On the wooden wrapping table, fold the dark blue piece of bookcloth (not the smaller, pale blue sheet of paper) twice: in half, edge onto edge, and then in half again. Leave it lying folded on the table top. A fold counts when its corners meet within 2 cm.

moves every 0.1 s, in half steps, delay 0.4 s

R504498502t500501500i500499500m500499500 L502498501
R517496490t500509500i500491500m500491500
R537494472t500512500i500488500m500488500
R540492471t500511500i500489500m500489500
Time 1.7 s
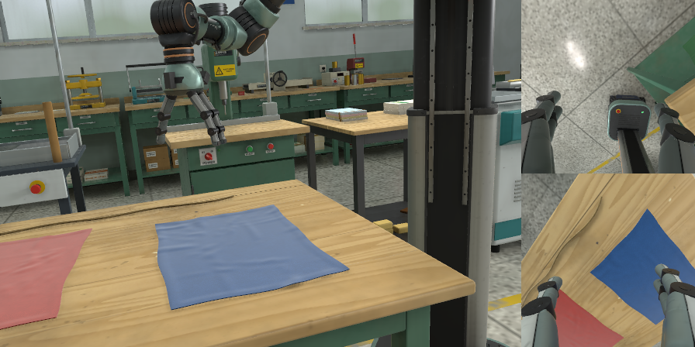C512 R462528473500600500588500452126t500425646i512574647m488574647e494472546 L597550362500600500412500548126t500575645i512426647m488426647e635489432

R524494484t500508499i500490499m500490499
Rt500506500i500489500m500489500
Rt500506500i500489500m500489500
Rt500506500i500488500m500488500
Rt500507500i500489500m500489500
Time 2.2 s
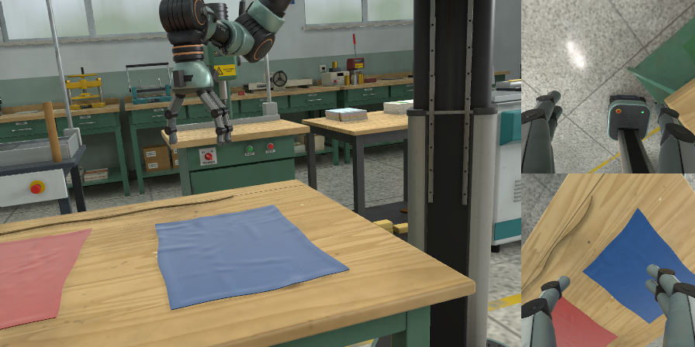C512 R468527469500600500588500452106t500437646i512561647m488561647e498477542 L597550362500600500412500548126t500575645i512426647m488426647e635489432

R504498502t500508500i500489500m500489500
R506496502t500508500i500488500m500488500
Rt500509500i500488500m500488500
Rt500509500i500488500m500488500
Rt500509500i500488500m500488500
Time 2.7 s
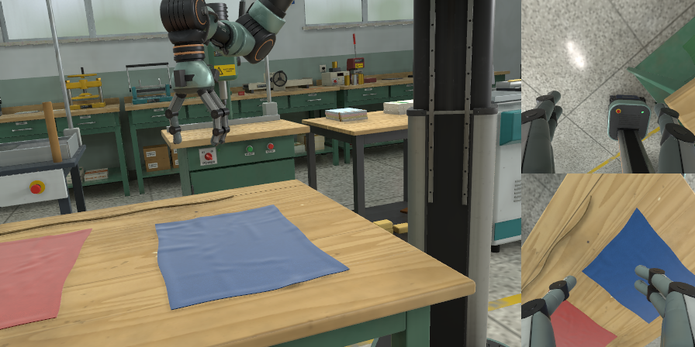C512 R468528469500600500588500452080t500447646i512544647m488544647e498477542 L597550362500600500412500548126t500575645i512426647m488426647e635489432

Rt500511500i500494500m500494500
Rt500512500i500495500m500495500
Rt500512500
R504498500t500503499i500496499m500496499
R506500496498500499500t500510497i500490497m500490497
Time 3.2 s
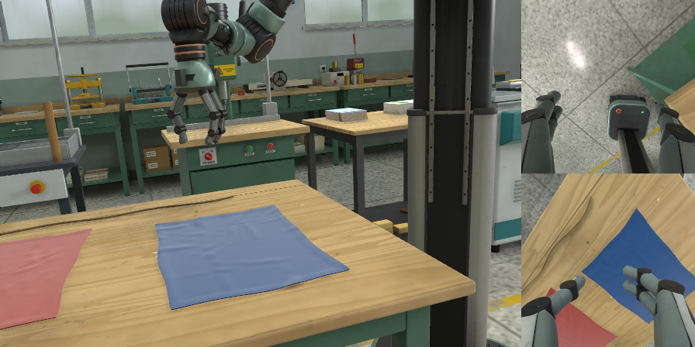C512 R468527469500600500588500452050t500460646i512527647m488527647e498477542 L597550362500600500412500548126t500575645i512426647m488426647e635489432

R507502492494498500500t500503499i500498499m500498499
R510504487490496498500t500511498i500494499m500494499
R514506482488496497500t500500501i500505501m500505501
R519508475486496497500i500504501m500504501
R521508470483496495500
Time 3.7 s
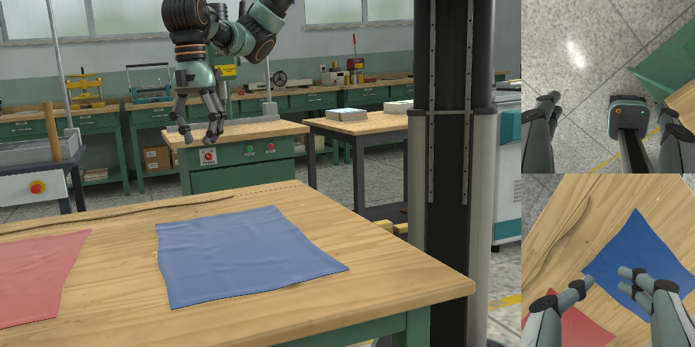C512 R469528468501600499588499452028t500474644i512519645m488519645e499478542 L597550362500600500412500548126t500575645i512426647m488426647e635489432

R525508465479496493500
R527508461476496495500
R531506456473494493500
R532504453470496494500
R534502449466498493500
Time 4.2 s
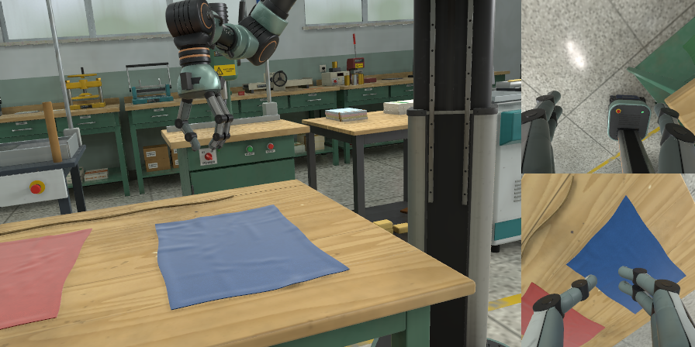C512 R473530461504599487589490456030t500476645i512523646m488523646e500479542 L597550362500600500412500548126t500575645i512426647m488426647e635489432

R535498445464498492500
R534492445464498492500
R535490445462502493500
R534484445458504491500
R531478446456506493500
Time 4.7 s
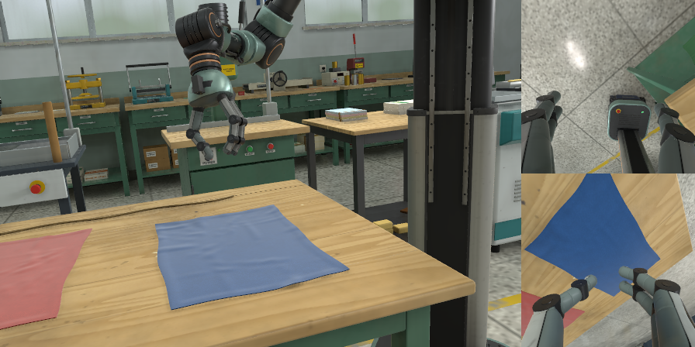C512 R480532449511592463590475464030t500476645i512523646m488523646e504481544 L597550362500600500412500548126t500575645i512426647m488426647e635489432

R526472448456510493500
R520468452456514493500
R514462456456518493500
R504460463455522494500
R498456469455526494500
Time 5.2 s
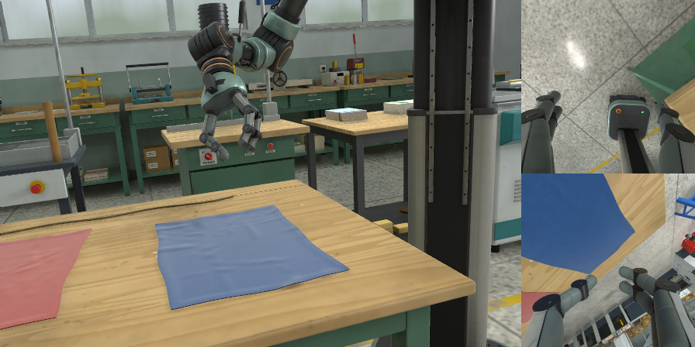C512 R488528433515573433586457474030t500476645i512523646m488523646e510484546 L597550362500600500412500548126t500575645i512426647m488426647e635489432

R487456479457530493500
R479458489459534494500
R470462500461538495500
R462466513464542494500
R453470526466546494500
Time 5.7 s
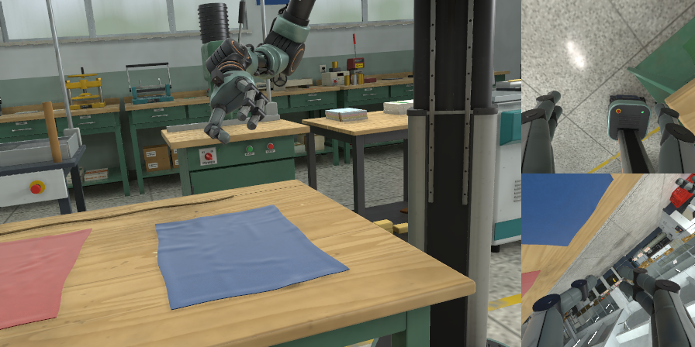C512 R489517423504541409579442478030t500476645i512523646m488523646e517487549 L597550362500600500412500548126t500575645i512426647m488426647e635489432

R449478540470550494500
R446488553474554494500
R445496566479556493500
R443502576482560491500
R446510584485562489500
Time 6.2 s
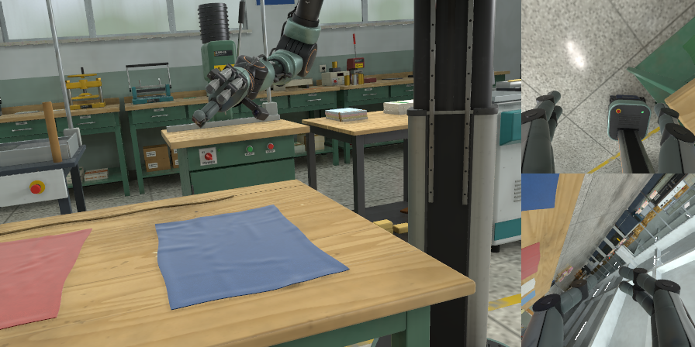C512 R479508425471511405566430472030t500476645i512523646m488523646e526489552 L597550362500600500412500548126t500575645i512426647m488426647e635489432

R450516590488564487500
R457520595489564485500
R464524593489564480500
R473528586489564474500
R485532574489560469500
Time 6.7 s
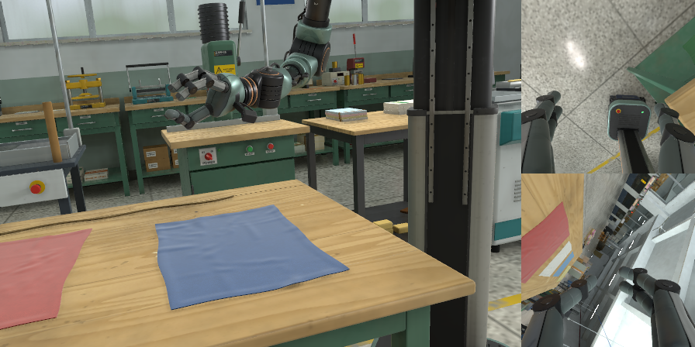C512 R463509443429502430541420456030t500476645i512523646m488523646e536490555 L597550362500600500412500548126t500575645i512426647m488426647e635489432

R496536561488558465500
R509540542489554459500
R522542524487548453500
R537542504486542449500
R549540486487534447500
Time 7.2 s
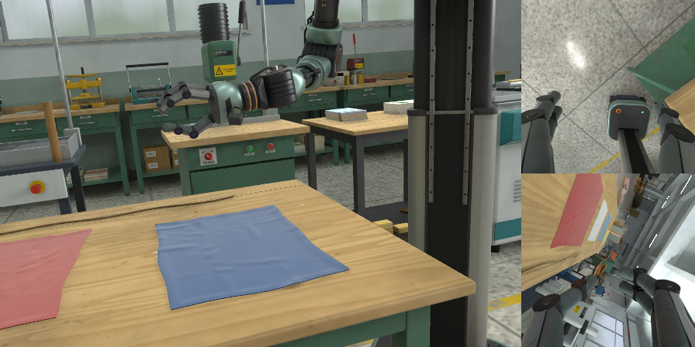C512 R455517466405517475497412453030t500475645i512523646m488523646e544493552 L597550362500600500412500548126t500575645i512426647m488426647e635489432

R559532468486526445500
R566524456486518445500
R571516449487512447500
R572508445489506452500
R574500442489500452500
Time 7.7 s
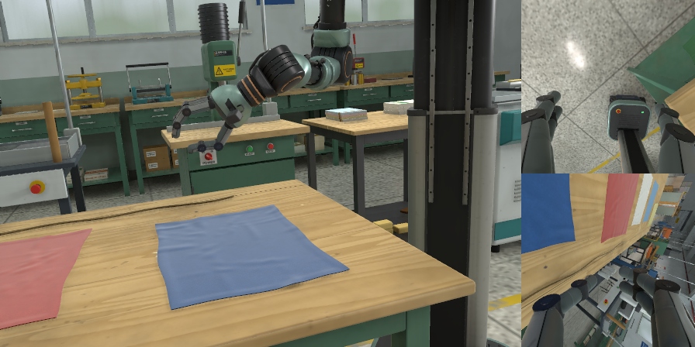C512 R463529470417556506445421472030t500475645i512523646m488523646e548497539 L597550362500600500412500548126t500575645i512426647m488426647e635489432

R571492443490496455500
R570484446491494458500
R568480450492492462500
R562478454492490467500
R555478460492488471500
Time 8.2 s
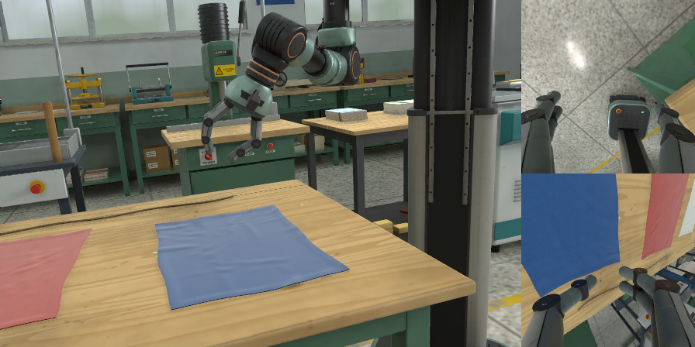C512 R482533456450586504415451483030t500475645i512523646m488523646e549499524 L597550362500600500412500548126t500575645i512426647m488426647e635489432

R548476468494488474500
R543476474494488478500
R536478480494490482500
R528482484495492485500
R522486488498494488500
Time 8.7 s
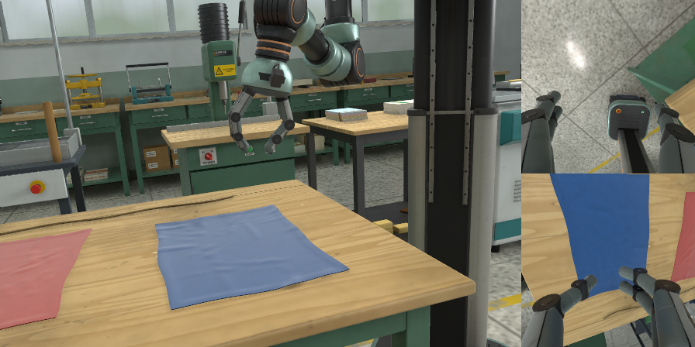C512 R499529443478597495405477477030t500475645i512523646m488523646e549498513 L597550362500600500412500548126t500575645i512426647m488426647e635489432

R514492493
R507496499499498497500
hold
R501498503
hold
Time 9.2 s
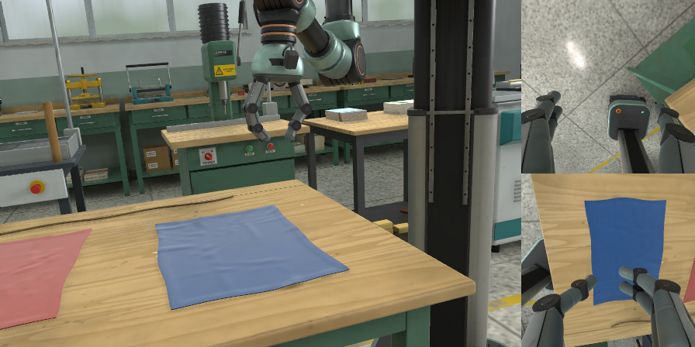C512 R507524438491599491405489471030t500475645i512523646m488523646e548497508 L597550362500600500412500548126t500575645i512426647m488426647e635489432

hold
R499502502 L501502503
R499512502e497512497 L501512503e499512497
R501526503e497528497 L501526503e499528497
R501540503e499542497 L501540503e499540497
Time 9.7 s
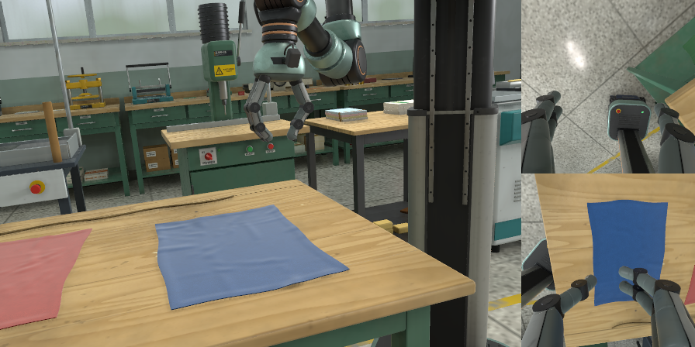C512 R507524438492599490405489470030t500475645i512523646m488523646e549497507 L597550362500600500412500548126t500575645i512426647m488426647e635489432

R502550501e500544500 L500550500e499542497
R501552503e500544500 L500550500e499542497
R501548503e498544499 L500546500e499542497
R501542503e496544498 L501542503e501544498
R501542503e497544497 L501542503e500544500
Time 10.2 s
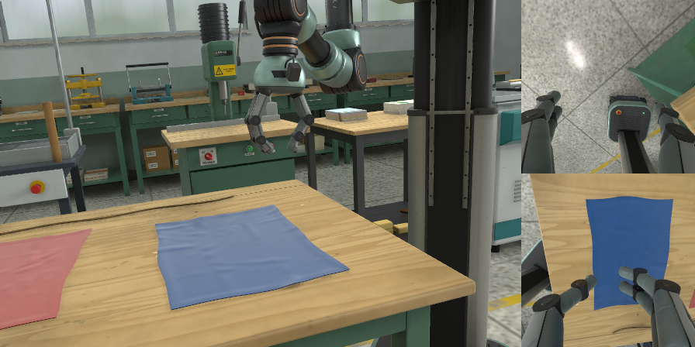C512 R507531438492599490405489470030t500475645i512523646m488523646e549502507 L597557362500600500412500548126t500575645i512426647m488426647e635494432

R499540502e497542497 L501542503e499542497
R500540500e497542497 L501542503e499542497
R502540501e497542497 L501538503e499542497
R501540503e499542497 L499538502e499542497
R501542503e499544497 L501540503e499542497
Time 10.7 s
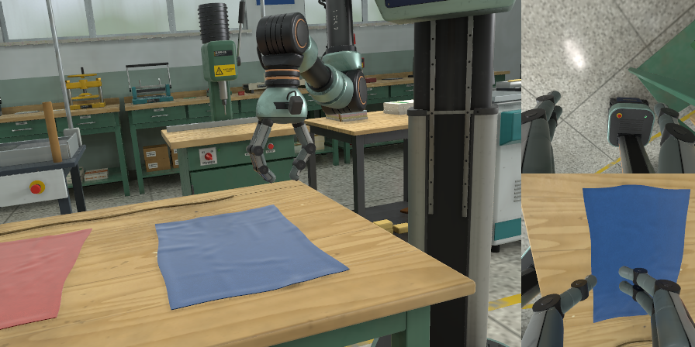C512 R507543438492599490405489470030t500475645i512523646m488523646e549514508 L597570362500600500412500548126t500575645i512426647m488426647e635505432

R501534503e496542494 L502534501e499542497
R502522501e497536492 L502522501e501536498
hold
hold
hold
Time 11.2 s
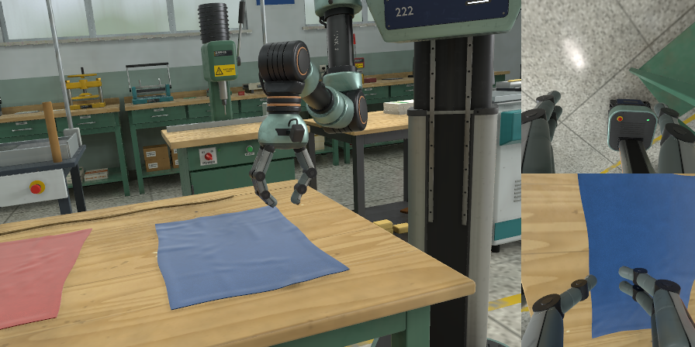C512 R507554438492599490405489470030t500475645i512523646m488523646e549525508 L597581362500600500412500548126t500575645i512426647m488426647e635516432

hold
hold
R500514511504502495500
R499528519506506490500
R497538518510506487500
R498536510507506488500
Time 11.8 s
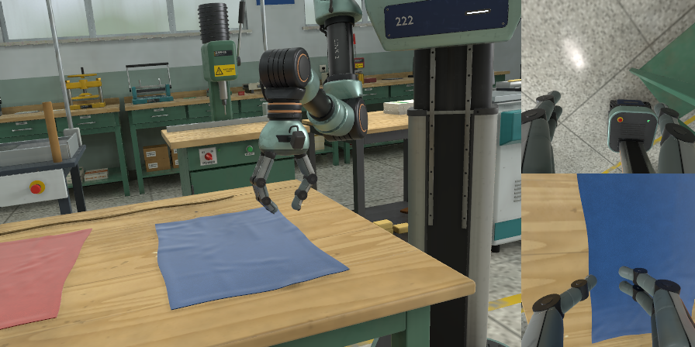C512 R507556438492599490405489470030t500475645i512523646m488523646e549529507 L597582362500600500412500548126t500575645i512426647m488426647e635521432

R500530504506504492500
R501524503
R502520501
R501518503
hold
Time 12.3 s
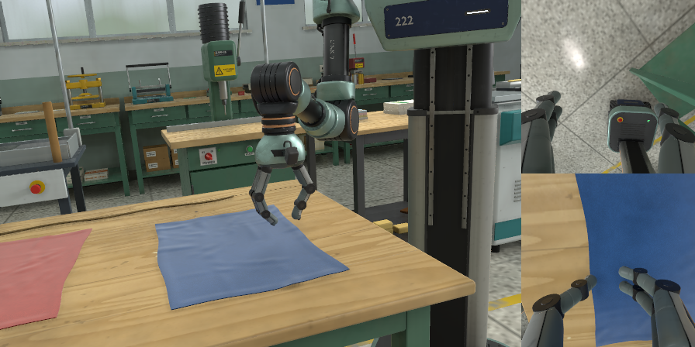C512 R507563441500600496404498474030t500475645i512523646m488523646e543530510 L597582362500600500412500548126t500575645i512426647m488426647e635521432

hold
hold
Rm500501501
hold
R502502501t500500501
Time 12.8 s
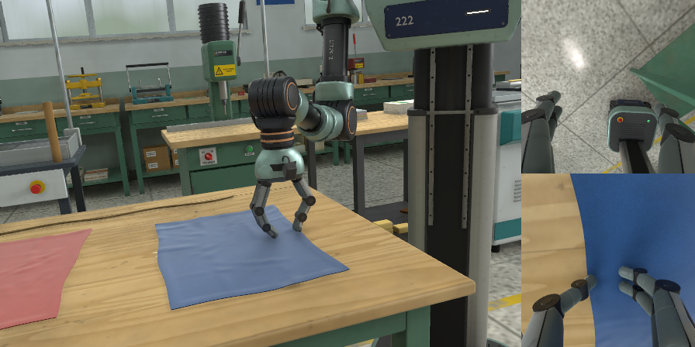C512 R507568441501600497403500474030t500475645i512523646m488523646e543530510 L597583362500600500412500548126t500575645i512426647m488426647e635521432

R502506501
R502510501
R501514503m500502501
R499516502
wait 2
R501514503m500502501
R501510503t500504500i500497500m500498501
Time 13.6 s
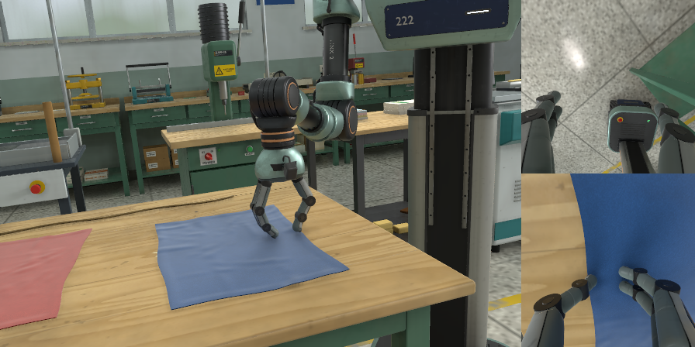C512 R507568441501600497403500474030t500476646i512523646m488523646e543530510 L598582362500600500412500548126t500575645i512426647m488426647e635521432

Rt500505500i500496501m500496501
Rt500505500i500496500
Rt500505500i500495500m500496500
Rt500505500i500495500m500495500
Ri500495500
R501510503t500504500i500495500m500496500
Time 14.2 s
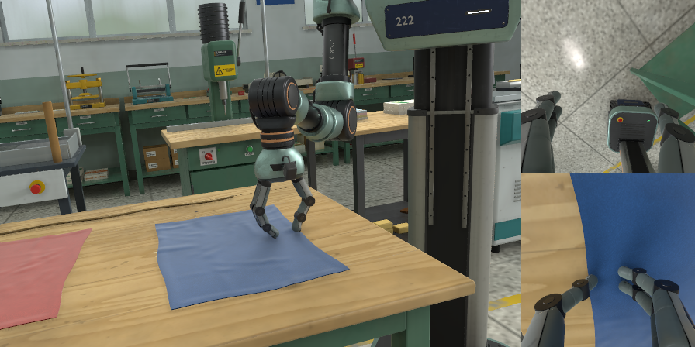C512 R507568441501600497403500474027t500478645i512521646m488522646e543530510 L598583362500600500412500548126t500575645i512426647m488426647e635521432

Rt500504500i500495500m500496500
Ri500495500
Rt500504501i500495500m500497501
Ri500495500m500497501
Rt500503501i500495500m500497501
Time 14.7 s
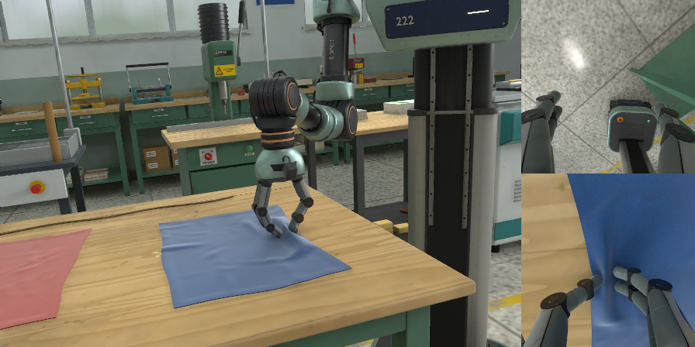C512 R507568441501600497403500474014t500484645i512515647m488516646e543530510 L598583362500600500412500547126t500575645i512426647m488426647e635521432

Rt500504500i500495500m500496500
Rt500504500i500495500m500496500
Rt500504501i500495500m500496501
Rt500499501i500495500m500497501
Ri500495499m500496500
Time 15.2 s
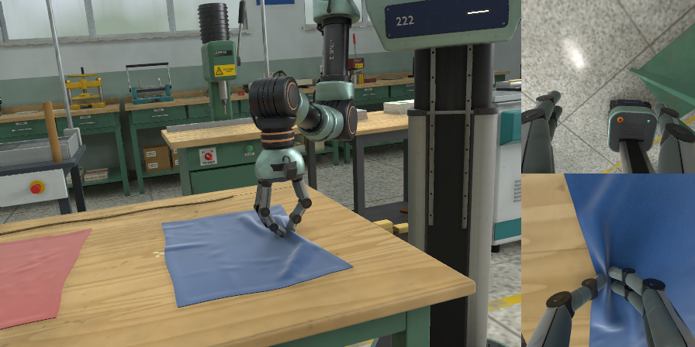C512 R507568441501600497403500474003t500489645i512508647m488511646e543530510 L598583362500600500412500548126t500575645i512426647m488426647e635521432

Ri500498499m500495500
Rm500495500
Rm500495500
Rt500504499i500496499m500498499
Rt500508497i500493497m500496498
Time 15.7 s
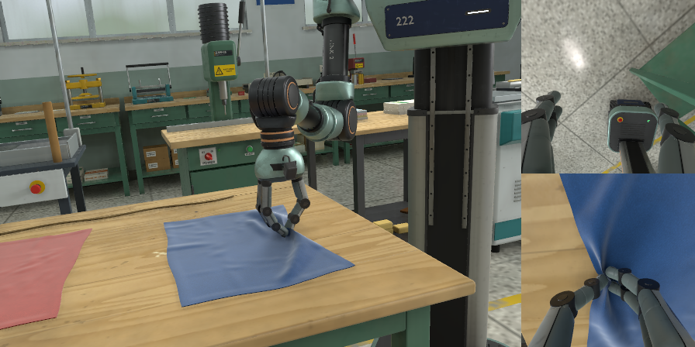C512 R507568441501600497403500474000t500491646i512504647m488506647e543530510 L598583362500600500412500548126t500575645i512426647m488426647e635521432

Rt500512495i500490496m500493496
Ri500490495
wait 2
R502508505500498500500
R507500509
R512490518501496503500
R524482531502496505500
R535480542502494505500 L501498503
R535486542502494505500
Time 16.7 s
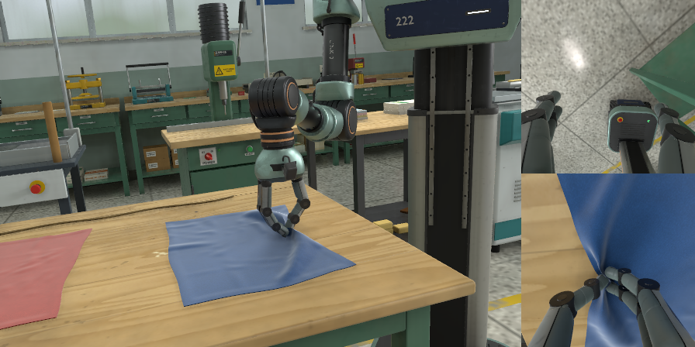C512 R507568441501600497403500474000t500492645i512504647m488504646e543530510 L598583362500600500412500548126t500575645i512426647m488426647e635521432

R529494536503496503500
R515498521
R503498508502500501500
hold
hold
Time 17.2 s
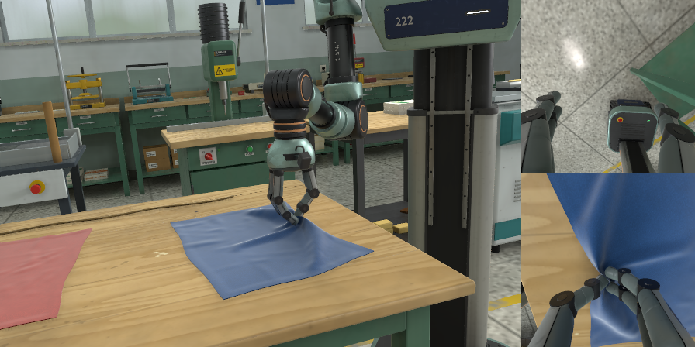C512 R513565448498600498405497470000t500492645i512504647m488504646e552531515 L597583362500600500412500548126t500575645i512426647m488426647e635521432

hold
R494480498491496496500
R481458494480492492500
R462442487476492490500
R449438481477490486500
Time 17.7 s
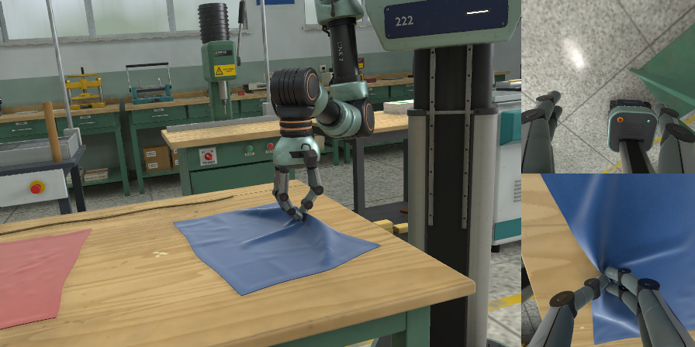C512 R514565451497600499405497469000t500492645i512504647m488504646e555530517 L597583362500600500412500548126t500575645i512426647m488426647e635521432

R442440474484490487500
R442448472488490487500
R454460475495490487500
R466470484496492488500
R483482493
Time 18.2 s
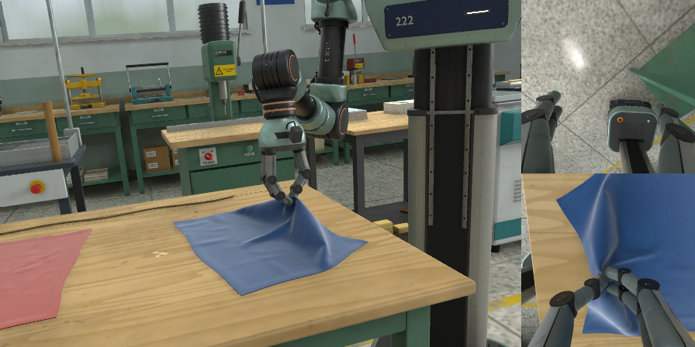C512 R508555448504599485407498464000t500492645i512504647m488504646e536530522 L597583362500600500412500548126t500575645i512426647m488426647e635521432

R494492498
hold
R502498501
hold
hold
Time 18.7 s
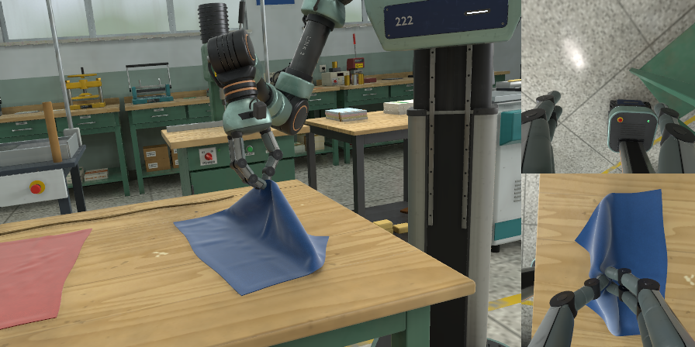C512 R497546442515597481410505458000t500492645i512504647m488504646e514523521 L597583362500600500412500548126t500575645i512426647m488426647e635521432

R487514495505498498500
R469528485510498497500
R452544474514498497500
R442554468518500499500
R438558466521500502500
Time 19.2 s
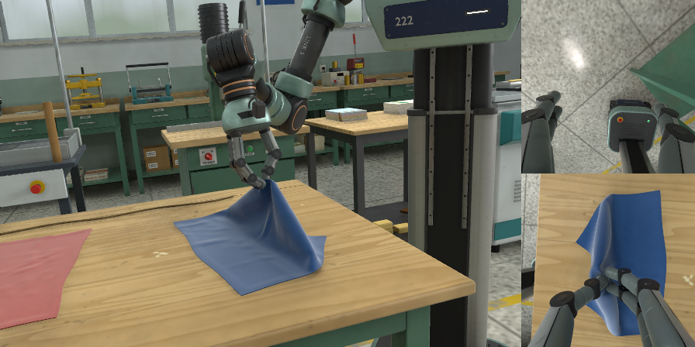C512 R497546442515597481410505458000t500492645i512504647m488504646e514523521 L597583362500600500412500548126t500575645i512426647m488426647e635521432

R441554469523498503500
R453542477523498503500
R467530484521498502500t500510495
R484514491t500504497i500497497m500499498
Rt500493499i500509499m500510500
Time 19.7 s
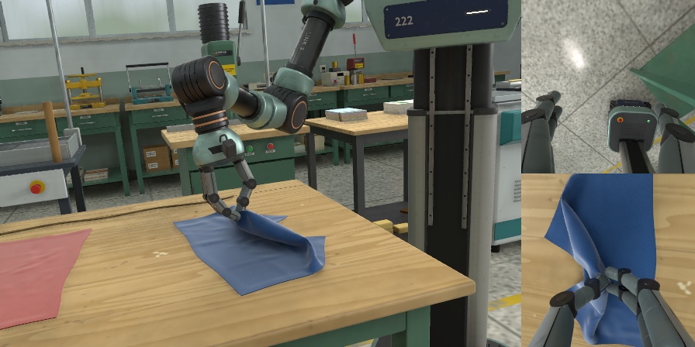C512 R484559435517598496410514458000t500492645i512504647m488504646e513520506 L597583362500600500412500548126t500575645i512426647m488426647e635521432

R501498503t500486500i500517500m500517500
Rt500484501i500518501m500518501
Rt500490501i500512501m500511501
hold
hold
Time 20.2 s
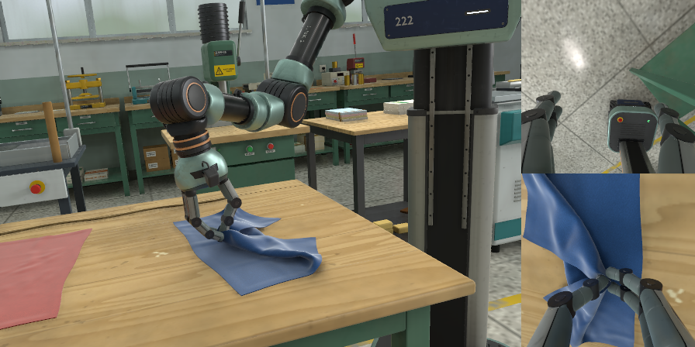C512 R478564432517598507411518459001t500490644i512507646m488508646e512516494 L597583362500600500412500548126t500575645i512426647m488426647e635521432

hold
hold
R501478503493496501500t500498500i500502500m500502500
R506460502486494503500
R525450502481492505500t500499500i500501500
R552454500477490504500
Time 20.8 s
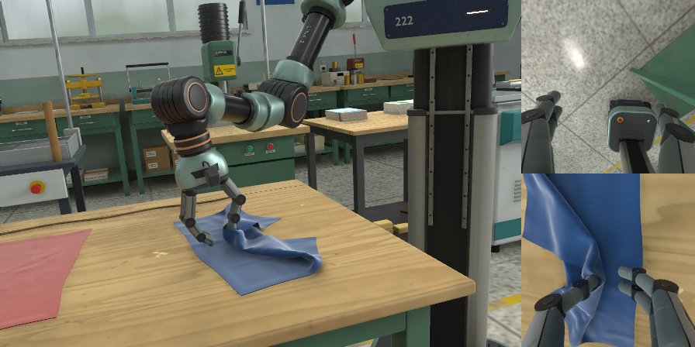C512 R478564432516598507411518459028t500477645i512522647m488522647e512516494 L597583362500600500412500547126t500575645i512426647m488426647e635521432

R579468498477488504500
R596484494480488502500
R603494492484488502500
R603496491486488503500
R594498493490490504500
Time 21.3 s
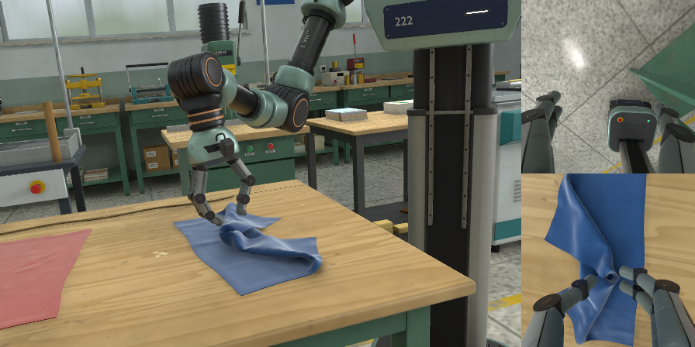C512 R484555431513599493413508451031t500475645i512524647m488523647e514519501 L597583362500600500412500548126t500575645i512426647m488426647e635521432

R582498495493490506500
R564498496497490507500
R547498496498490506500
R527498498
hold
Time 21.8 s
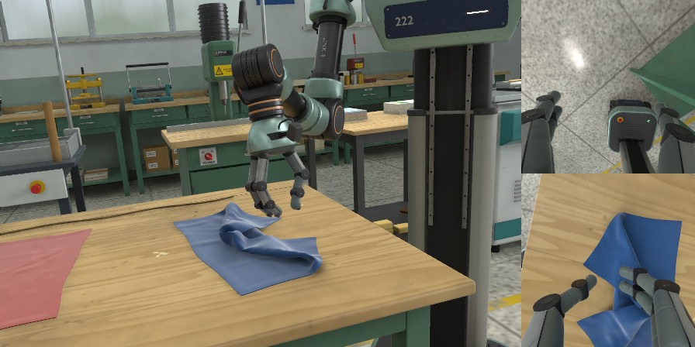C512 R509554429511598482419498442031t500475645i512524647m488524647e534528505 L597583362500600500412500548126t500575645i512426647m488426647e635521432

hold
hold
hold
hold
R496512500506498502500
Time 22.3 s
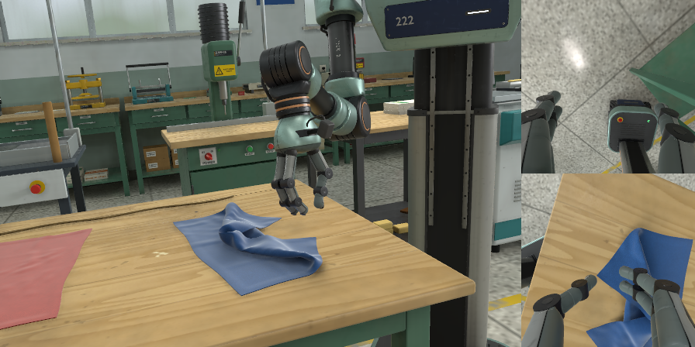C512 R517554428509598481422495438031t500475645i512524647m488524647e549528503 L597583362500600500412500548126t500575645i512426647m488426647e635521432

R489526500511496505500
R486536498515496506500
R486538498517496507500
R490538498517496507500
R496534498515496506500
R500526500
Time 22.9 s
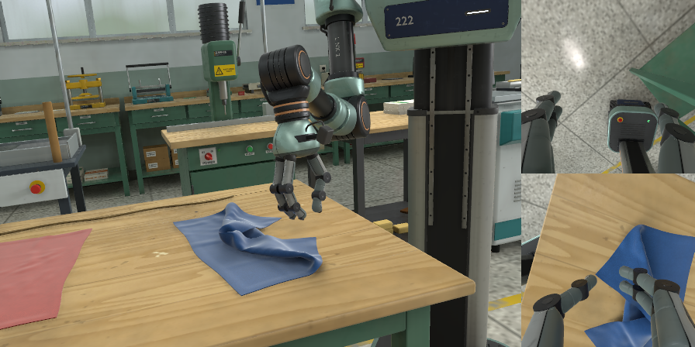C512 R516557429508599485423496437031t500475645i512524647m488524647e549528501 L597583362500600500412500548126t500575645i512426647m488426647e635521432

R501522503
R500520504499500502500
R501516503
R501510503
Rt500504500i500496500m500497501
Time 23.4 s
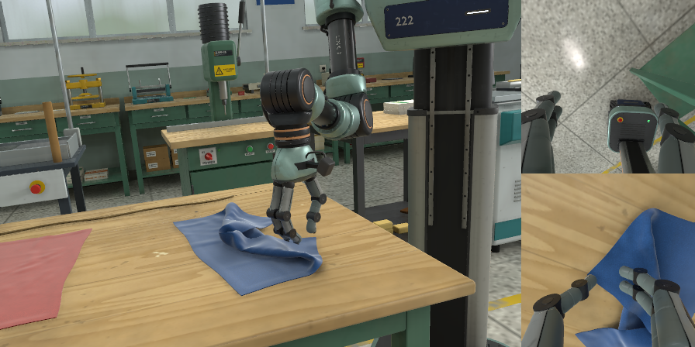C512 R514566428503600497425501434031t500475645i512524647m488524647e549527497 L597583362500600500412500548126t500575645i512426647m488426647e635521432

Rt500505500i500495500
Ri500495500m500496501
Rt500505500i500495500m500496500
Rt500505500i500495500m500496500
Rt500505500i500495500m500496500
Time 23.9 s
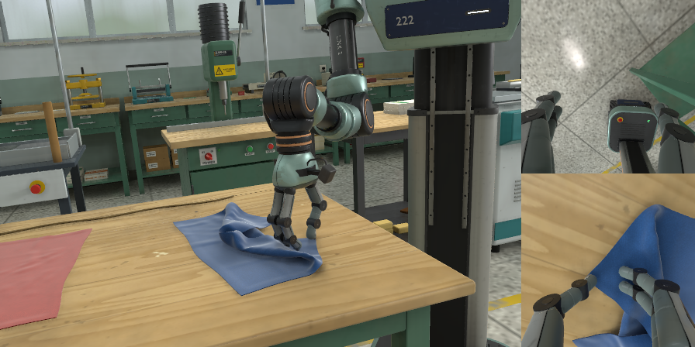C512 R514568428502600497425499434030t500476645i512523647m488523646e550527498 L598583362500600500412500548126t500575645i512426647m488426647e635521432

Rt500505500i500495500m500496501
Rt500505500i500495500m500497501
R499510502t500505500i500495500m500496501
Rt500505500i500495500m500496501
Rt500506500i500495500m500496501
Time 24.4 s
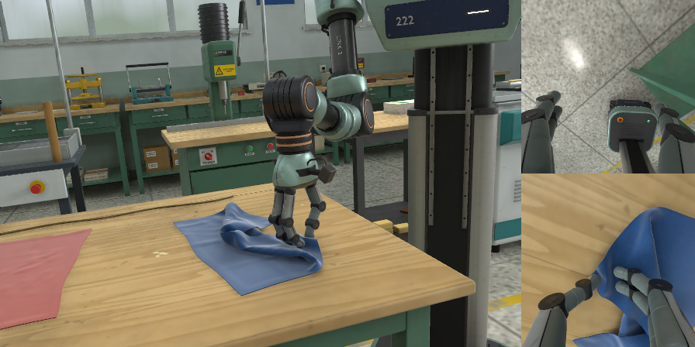C512 R514568428502600497425500434018t500481646i512515647m488517646e550527498 L598583362500600500412500548126t500575645i512426647m488426647e635521432

Ri500495500m500495500
Rt500506500i500494500m500495500
Rt500506499i500494499m500495500
Rt500506499i500494499m500496500
Rt500506499m500496500
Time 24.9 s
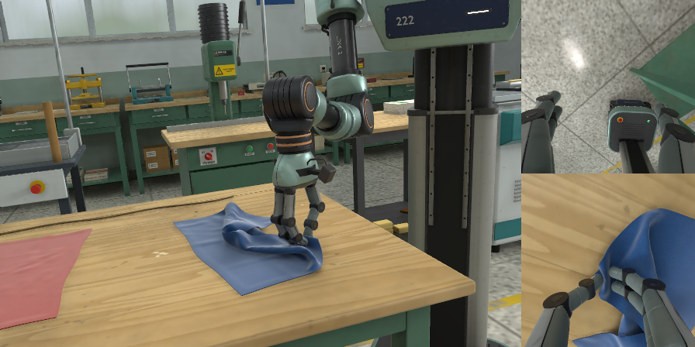C512 R514568428502600497425500434008t500485646i512509647m488511646e549527498 L598583362500600500412500548126t500575645i512426647m488426647e635521432

Ri500497500m500496501
Rt500506500m500496501
Rm500496500
Rt500505498i500496498m500498499
Rt500510496i500492497m500494497
Rt500514494i500489495m500490496
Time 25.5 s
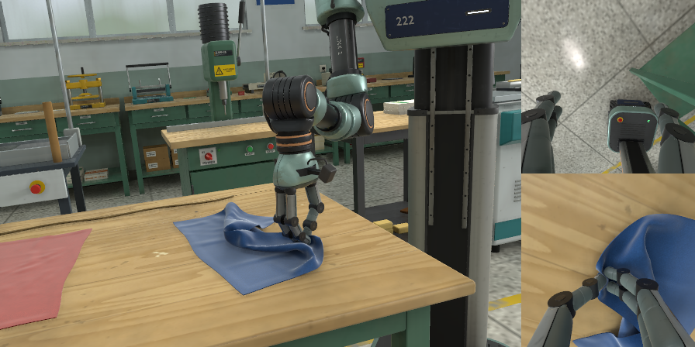C512 R514568428503600498425500434000t500489646i512503647m488504647e549527498 L598583362500600500412500548126t500575645i512426647m488426647e635521432

R499510502t500515494i500489495m500490496
R497500501496496500500
R496486498493490501500
R492466493490486503500
R491446485488486502500
R485434474488484502500
R480434466488484502500
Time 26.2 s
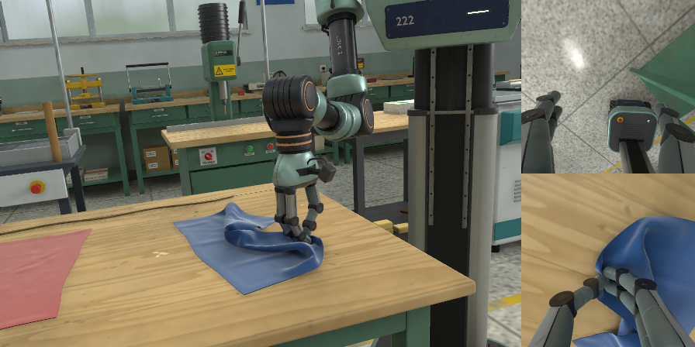C512 R514568428503600497425500433000t500490647i512502647m488502647e549527498 L597583362500600500412500548126t500575645i512426647m488426647e635521432

R475440462490484504500
R478448465490486504500
R483458473490488503500
R488468482490488503500
R495482491
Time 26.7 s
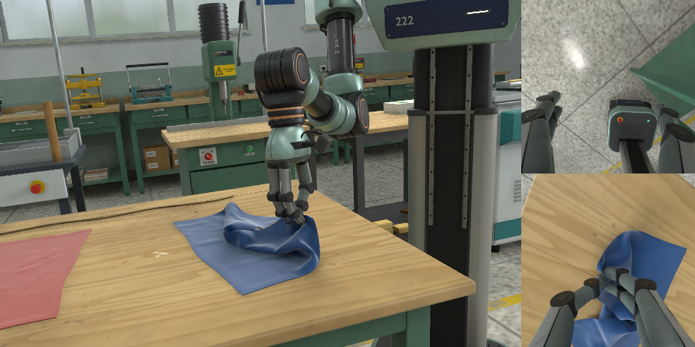C512 R510555422502599488435492425000t500491647i512502647m488502647e546526494 L597583362500600500412500548126t500575645i512426647m488426647e635521432

R499492497
hold
hold
hold
hold
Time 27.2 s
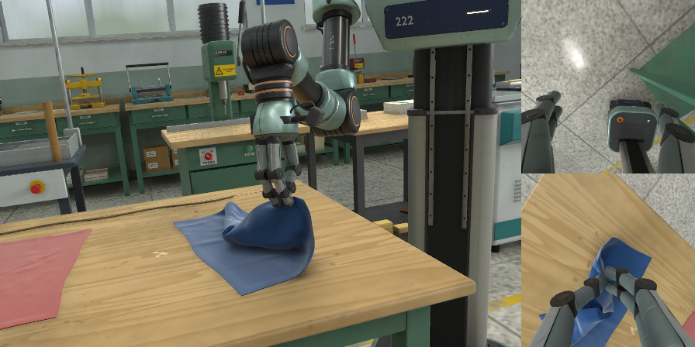C512 R506546416501598481443485419000t500491647i512502647m488502647e541523490 L597583362500600500412500548126t500575645i512426647m488426647e635521432

R490512487507494499500
R479528472516486498500
R467542458521482496500
R463550452521482496500
R463548452519484495500
R467540458517484496500
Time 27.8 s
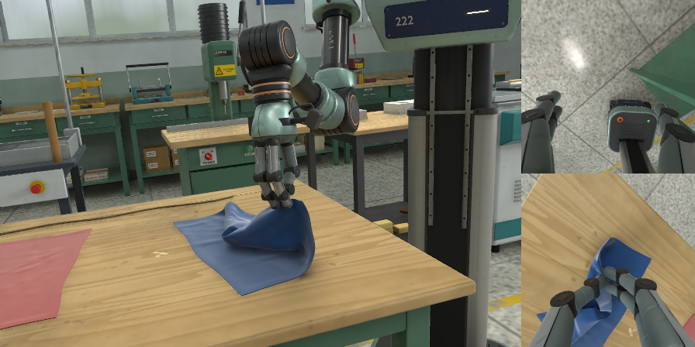C512 R505547414502599484446487417000t500491647i512502647m488502647e540523488 L597583362500600500412500548126t500575645i512426647m488426647e635521432

R472536463515486495500
R478530469512488496500
R482524475512488496500
R485518483510488496500
R492510493t500509495i500495497m500496497
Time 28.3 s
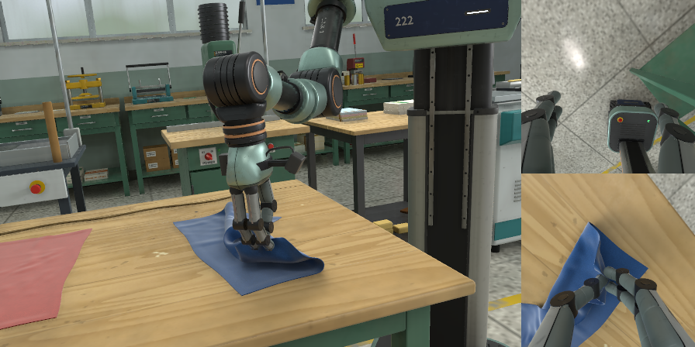C512 R496559402507600503459505409000t500491647i512502647m488502647e528511473 L597583362500600500412500548126t500575645i512426647m488426647e635521432

R498502499503498499500t500498498i500508499m500508499
Rt500488499i500517499m500517499
Rt500486500i500519500m500519500
Rt500488500i500515500
Rm500507500
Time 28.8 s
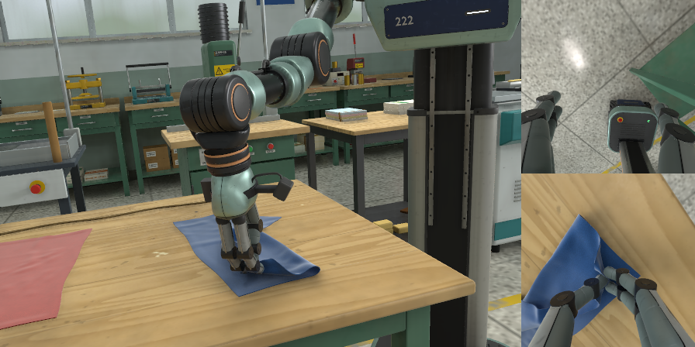C512 R492565397510599512467515407000t500491646i512502647m488503647e521494461 L597583362500600500412500548126t500575645i512426647m488426647e635521432

Rt500498500i500503500m500502500
hold
R503480503497500503500
R503458503494500508500
R506452511491500511500
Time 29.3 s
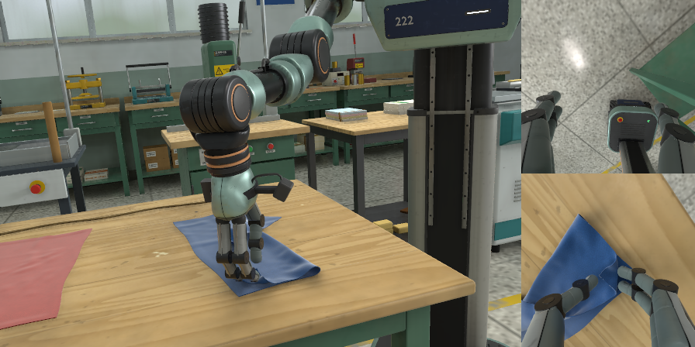C512 R492565397510599513467515407028t500477645i512522646m488522646e521493461 L597583362500600500412500548126t500575645i512426647m488426647e635521432

R510462523491500511500
R510480523
hold
hold
hold
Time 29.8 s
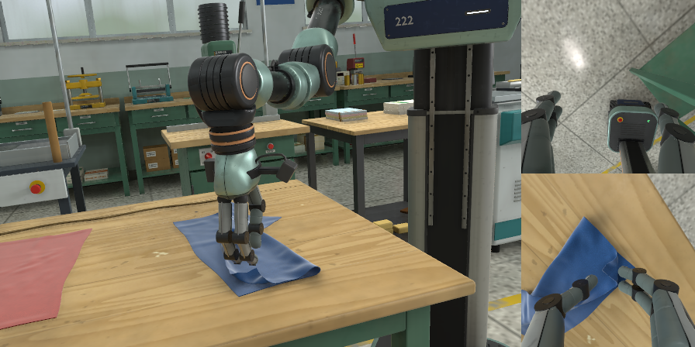C512 R493558398505600508466509406028t500477646i512522647m488522646e524500464 L597583362500600500412500548126t500575645i512426647m488426647e635521432

R501498503
hold
R503498510497500501500
R509498525495500502500
R515506538492500503500
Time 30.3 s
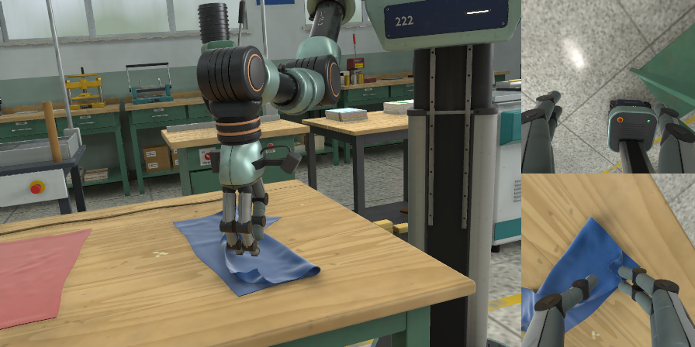C512 R493557400503600507466508406028t500477646i512522647m488522646e527505468 L597583362500600500412500548126t500575645i512426647m488426647e635521432

R515524543490498504500
R513540536488498504500
R507546520490500504500
R504540506492502503500
R502530501495500502500
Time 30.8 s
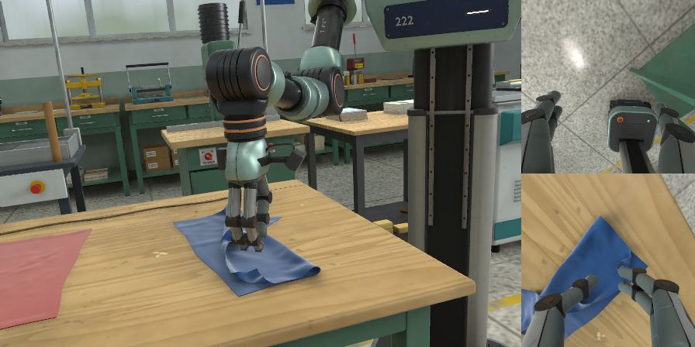C512 R495557405501600503466503406028t500477646i512522647m488522646e529510473 L597583362500600500412500548126t500575645i512426647m488426647e635521432

R502518501
hold
R500502500t500495500i500505500m500505500
R497502497t500493500
R497500492503500499500t500491500i500506500m500506500
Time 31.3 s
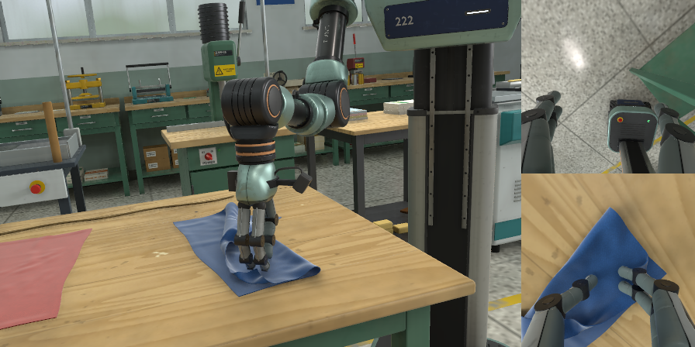C512 R496567408498600495466495406028t500477646i512522647m488522646e533518482 L597583362500600500412500548126t500575645i512426647m488426647e635521432

R496500490t500488500i500507500m500508500
R496500490t500489500i500506500m500506500
R497500490t500485500i500509500m500509500
R497500490500500500500
R496500490t500484500i500511500m500511500
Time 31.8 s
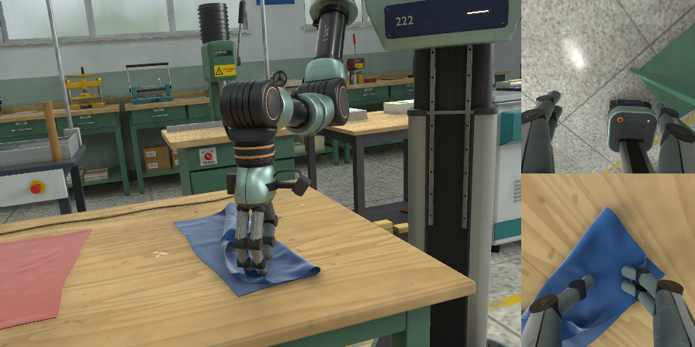C512 R496568407499600496466496406040t500471645i512528647m488527646e533517481 L597583362500600500412500548126t500575645i512426647m488426647e635521432

R496500490502500501500t500489500i500507500m500507500
R496500490t500485499i500514500m500511500
R497500492500500500500t500488499i500513500m500511500
Ri500514499m500511500
R498500499501500498500t500495500i500513499m500509500
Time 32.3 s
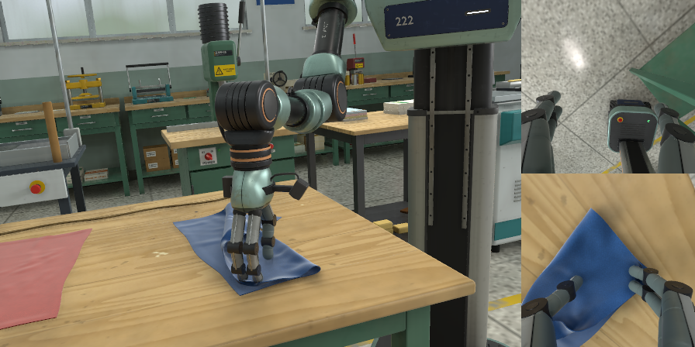C512 R495568404499600497466497406068t500453645i512539647m488539646e531514477 L597583362500600500412500548126t500575645i512426647m488426647e635521432

R500502500505500498500t500498500i500509499
R501504503508500497500t500501500i500504500
R501506503t500507501i500497501m500499500
Rt500513501i500491501m500495500
R501508503503500497500t500516501i500488501m500491501
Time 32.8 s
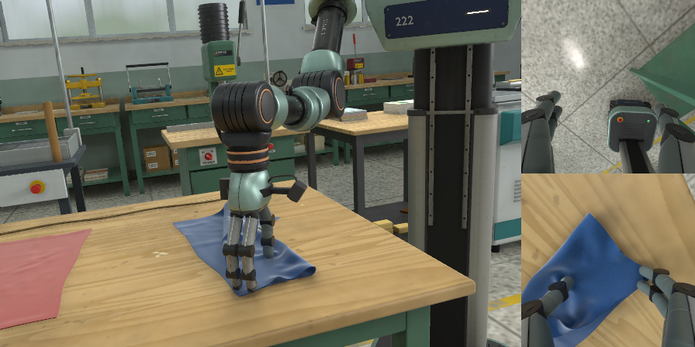C512 R494568402500600498466498406092t500442645i512553646m488550647e530512475 L597583362500600500412500548126t500575645i512426647m488426647e635521432

Rt500513500i500489501m500491501
hold
Ri500496500
R503508508t500501500
Rt500503500i500495499m500492500
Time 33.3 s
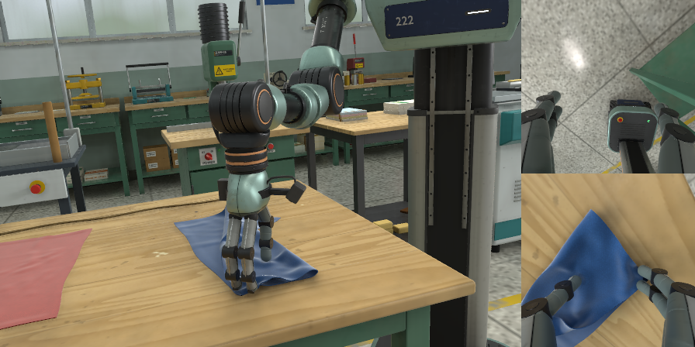C512 R494568401500600501466501406075t500456646i512548647m488548646e529510473 L597583362500600500412500548126t500575645i512426647m488426647e635521432

Rt500501500
Rt500501500
Rt500501500i500498500
hold
hold
R502508505503500499500
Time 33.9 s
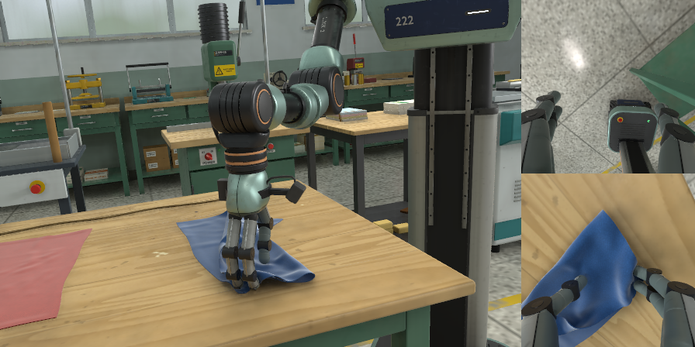C512 R494568401500600500466501406063t500462645i512541646m488543646e529510473 L597583362500600500412500548126t500575645i512426647m488426647e635521432

R502506505t500499500i500501500m500497501
R502504505t500494500i500504500m500501501
R501502503501500498500t500491500i500506500m500504501
R501500503t500488500i500510500m500509500
Rt500491500m500510500
R501498503m500510500
Rm500508500
R501498503
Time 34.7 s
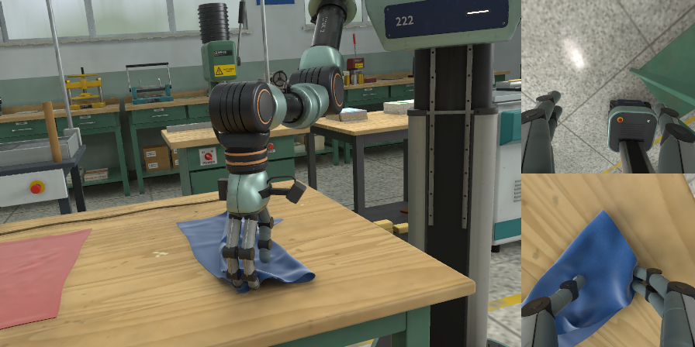C512 R494568401500600501466501406068t500458646i512543646m488542646e529510473 L597583362500600500412500548126t500575645i512426647m488426647e635521432

R501488503
R501474503
R501458507499500502500m500499501
R507448516m500497500
R510450523
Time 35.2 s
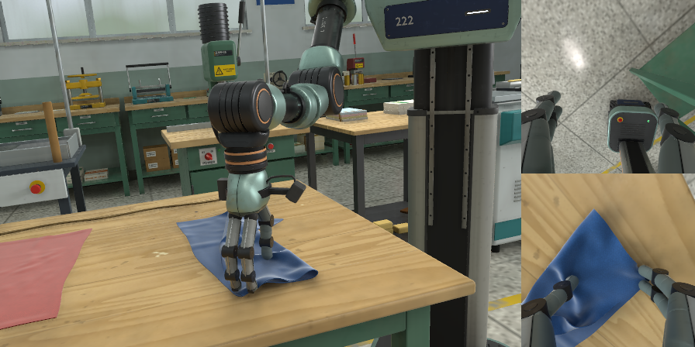C512 R494568401501600501466501406085t500449646i512550646m488552646e529510473 L597583362500600500412500548126t500575645i512426647m488426647e635521432

R509460525m500497500
R507476520500500500500
hold
hold
hold
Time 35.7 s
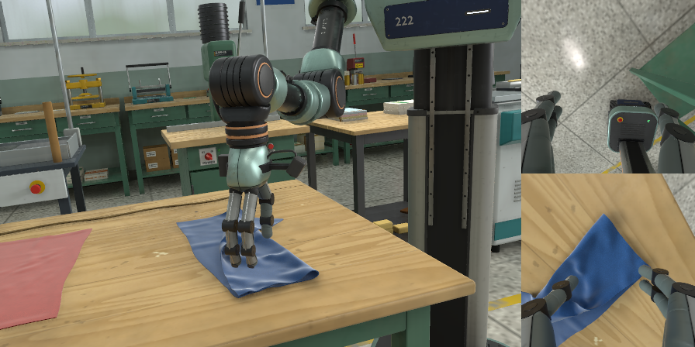C512 R495558404500600500466500406085t500449646i512550646m488552646e530512474 L597583362500600500412500548126t500575645i512426647m488426647e635521432

R501498503
R502496505498502499500t500503500i500495500m500496500
R503494519498510499500t500511500i500488500m500488500
R503492536496520498500i500488500m500488500
R505492556494528498500t500509500i500488500m500488500
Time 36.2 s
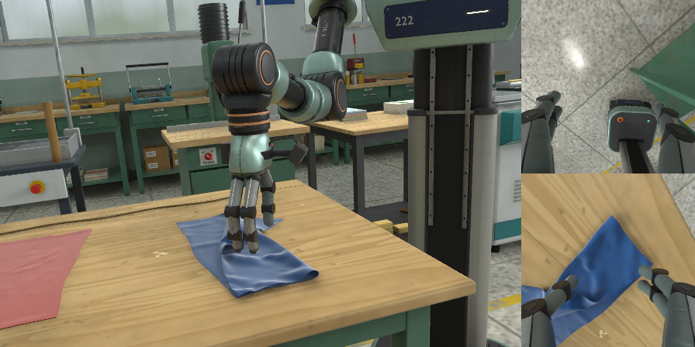C512 R496555406500600500466500406085t500449646i512550646m488550647e531513476 L597583362500600500412500548126t500575645i512426647m488426647e635521432

R505494571493530497500t500505500i500488500m500488500
R508498585490532498500t500506500i500488500m500488500
R509500594486534497500t500511500i500488500m500488500
R508500601487536495500t500512500i500495500m500495500
R508498601492536494500t500511500i500495500m500495500
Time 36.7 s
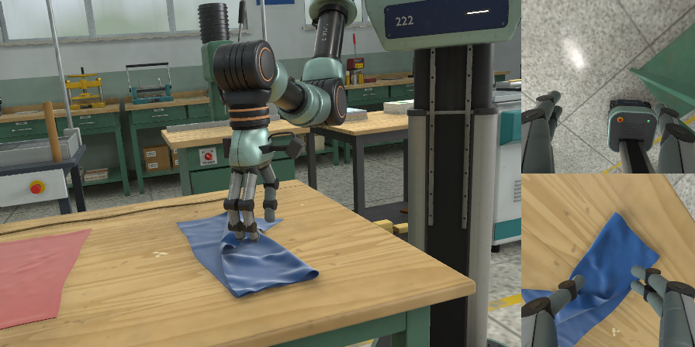C512 R496554412501600498455498411063t500459646i512539646m488539647e532518482 L597583362500600500412500548126t500575645i512426647m488426647e635521432

R508498596497534492500t500503499i500496499m500496499
R509498594500534489500t500503500i500498500m500498500
R507498583505532489500t500504499i500498500m500498500
R507498572506532490500t500502500i500500501m500500501
R505498556507528494500
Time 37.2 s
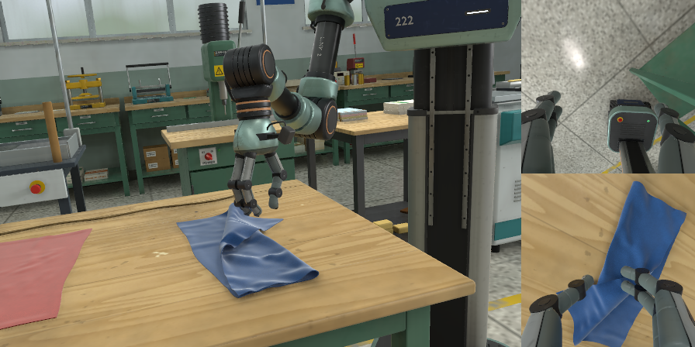C512 R498554435501599487430492429036t500472646i512526647m488526647e530527508 L597583362500600500412500547126t500575645i512426647m488426647e635521432

R504498543507526499500
R504498523504516500500
hold
hold
Rm500500499
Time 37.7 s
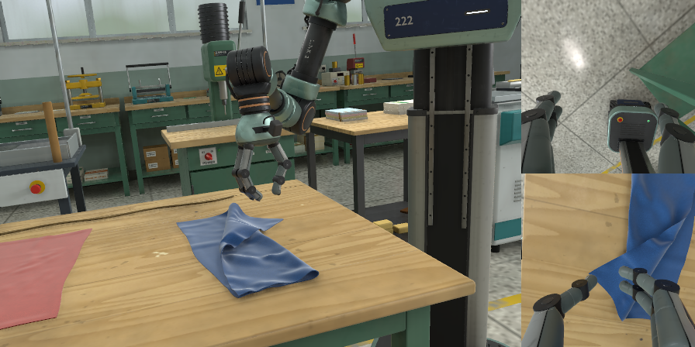C512 R499554456505599489413499451030t500476645i512523647m488523647e520525532 L597583362500600500412500548126t500575645i512426647m488426647e635521432

R502500501
R501512503504504502500
R503526503507508503500
R503536503509510504500
R504540502509510504500
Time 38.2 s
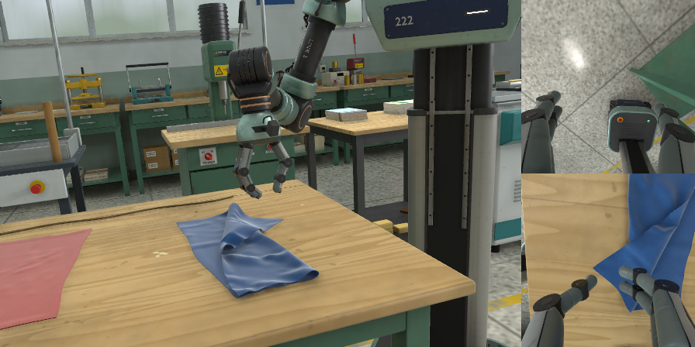C512 R500554458505599490409500457030t500476645i512523647m488523647e519524535 L597583362500600500412500548126t500575645i512426647m488426647e635521432

R504538502509510504500
R502532501509510504500
R501526503
R501522503
R501520503
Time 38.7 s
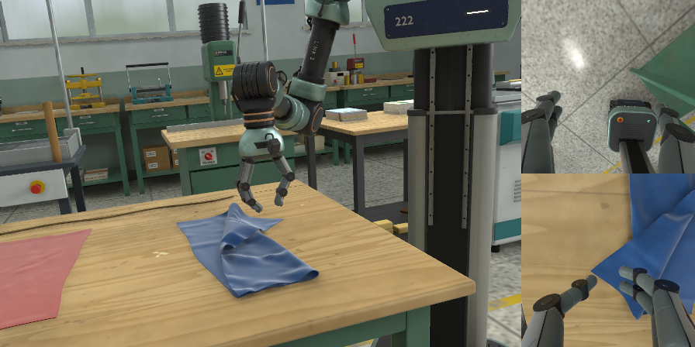C512 R500562459502600497407501464031t500476645i512523647m488523646e526527532 L597583362500600500412500548126t500575645i512426647m488426647e635521432

R502516501
R502510501i500501500
Rt500503500i500496500m500497500
Rt500504500
Rm500496501
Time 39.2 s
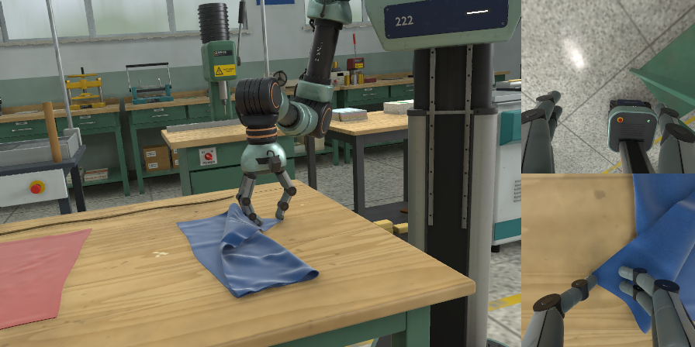C512 R500568459500600500405500467030t500476645i512522646m488523646e531528529 L597583362500600500412500548126t500575645i512426647m488426647e635521432

Rt500504501i500497501m500497501
R502508505500502500500t500503501i500497501m500497501
Rt500504501i500496501m500496501
Rt500505500i500495500m500496500
R501510503t500505500i500495500m500495500
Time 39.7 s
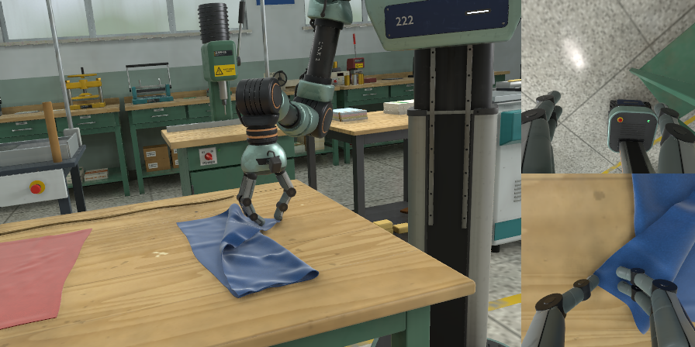C512 R500568458500600500405500467024t500479645i512519646m488520646e531529529 L597583362500600500412500548126t500575645i512426647m488426647e635521432

Rt500505500i500495500m500495500
Rt500505500i500495500
Rt500504500i500496500m500496500
Rt500504500i500496500m500496500
Rt500504500i500496500m500496500
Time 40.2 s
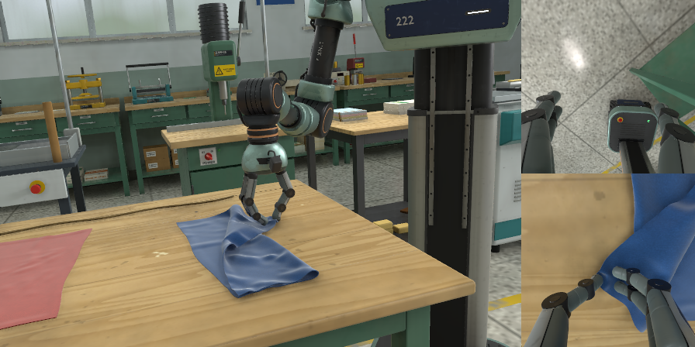C512 R500568459500600500405500468012t500485645i512513646m488515646e532529529 L598583362500600500412500548126t500575645i512426647m488426647e635521432

Rt500504501i500496501m500496501
Rt500504501i500496501m500497501
Rt500504501i500496501m500496501
R500510504t500505500i500495500m500496500
Rt500505500i500495500m500495500
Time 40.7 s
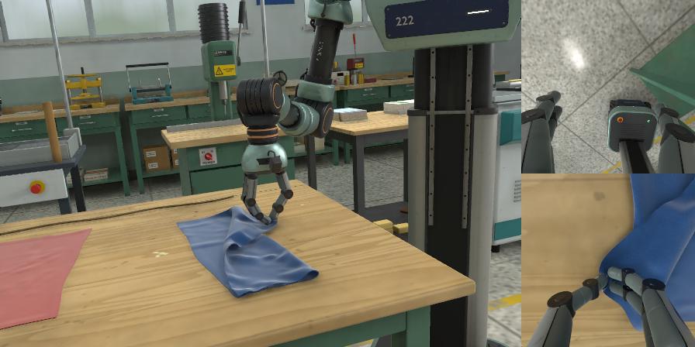C512 R500568458500600500405500468000t500491645i512507646m488509646e532529529 L597583362500600500412500548126t500575645i512426647m488426647e635521432

Rt500500499m500495500
Rt500504498i500497499m500497499
Rt500508496i500494497m500494497
Rt500512495i500492496m500493496
R502508505
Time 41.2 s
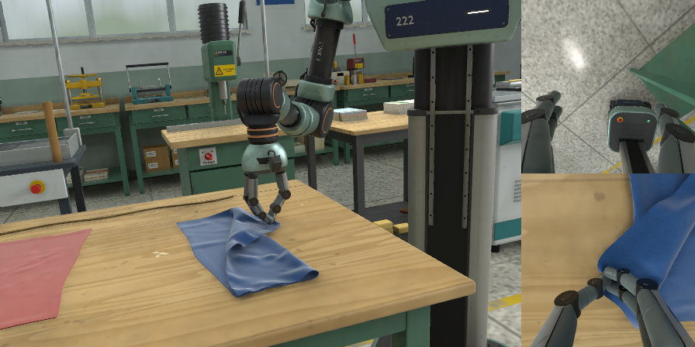C512 R500568458500600499405500468000t500496646i512502647m488504647e532529529 L597583362500600500412500548126t500575645i512426647m488426647e635521432

R498496504502506496500
R496484505499514493500
R485464505497518492500
R479448504495520491500
R467438506495522491500
R456434506496524490500
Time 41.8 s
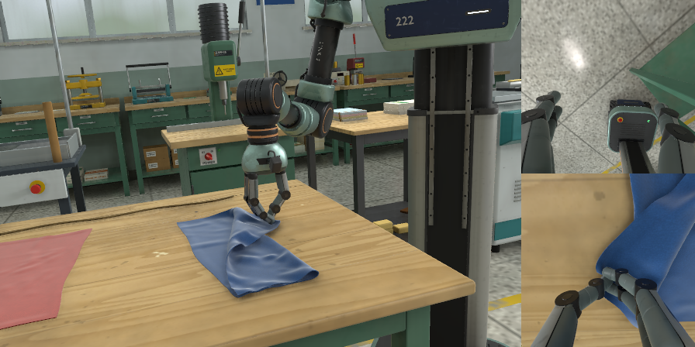C512 R500568459501600500405501469000t500498645i512500646m488503646e531529529 L597583362500600500412500548126t500575645i512426647m488426647e635521432

R452438506497522490500
R457448504501520492500
R468460504501520492500t500496501i500504501m500501501
R477470504500518494500
R486482503i500503500
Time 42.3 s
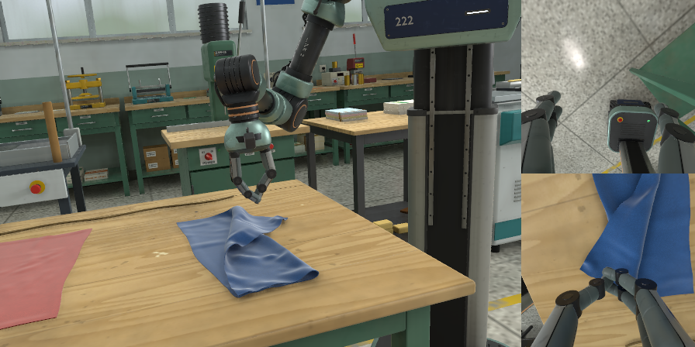C512 R493556460508600496401507487000t500499645i512500646m488503646e513521534 L597583362500600500412500548126t500575645i512426647m488426647e635521432

hold
R502498501500500500500
Rt500499500
hold
hold
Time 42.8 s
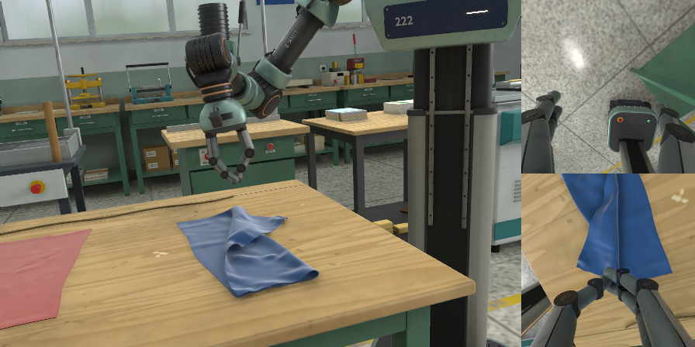C512 R485546460513599495401513503000t500496645i512502646m488504647e500512536 L597583362500600500412500548126t500575645i512426647m488426647e635521432

Rm500500499
hold
Rt500498500
Rt500499500m500499500
Rm500499500
Rt500499500
R510502502500496500500t500497500i500504501m500501500
R526512500497490503500t500489501i500512502m500509501
R539522499496484505500t500479501i500518501m500519501
R548526498495482507500t500478501i500523501m500521501
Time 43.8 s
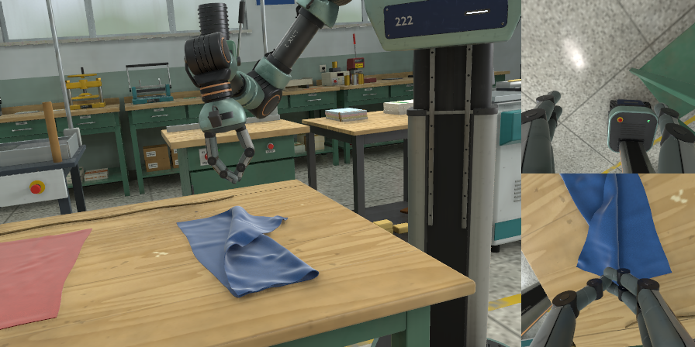C512 R485546460513599495401513503000t500496644i512502646m488503646e500512536 L597583362500600500412500548126t500575645i512426647m488426647e635521432

R548528498495480507500i500516500
R546530497497478507500t500493500
R542536498501478509500
R536542497504478510500
R524544499506478511500t500501500i500500499
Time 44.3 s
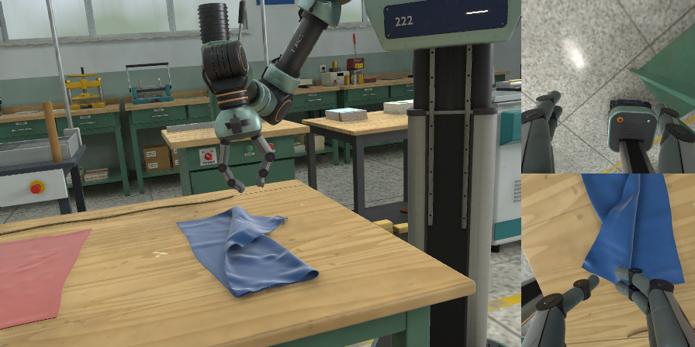C512 R493551460510599493401510491028t500476645i512521647m488521647e507517536 L597583362500600500412500548126t500575645i512426647m488426647e635521432

R513542499508480512500
R504538500509484510500i500499500m500500499
R502530501
R501522503
R501518503
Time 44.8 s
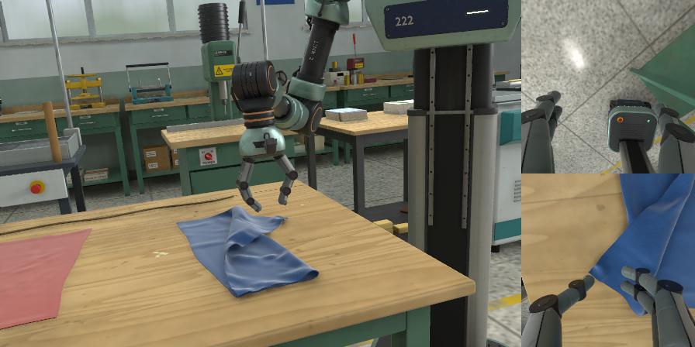C512 R501562459503600497404502472037t500472645i512527647m488526647e525527532 L597583362500600500412500548126t500575645i512426647m488426647e635521432

R500514500
R502510501
Rt500503500i500497500m500498500
Rt500506499i500495499m500495499
Rt500508498i500493499m500494499
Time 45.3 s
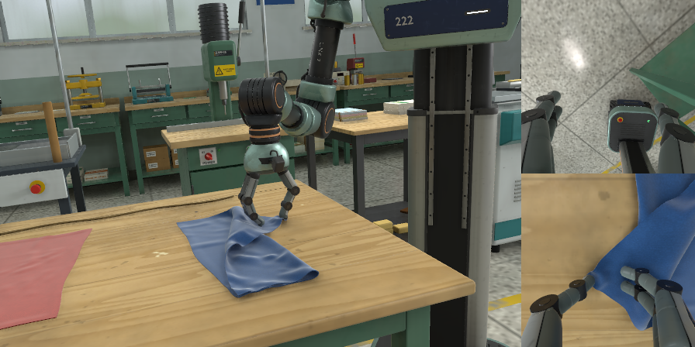C512 R501568459500600500406500467035t500473645i512525646m488525646e533529529 L597583362500600500412500548126t500575645i512426647m488426647e635521432

hold
Rt500503500i500497500
Rm500499501
Rt500499501i500500501m500500501
Rt500503500i500497500m500497500
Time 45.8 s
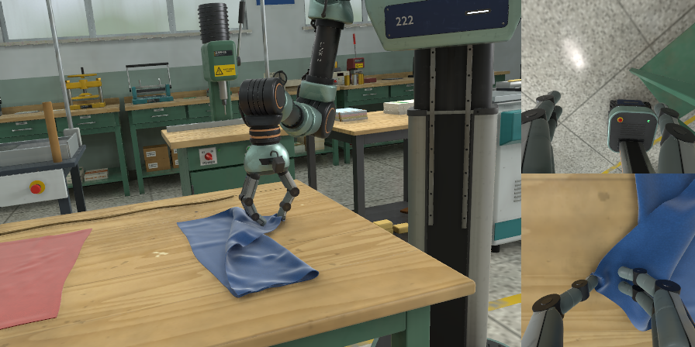C512 R501568459500600500406499467025t500478644i512521645m488521645e533529529 L597583362500600500412500548126t500575645i512426647m488426647e635521432

Rt500506499i500494499m500494499
hold
Rt500505499i500495500m500495500
R501500503t500504499i500496500m500496500
R501494503t500504500i500497500m500497500
R498482504499506497500t500504500i500497500m500497500
R497472503498512495500i500497500m500497500
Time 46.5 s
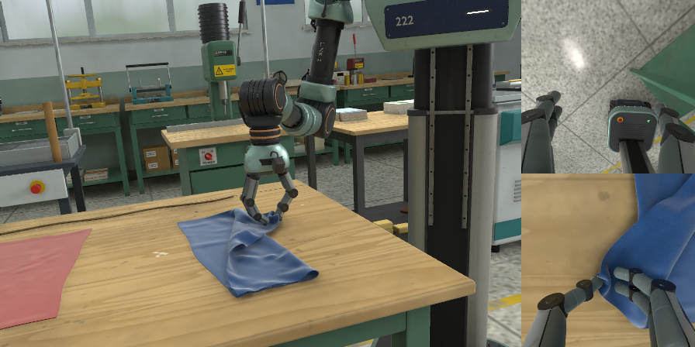C512 R501569459499600500406499467013t500485643i512515644m488515644e533529529 L597583362500600500412500547126t500575645i512426647m488426647e635521432

R488462504495518491500t500503500i500496500m500496500
R477456504493520491500t500503499
R464446504496522490500t500503499i500496499m500496499
R455442505496522490500t500503499i500496499m500496499
R451442504499524491500
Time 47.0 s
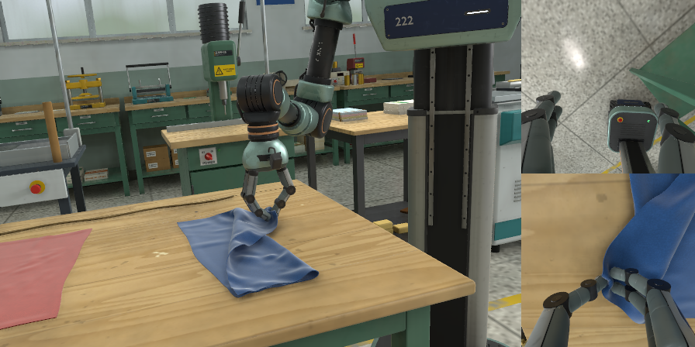C512 R501566459501600499404501471003t500490642i512511644m488511644e530528530 L597583362500600500412500548126t500575645i512426647m488426647e635521432

R453450504501522492500t500503500
R462460504503520493500
R471466503502518494500i500497499m500497499
R484478502502514496500t500504499i500496499m500496499
R495490502
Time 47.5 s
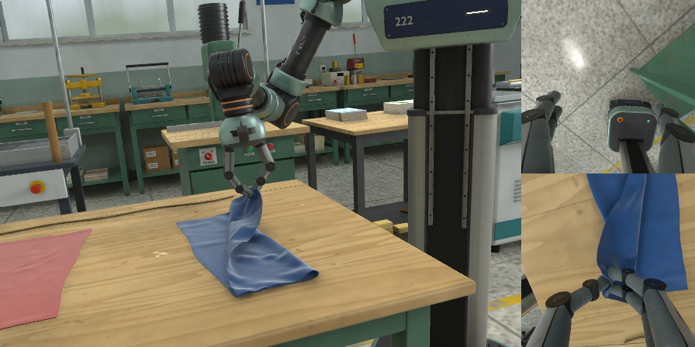C512 R491553459509599495401508489000t500493642i512507644m488507644e509519535 L597583362500600500412500548126t500575645i512426647m488426647e635521432

hold
Rt500505498i500495499m500495499
hold
hold
R490508504500506496500t500506498i500495498m500495498
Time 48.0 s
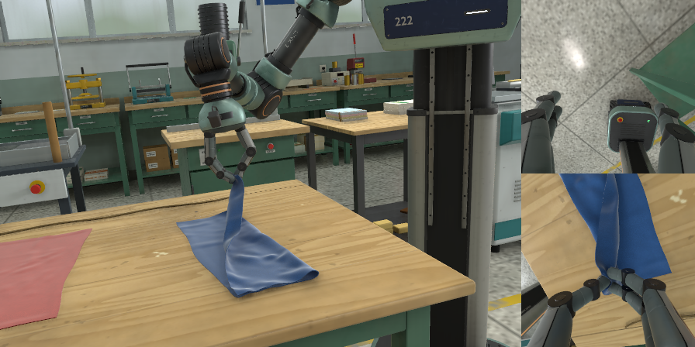C512 R485546460513599495401513503000t500493643i512507645m488507645e500513535 L597583362500600500412500548126t500575645i512426647m488426647e635521432

R474522506497514490500
R453540509497522486500
R438552509498526484500i500494498m500494498
R431558511501528483500
R433554511501528483500
R447544508500526485500t500507497
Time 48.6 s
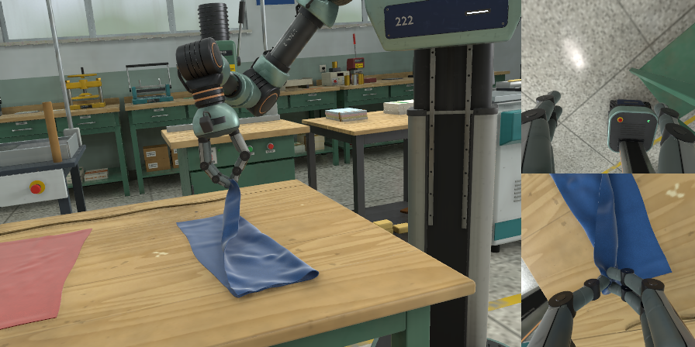C512 R481549460517598493402517509000t500493644i512506645m488507645e498511537 L597583362500600500412500548126t500575645i512426647m488426647e635521432

R458534507501524487500
R478520506501516492500t500504498i500497498m500497498
R490506503t500495500i500506500m500506500
Rt500486502i500514501m500513501
Rt500484502i500515501m500515501
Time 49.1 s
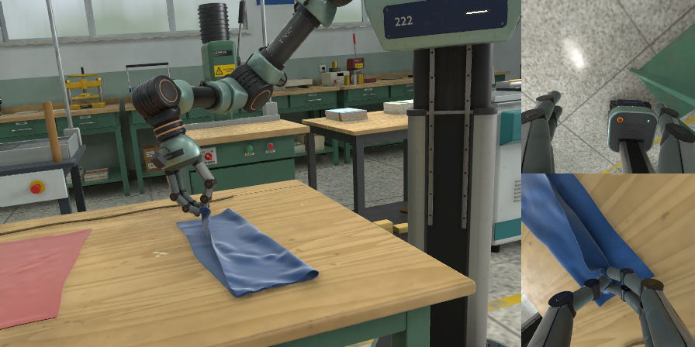C512 R465563462530595488411532531000t500493644i512506646m488506646e494508535 L597583362500600500412500548126t500575645i512426647m488426647e635521432

R504498502m500511501
hold
hold
hold
R504480502504500510500
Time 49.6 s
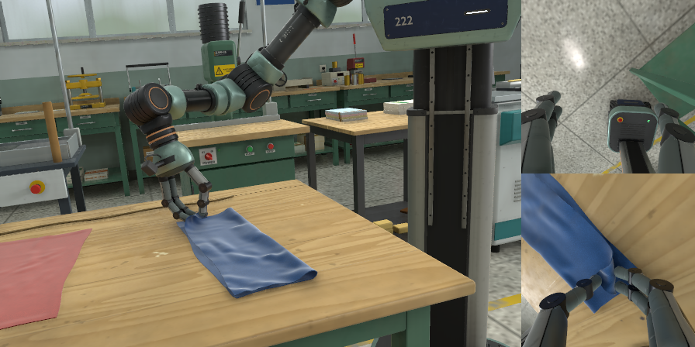C512 R463565463532594487413534536021t500480645i512518646m488518646e494508533 L597583362500600500412500548126t500575645i512426647m488426647e635521432

R504456500510500523500
R512450496514500534500
R525458491515500537500
R525474491511500526500
hold
hold
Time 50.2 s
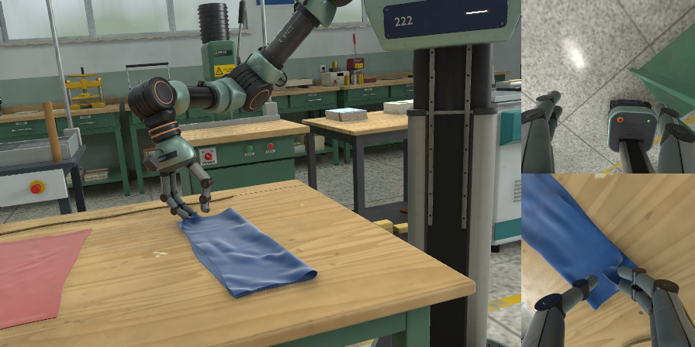C512 R463561463525596490411526537028t500477645i512522646m488522647e494507534 L597583362500600500412500548126t500575645i512426647m488426647e635521432

hold
hold
R510490487502508501500t500498500i500502500m500502500
R517484468502518501500t500497500i500503500m500503500
R527486444501524503500
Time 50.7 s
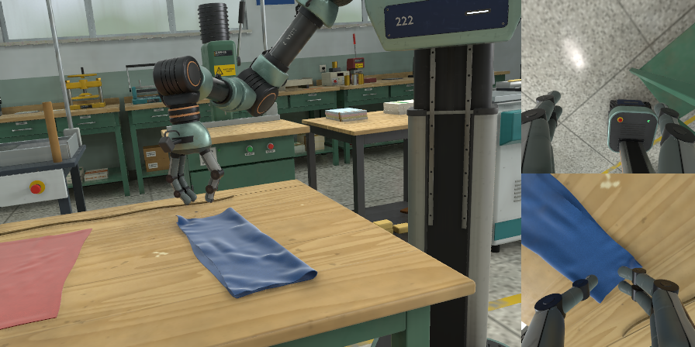C512 R466556461507600497408507538028t500477645i512522646m488522647e497511533 L597583362500600500412500548126t500575645i512426647m488426647e635521432

R534494428501526503500
R540498413500528500500
R543498405500530500500
R547498402501530503500
R546498404503530503500
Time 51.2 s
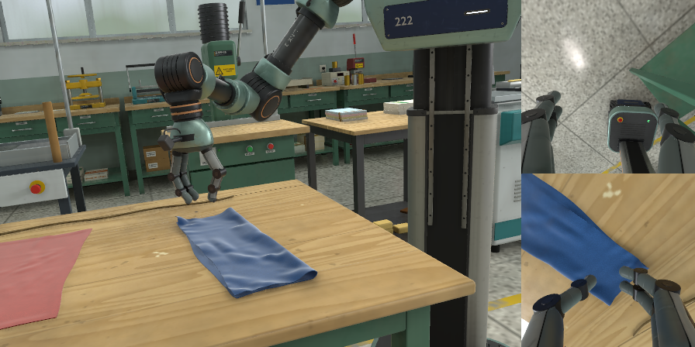C512 R469554455506600498412506548033t500474646i512524646m488524647e500514526 L597583362500600500412500548126t500575645i512426647m488426647e635521432

R547498402505532504500
R545500402505532504500
R545500402503530503500
R544500403501530503500
R540498413500528504500
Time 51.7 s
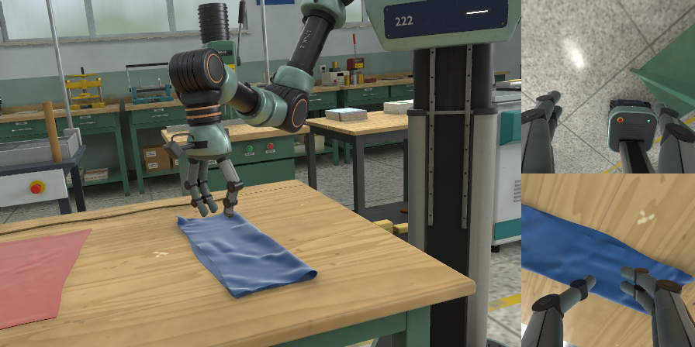C512 R479554432505600498427505569034t500474646i512525646m488525647e515519499 L597583362500600500412500548126t500575645i512426647m488426647e635521432

R535498426500528504500
R529498440499526502500
R522498457499522502500
R511498479499512502500
hold
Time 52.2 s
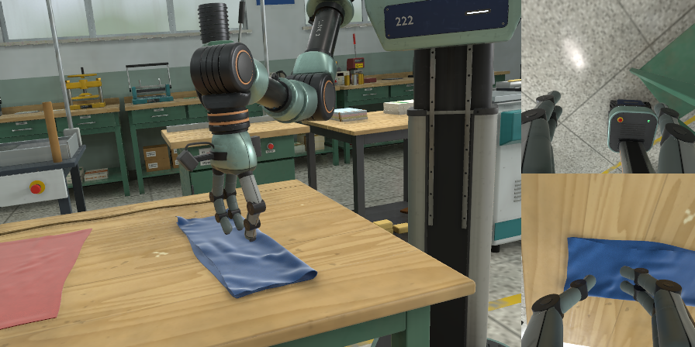C512 R490555407502600500448501586034t500474646i512525646m488525647e526512476 L597583362500600500412500548126t500575645i512426647m488426647e635521432

hold
hold
hold
hold
R499498502
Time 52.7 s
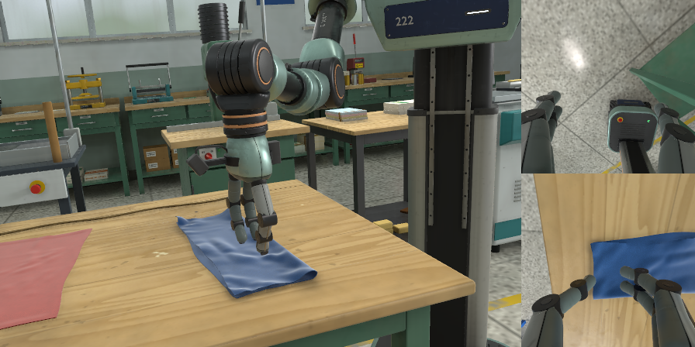C512 R495555397500600501462500592034t500474646i512525646m488525647e529506468 L597583362500600500412500548126t500575645i512426647m488426647e635521432

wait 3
R501518507
R503538510
R502550512
R501544507
R502536505
R501526503
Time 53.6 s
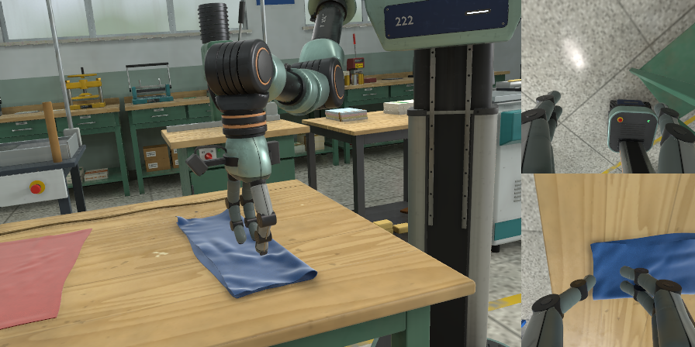C512 R494556397500600500462500592034t500474646i512525646m488525647e529507469 L597583362500600500412500548126t500575645i512426647m488426647e635521432

R501520503
R501516503
R501508503
hold
Rt500504500i500496500m500496500
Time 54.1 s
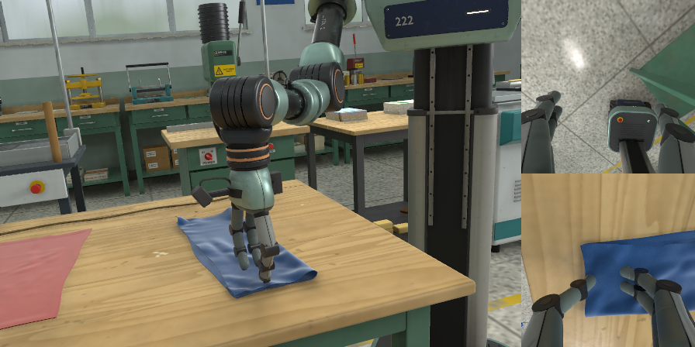C512 R495567398500600500462500592034t500474646i512525646m488525647e529508470 L597583362500600500412500548126t500575645i512426647m488426647e635521432

R501508503
Rt500504500i500496500m500496500
Rt500504500i500496500m500496500
Rt500504500i500496500m500496500
Rm500496501
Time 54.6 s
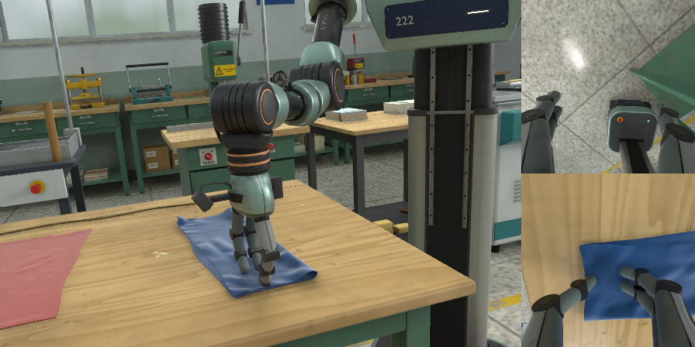C512 R495568398500600500462500592033t500475645i512525646m488525646e529508470 L597583362500600500412500548126t500575645i512426647m488426647e635521432

Rt500504501i500496501m500496501
Rm500496501
Rt500504500i500496500m500495500
Rt500505500i500495500m500495500
Rt500505500i500495500m500495500
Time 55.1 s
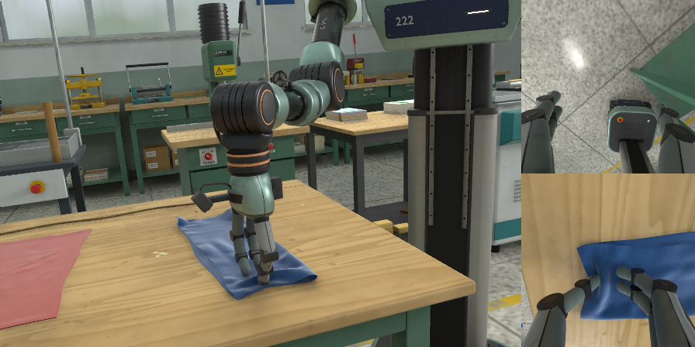C512 R495568398500600500462500592021t500480645i512519646m488519646e529508470 L597583362500600500412500548126t500575645i512426647m488426647e635521432

Rt500505500i500496500m500495500
Rt500505500i500496500m500495500
Rt500505500i500496500m500495500
Rt500504500i500496500m500495500
Rt500504500i500496500m500496500
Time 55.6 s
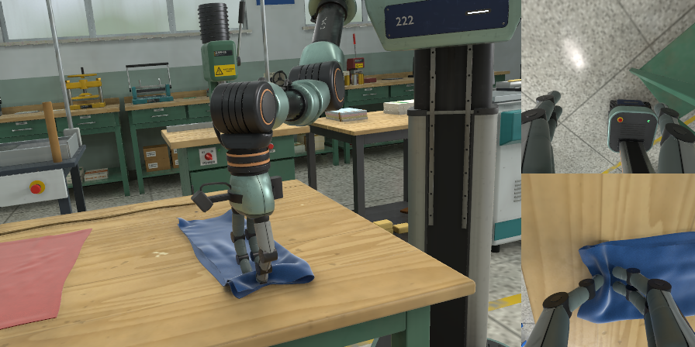C512 R495568398500600500462500592010t500486645i512513646m488513646e529508470 L597583362500600500412500548126t500575645i512426647m488426647e635521432

Rt500499500i500496500m500495500
Ri500495500m500495500
Ri500495500m500499500
Ri500495500
Ri500494500
Rt500503499i500498499m500497499
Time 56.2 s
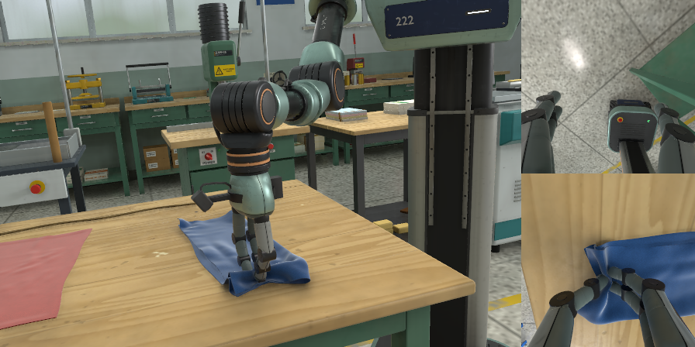C512 R495568398500600500462500592000t500491646i512508647m488507647e529508470 L597583362500600500412500548126t500575645i512426647m488426647e635521432

Rt500507497i500495497m500494497
Rt500511495i500493496m500491496
R502500505499498497500t500511495i500492496m500491496
R500484511494498498500
R493464521489500495500
R488442534487500495500
R482428549485500494500
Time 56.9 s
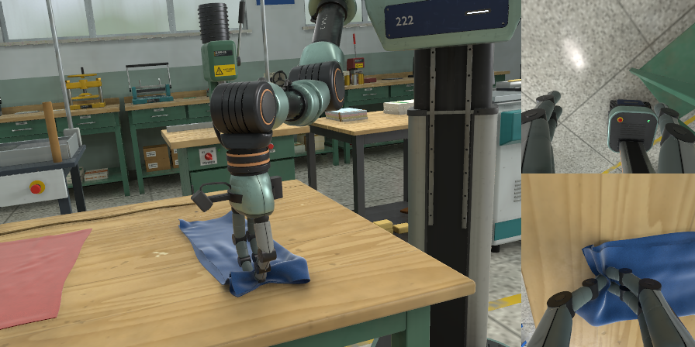C512 R495568398500600500462500592000t500490645i512505646m488505646e529508470 L597583362500600500412500548126t500575645i512426647m488426647e635521432

R477424562485500494500
R470424572486500492500
R468422578486500492500
R470426574486500492500
R472432568486500492500
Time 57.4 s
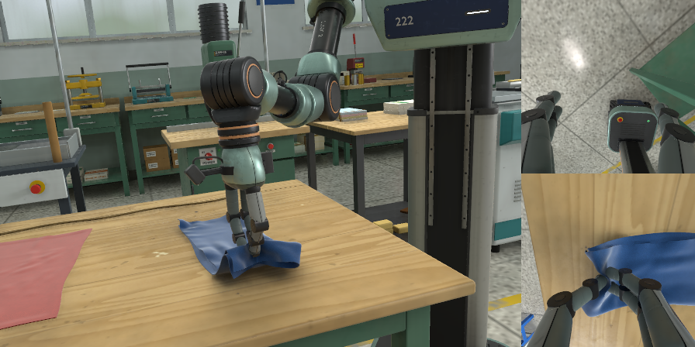C512 R492558404503599491461510592000t500490645i512505646m488504646e527514479 L597583362500600500412500548126t500575645i512426647m488426647e635521432

R476442557488500493500
R484456545487500495500
R490472529491500496500
R497486514
hold
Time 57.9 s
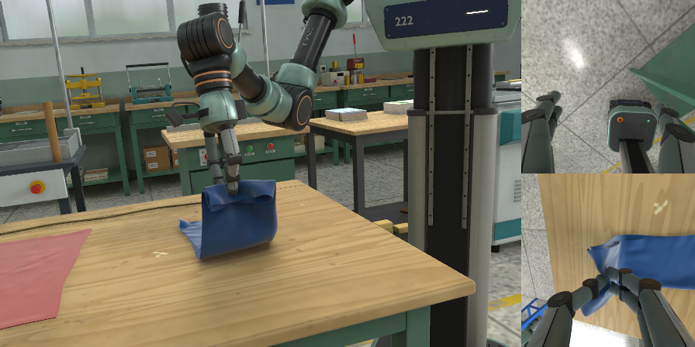C512 R485539421509597478462524589000t500490645i512505646m488504646e513518498 L597583362500600500412500548126t500575645i512426647m488426647e635521432

hold
hold
hold
hold
R504498502
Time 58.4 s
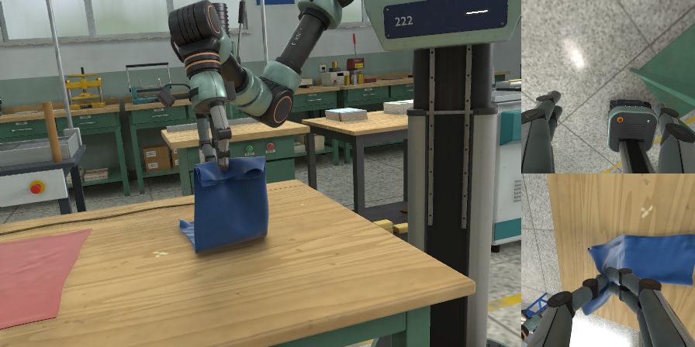C512 R482533428512595472463531588000t500490645i512504646m488504646e505516507 L597583362500600500412500548126t500575645i512426647m488426647e635521432

hold
hold
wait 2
R497512514494500498500
R492526529491500496500
R485540546489500495500
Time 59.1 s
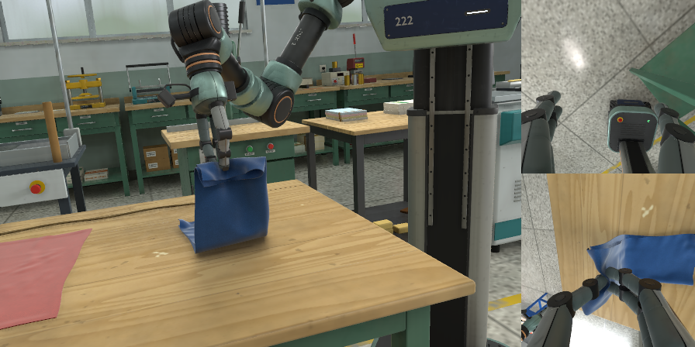C512 R482533427512595472463531588000t500490645i512504646m488504646e505516507 L597583362500600500412500548126t500575645i512426647m488426647e635521432

R482548553487500495500
R479558561487500495500
R480564565487500495500
R478566569485500494500
R479564567485500494500
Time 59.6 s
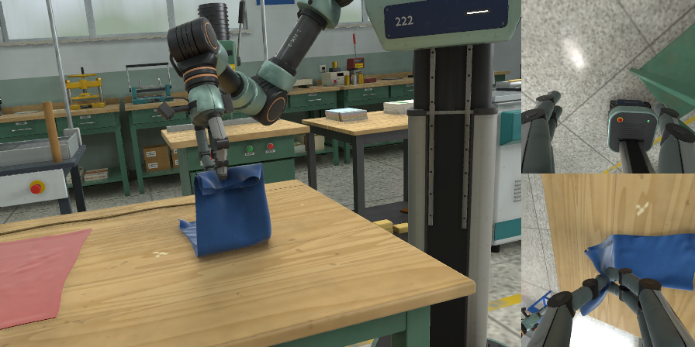C512 R480539433514593466464537586000t500490645i512504646m488504646e502515518 L597583362500600500412500548126t500575645i512426647m488426647e635521432

R479558561487500495500
R482552553487500495500
R488538540486500497500
R492528529490500498500
R498512516494500498500t500505497i500498498m500498498
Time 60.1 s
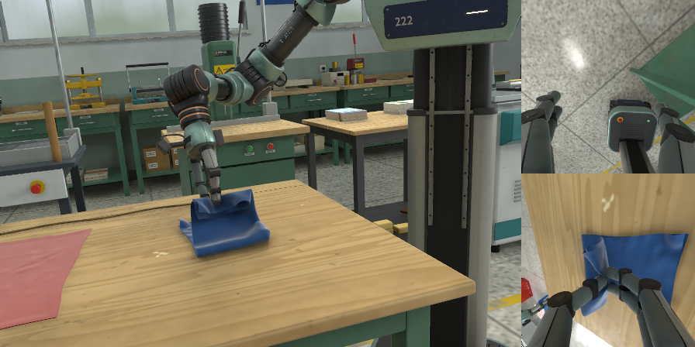C512 R474556450519588456466548581000t500490645i512504646m488504646e495505547 L597583362500600500412500548126t500575645i512426647m488426647e635521432

Rt500495499i500509500m500509500
R502498501t500488501i500517501m500517501
Rt500486501i500517501m500517501
Rt500490501
Rt500496500i500505500m500505500
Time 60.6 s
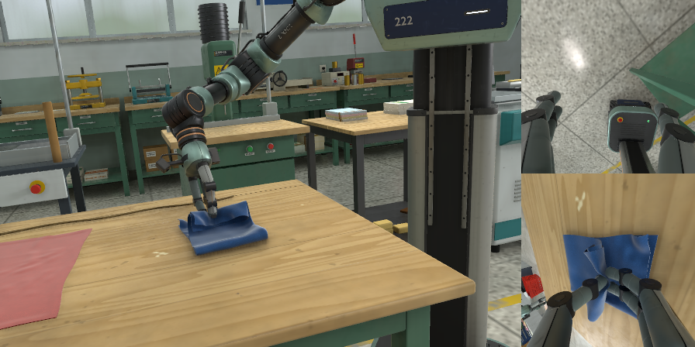C512 R472564457522583449468556577000t500490645i512505646m488505646e494498557 L597583362500600500412500548126t500575645i512426647m488426647e635521432

Ri500501500
R504494502502500501500
R503482503509500504500
R501468503518500508500
R502456501526500511500
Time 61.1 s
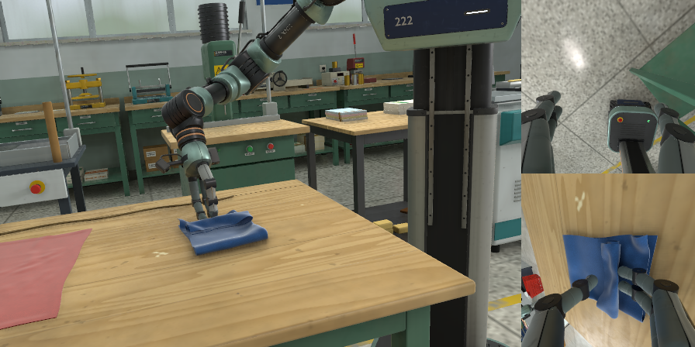C512 R472564457522583449468556577028t500477645i512522647m488522647e494498557 L597583362500600500412500548126t500575645i512426647m488426647e635521432

R503454499530500512500
R507462488529500514500
R512472475529500514500
R514482471528500511500
R512488475524500510500
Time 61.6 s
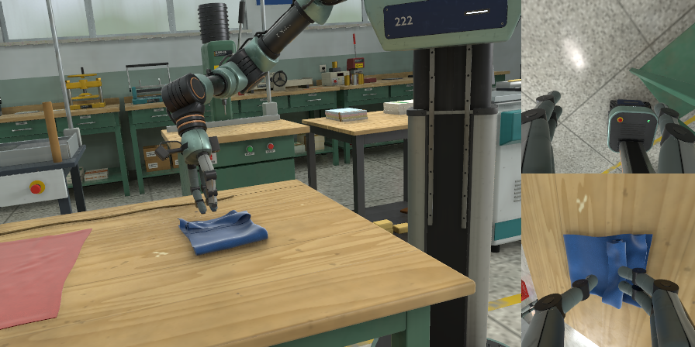C512 R472558458517590461465543583028t500477645i512522647m488522647e492497555 L597583362500600500412500548126t500575645i512426647m488426647e635521432

R511494485517500507500
hold
hold
hold
R506500507499488502500t500491500i500509500m500509500
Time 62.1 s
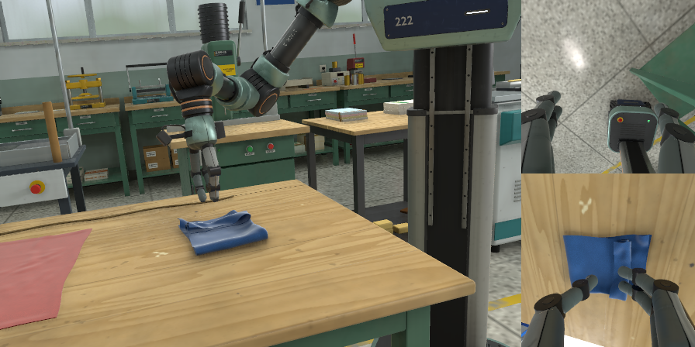C512 R473553452507598483462519591028t500477645i512522647m488522647e498511536 L597583362500600500412500548126t500575645i512426647m488426647e635521432

R510500513501478503500t500484500i500517500m500516500
R512500518502472505500t500485500m500515500
R514500519504470506500
R517502522504466506500i500504500
R520502525502464505500
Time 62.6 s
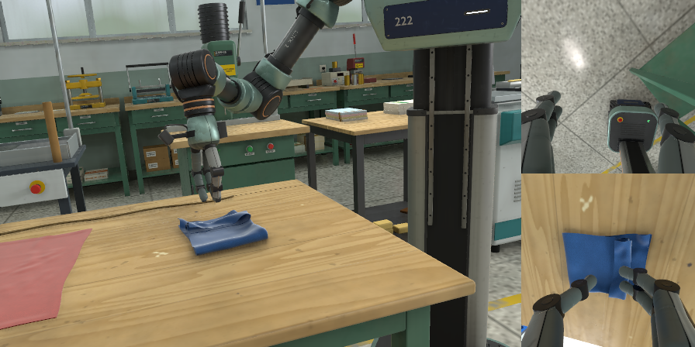C512 R474553453507599484457517589036t500473645i512526647m488526647e500513534 L597583362500600500412500548126t500575645i512426647m488426647e635521432

R520504530502464505500
R522502531502462505500
R524506531504462506500
R522510531505462504500
R519516527505462504500
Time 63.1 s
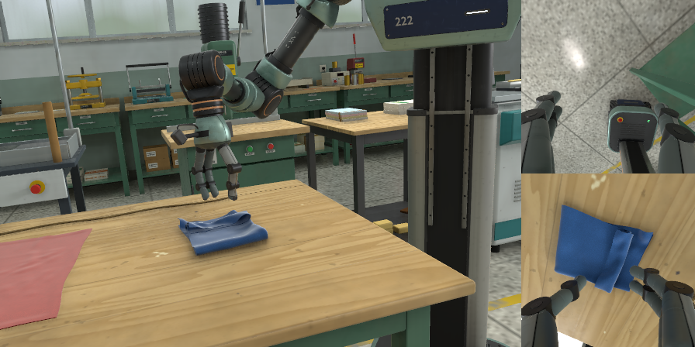C512 R478554458506599489433512574061t500461645i512538647m488538647e501513538 L597583362500600500412500548126t500575645i512426647m488426647e635521432

R515522521503462503500
R510526513503464503500
R505526504505464504500
R504524502506466502500
R503522499504468502500
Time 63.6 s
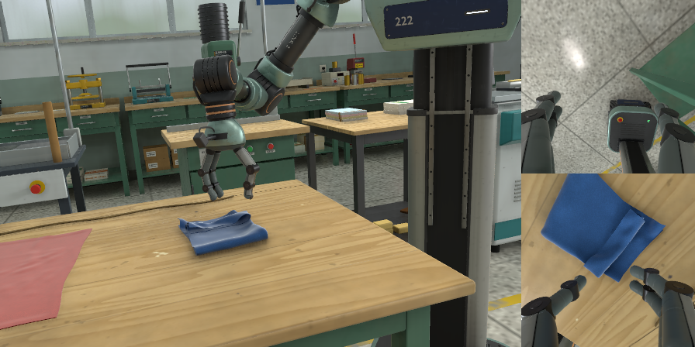C512 R483557466504600494412507547061t500460645i512538647m488538647e502512544 L597583362500600500412500548126t500575645i512426647m488426647e635521432

R502518501504470502500
R502514501503474503500
R502514501501484503500
R502516501
R501514503
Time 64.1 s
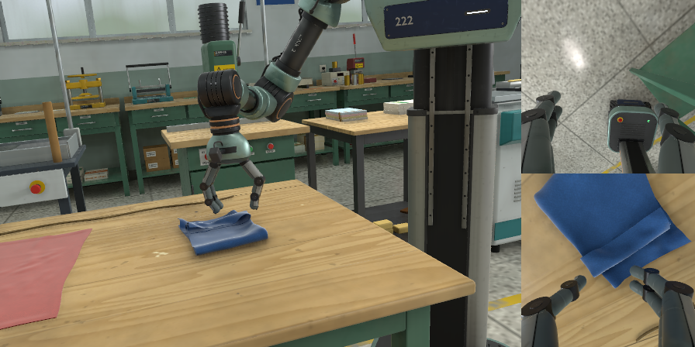C512 R483564467504600498402504519061t500460645i512538647m488538647e507516542 L597583362500600500412500548126t500575645i512426647m488426647e635521432

R501510503
R499504502501504498500t500504500i500497500m500497500
R497502501501508498500i500497500
R494502500501510498500t500501500i500499500m500499500
R494502500501510498500t500504500i500496500m500496500
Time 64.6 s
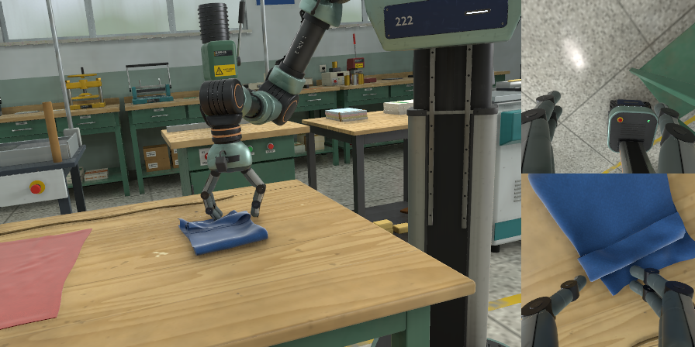C512 R483568467502600500400502509061t500460645i512538647m488538647e511519541 L597583362500600500412500548126t500575645i512426647m488426647e635521432

R496502500501510498500
R496502500499510497500t500503500i500499501m500498500
R496502500499510497500t500507499i500496500m500495499
R497502501501510498500t500511498i500493500m500491499
Rt500511498i500492499m500491499
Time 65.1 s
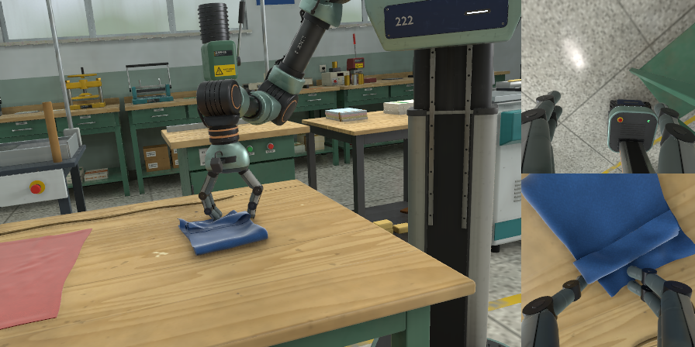C512 R482568466502600500401502516053t500464645i512534646m488535646e510519540 L597583362500600500412500548126t500575645i512426647m488426647e635521432

Rt500509498i500492499m500492499
Ri500494500
Rt500502500m500497500
Rt500499501i500499501m500499501
Rt500498502
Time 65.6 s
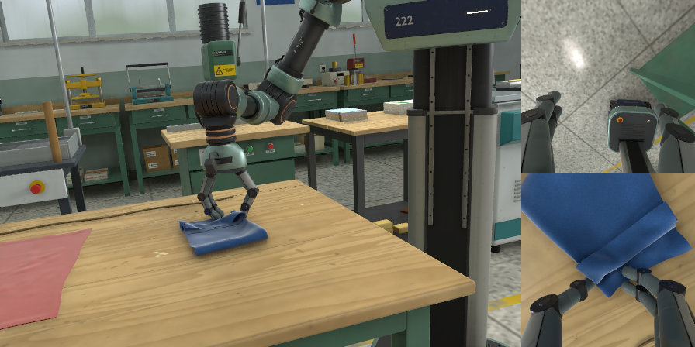C512 R481568466503600500403503522033t500476644i512526645m488526645e509518539 L597583362500600500412500548126t500575645i512426647m488426647e635521432

hold
Rt500499501
hold
Ri500501501
R503500503498498499500t500499500m500501500
R507500505498496499500t500496500i500504501m500504500
R508500506500490500500t500494501i500506501m500506501
R510500506500486500500
R510500506500486500500t500493500i500509501m500507501
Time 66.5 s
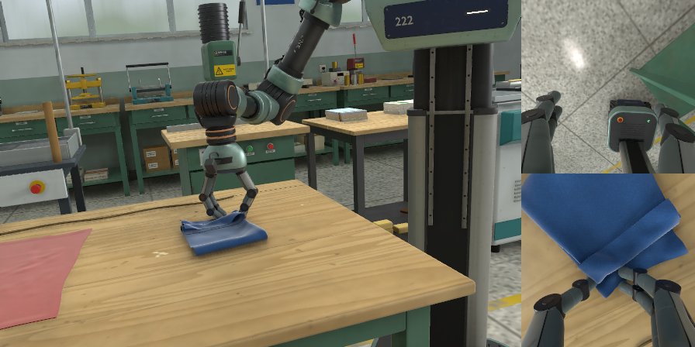C512 R481568466503600500403503522028t500477645i512522645m488522646e509518539 L597583362500600500412500548126t500575645i512426647m488426647e635521432

R508502506500486500500t500496500
R509502504502488501500t500494500i500510501m500508500
R507502503503492499500i500509501m500508500
R506502502501496498500i500509501m500507500
R501500503t500499500m500505500
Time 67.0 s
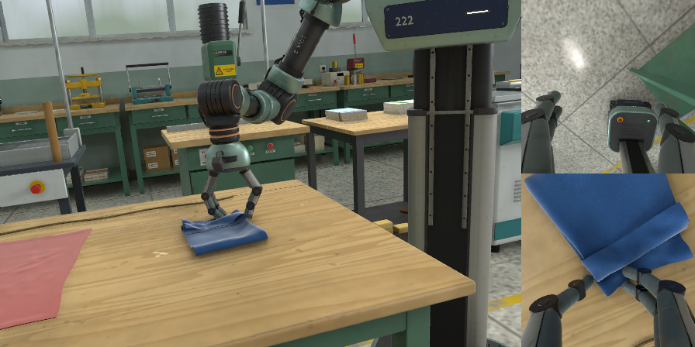C512 R483568467503600499401503512042t500469646i512529646m488529646e510518541 L597583362500600500412500548126t500575645i512426647m488426647e635521432

R500494504
R500488504m500500501
R503480503500508500500i500502500m500497500
R503472503500514500500t500504500i500497500m500496500
R503468503500522500500t500512500i500488500m500488500
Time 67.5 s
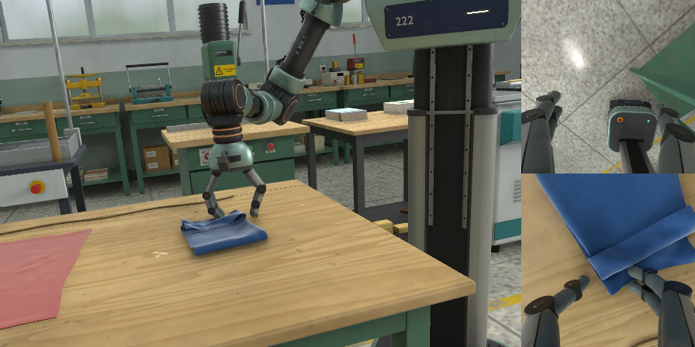C512 R484568467503600500400503507054t500465646i512536646m488537646e511519541 L597583362500600500412500548126t500575645i512426647m488426647e635521432

R502466501499528502500m500488500
R500466494499532502500t500506500i500487500m500489500
R498468484500532500500t500503500i500494500
R494474472500534500500i500494500
R491484464501536503500t500504499i500498499m500498499
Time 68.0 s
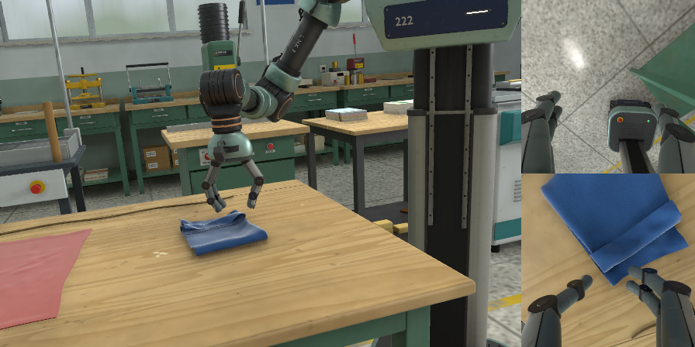C512 R484562468503600500402503519043t500472646i512534647m488530647e508516542 L597583362500600500412500548126t500575645i512426647m488426647e635521432

R491492459501536503500t500501500i500497500m500499500
R491494458499538502500
R492496462499536502500t500499500i500499500
R491496464499536502500t500499500
R492496467499536502500
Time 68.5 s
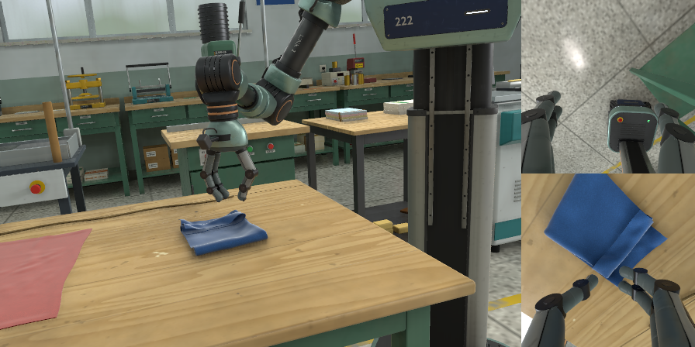C512 R482556461501600499412501547027t500478645i512523647m488522646e507518536 L597583362500600500412500548126t500575645i512426647m488426647e635521432

R491496468497538501500
R492498471497538501500
R493498475499536502500
R496496479499532502500
R497496481499530502500
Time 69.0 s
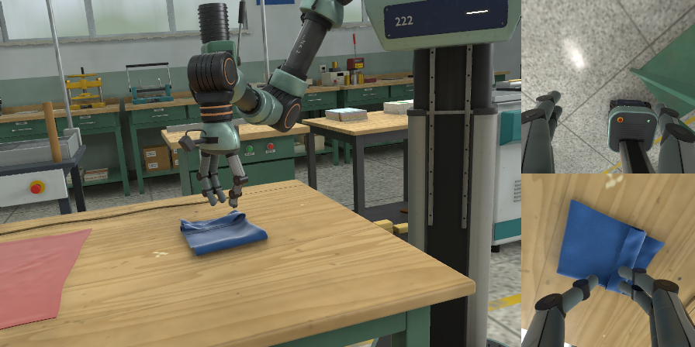C512 R480556451500600498432501573028t500477645i512522647m488521647e511521522 L597583362500600500412500548126t500575645i512426647m488426647e635521432

R498498484497528501500
R498498488497526501500
R498496495499516502500
hold
R502498501
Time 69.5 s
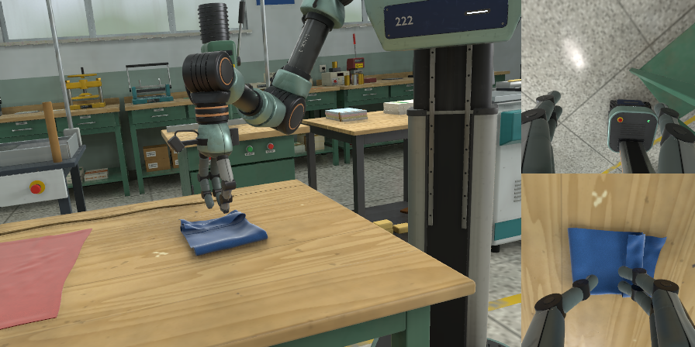C512 R478555445499600498457501590028t500477645i512522647m488521647e512521515 L597583362500600500412500548126t500575645i512426647m488426647e635521432

hold
R502502501
R502520501504498500500
R501538498509496499500
R502548496509496499500
R499546497509496499500
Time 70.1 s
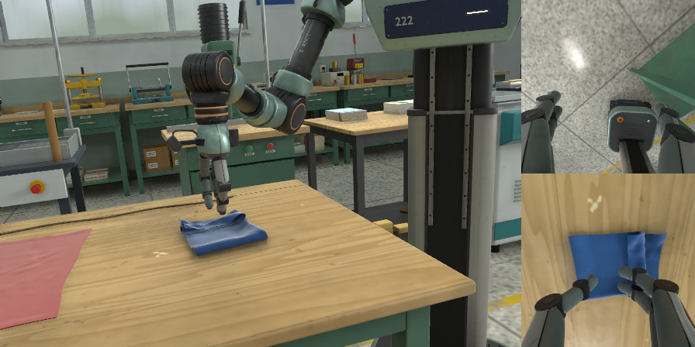C512 R477555444498600497465502594028t500477645i512522647m488521647e513522513 L597583362500600500412500548126t500575645i512426647m488426647e635521432

R500534500506496500500
R502522501
R502510501
R501502503t500495500i500504500m500504500
R499502508t500493500i500505500m500506500
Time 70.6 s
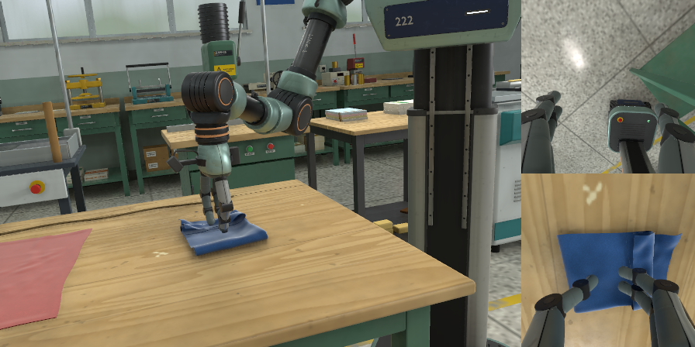C512 R477565443498600504463496593028t500477645i512522647m488521647e516523509 L597583362500600500412500548126t500575645i512426647m488426647e635521432

R497500512i500503500m500504500
R497500514t500487501i500508500m500508500
R497500514t500490501i500504500m500504500
R497500514t500483500i500511500m500511500
R497500514t500489500i500504500m500504500
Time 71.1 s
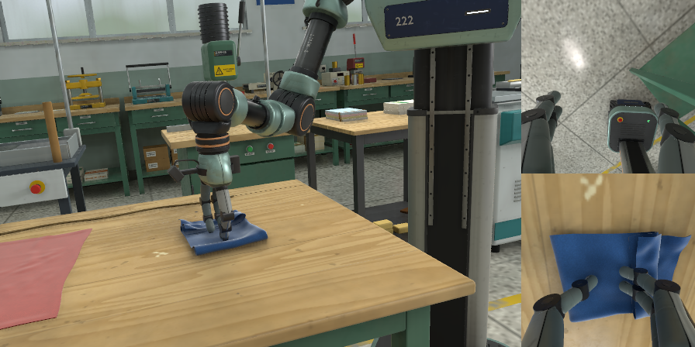C512 R477567443498600505462495592032t500476645i512525647m488524647e517523509 L597583362500600500412500548126t500575645i512426647m488426647e635521432

R497500514t500483500i500511500m500511500
R497500514t500489500i500505500m500505500
R497500514t500483499i500513500m500513500
R497500514t500490499i500506500m500506500
R497498514t500484499i500513500m500513500
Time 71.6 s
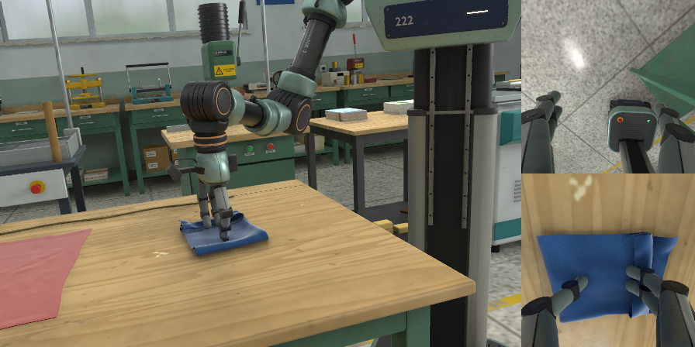C512 R476567446498600505462495592057t500460645i512534647m488534647e516523512 L597583362500600500412500548126t500575645i512426647m488426647e635521432

R497498514t500492500i500506500m500506500
R497498514t500487498i500513499m500514499
R497498514t500496499i500505499m500505499
R497498514t500490498i500514499m500511499
R497498512t500499500i500503500m500502500
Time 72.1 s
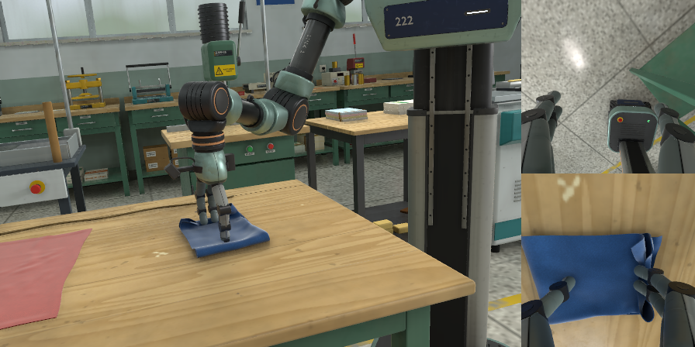C512 R474567449498600505462495592086t500443644i512546647m488546647e514522515 L597583362500600500412500548126t500575645i512426647m488426647e635521432

R497496512t500493500i500510500m500510500
R497496514t500498502i500509500m500510500
Rt500500502
hold
hold
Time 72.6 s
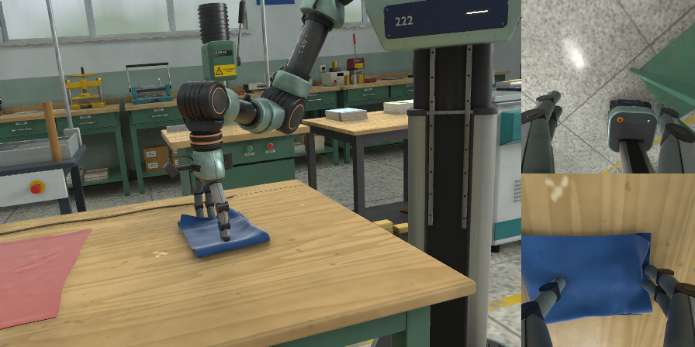C512 R473567452498600505462495592112t500430643i512560646m488559646e512522518 L597583362500600500412500548126t500575645i512426647m488426647e635521432

Rt500502501
Rt500502501
hold
R501496503t500502501
R501478503498500499500t500502501
R500456504
R497438512496500498500t500500501
R494432519494500498500t500499499
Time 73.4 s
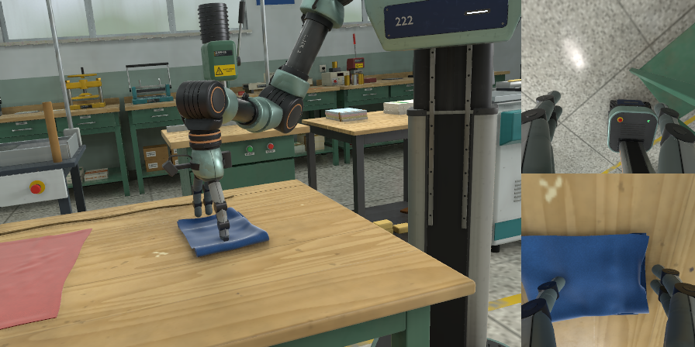C512 R473567454498600505462495592122t500429645i512569646m488569646e511521520 L597583362500600500412500548126t500575645i512426647m488426647e635521432

R492440525494500498500t500499499
R493454523
R496474516499500497500
R500490506
hold
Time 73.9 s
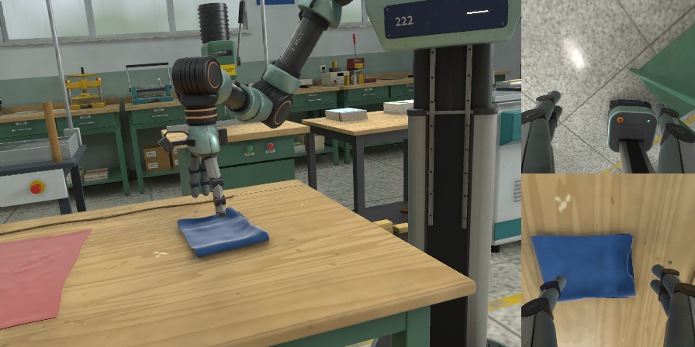C512 R472555456499600501462498592121t500431646i512569646m488569646e506518524 L597583362500600500412500548126t500575645i512426647m488426647e635521432

hold
R498484510t500496500i500503500m500504500
R493466521t500495500i500505500m500505500
R490450530
R487444536
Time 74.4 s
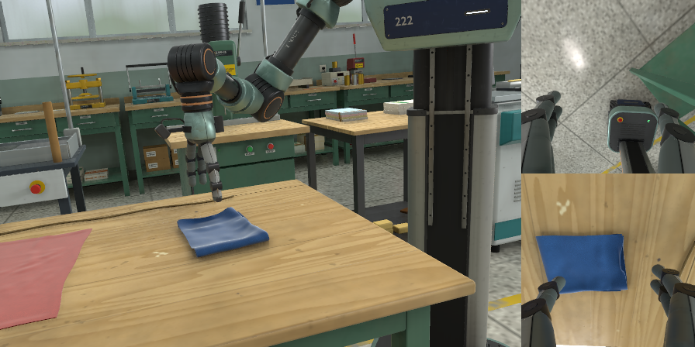C512 R471551459500600500462500592122t500430645i512569646m488569646e500514529 L597583362500600500412500548126t500575645i512426647m488426647e635521432

R487442538
R490444535
R492452529
R495462522
R497480512
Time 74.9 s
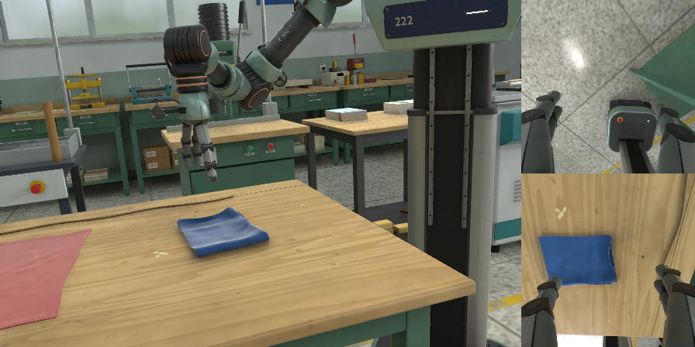C512 R468541465500600500462500592126t500425645i512574646m488574646e493506536 L597583362500600500412500548126t500575645i512426647m488426647e635521432

R500492506
hold
hold
hold
hold
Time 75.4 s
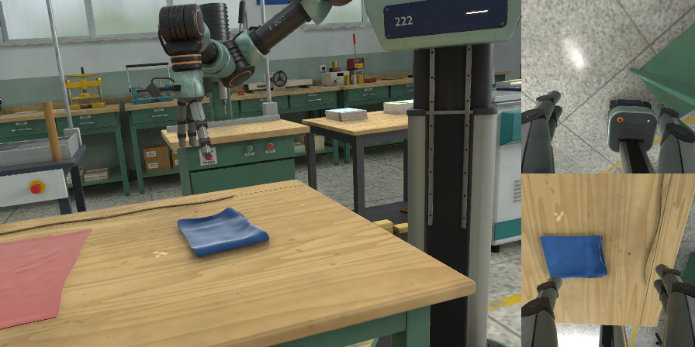C512 R466532470500600500462500592126t500425645i512574646m488574646e484492545 L597583362500600500412500547126t500575645i512426647m488426647e635521432

hold
hold
hold
hold
hold
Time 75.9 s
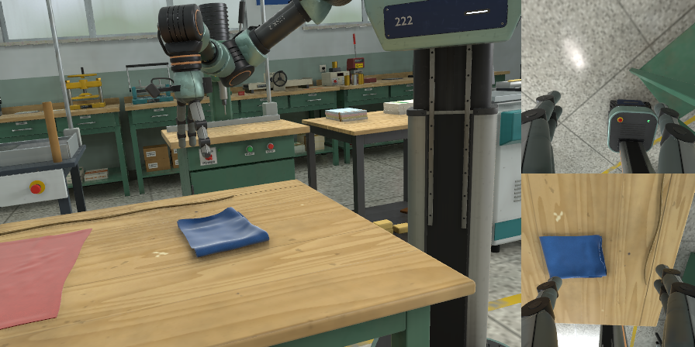C512 R466532470501600500462500592126t500425645i512574646m488574646e484492545 L597583362500600500412500548126t500575645i512426647m488426647e635521432

hold
hold
hold
hold
hold
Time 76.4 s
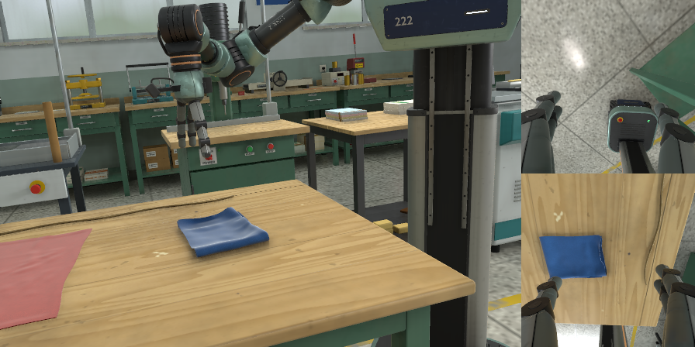C512 R466532470501600500462500592126t500425645i512574646m488574646e484492545 L597583362500600500412500548126t500575645i512426647m488426647e635521432

done
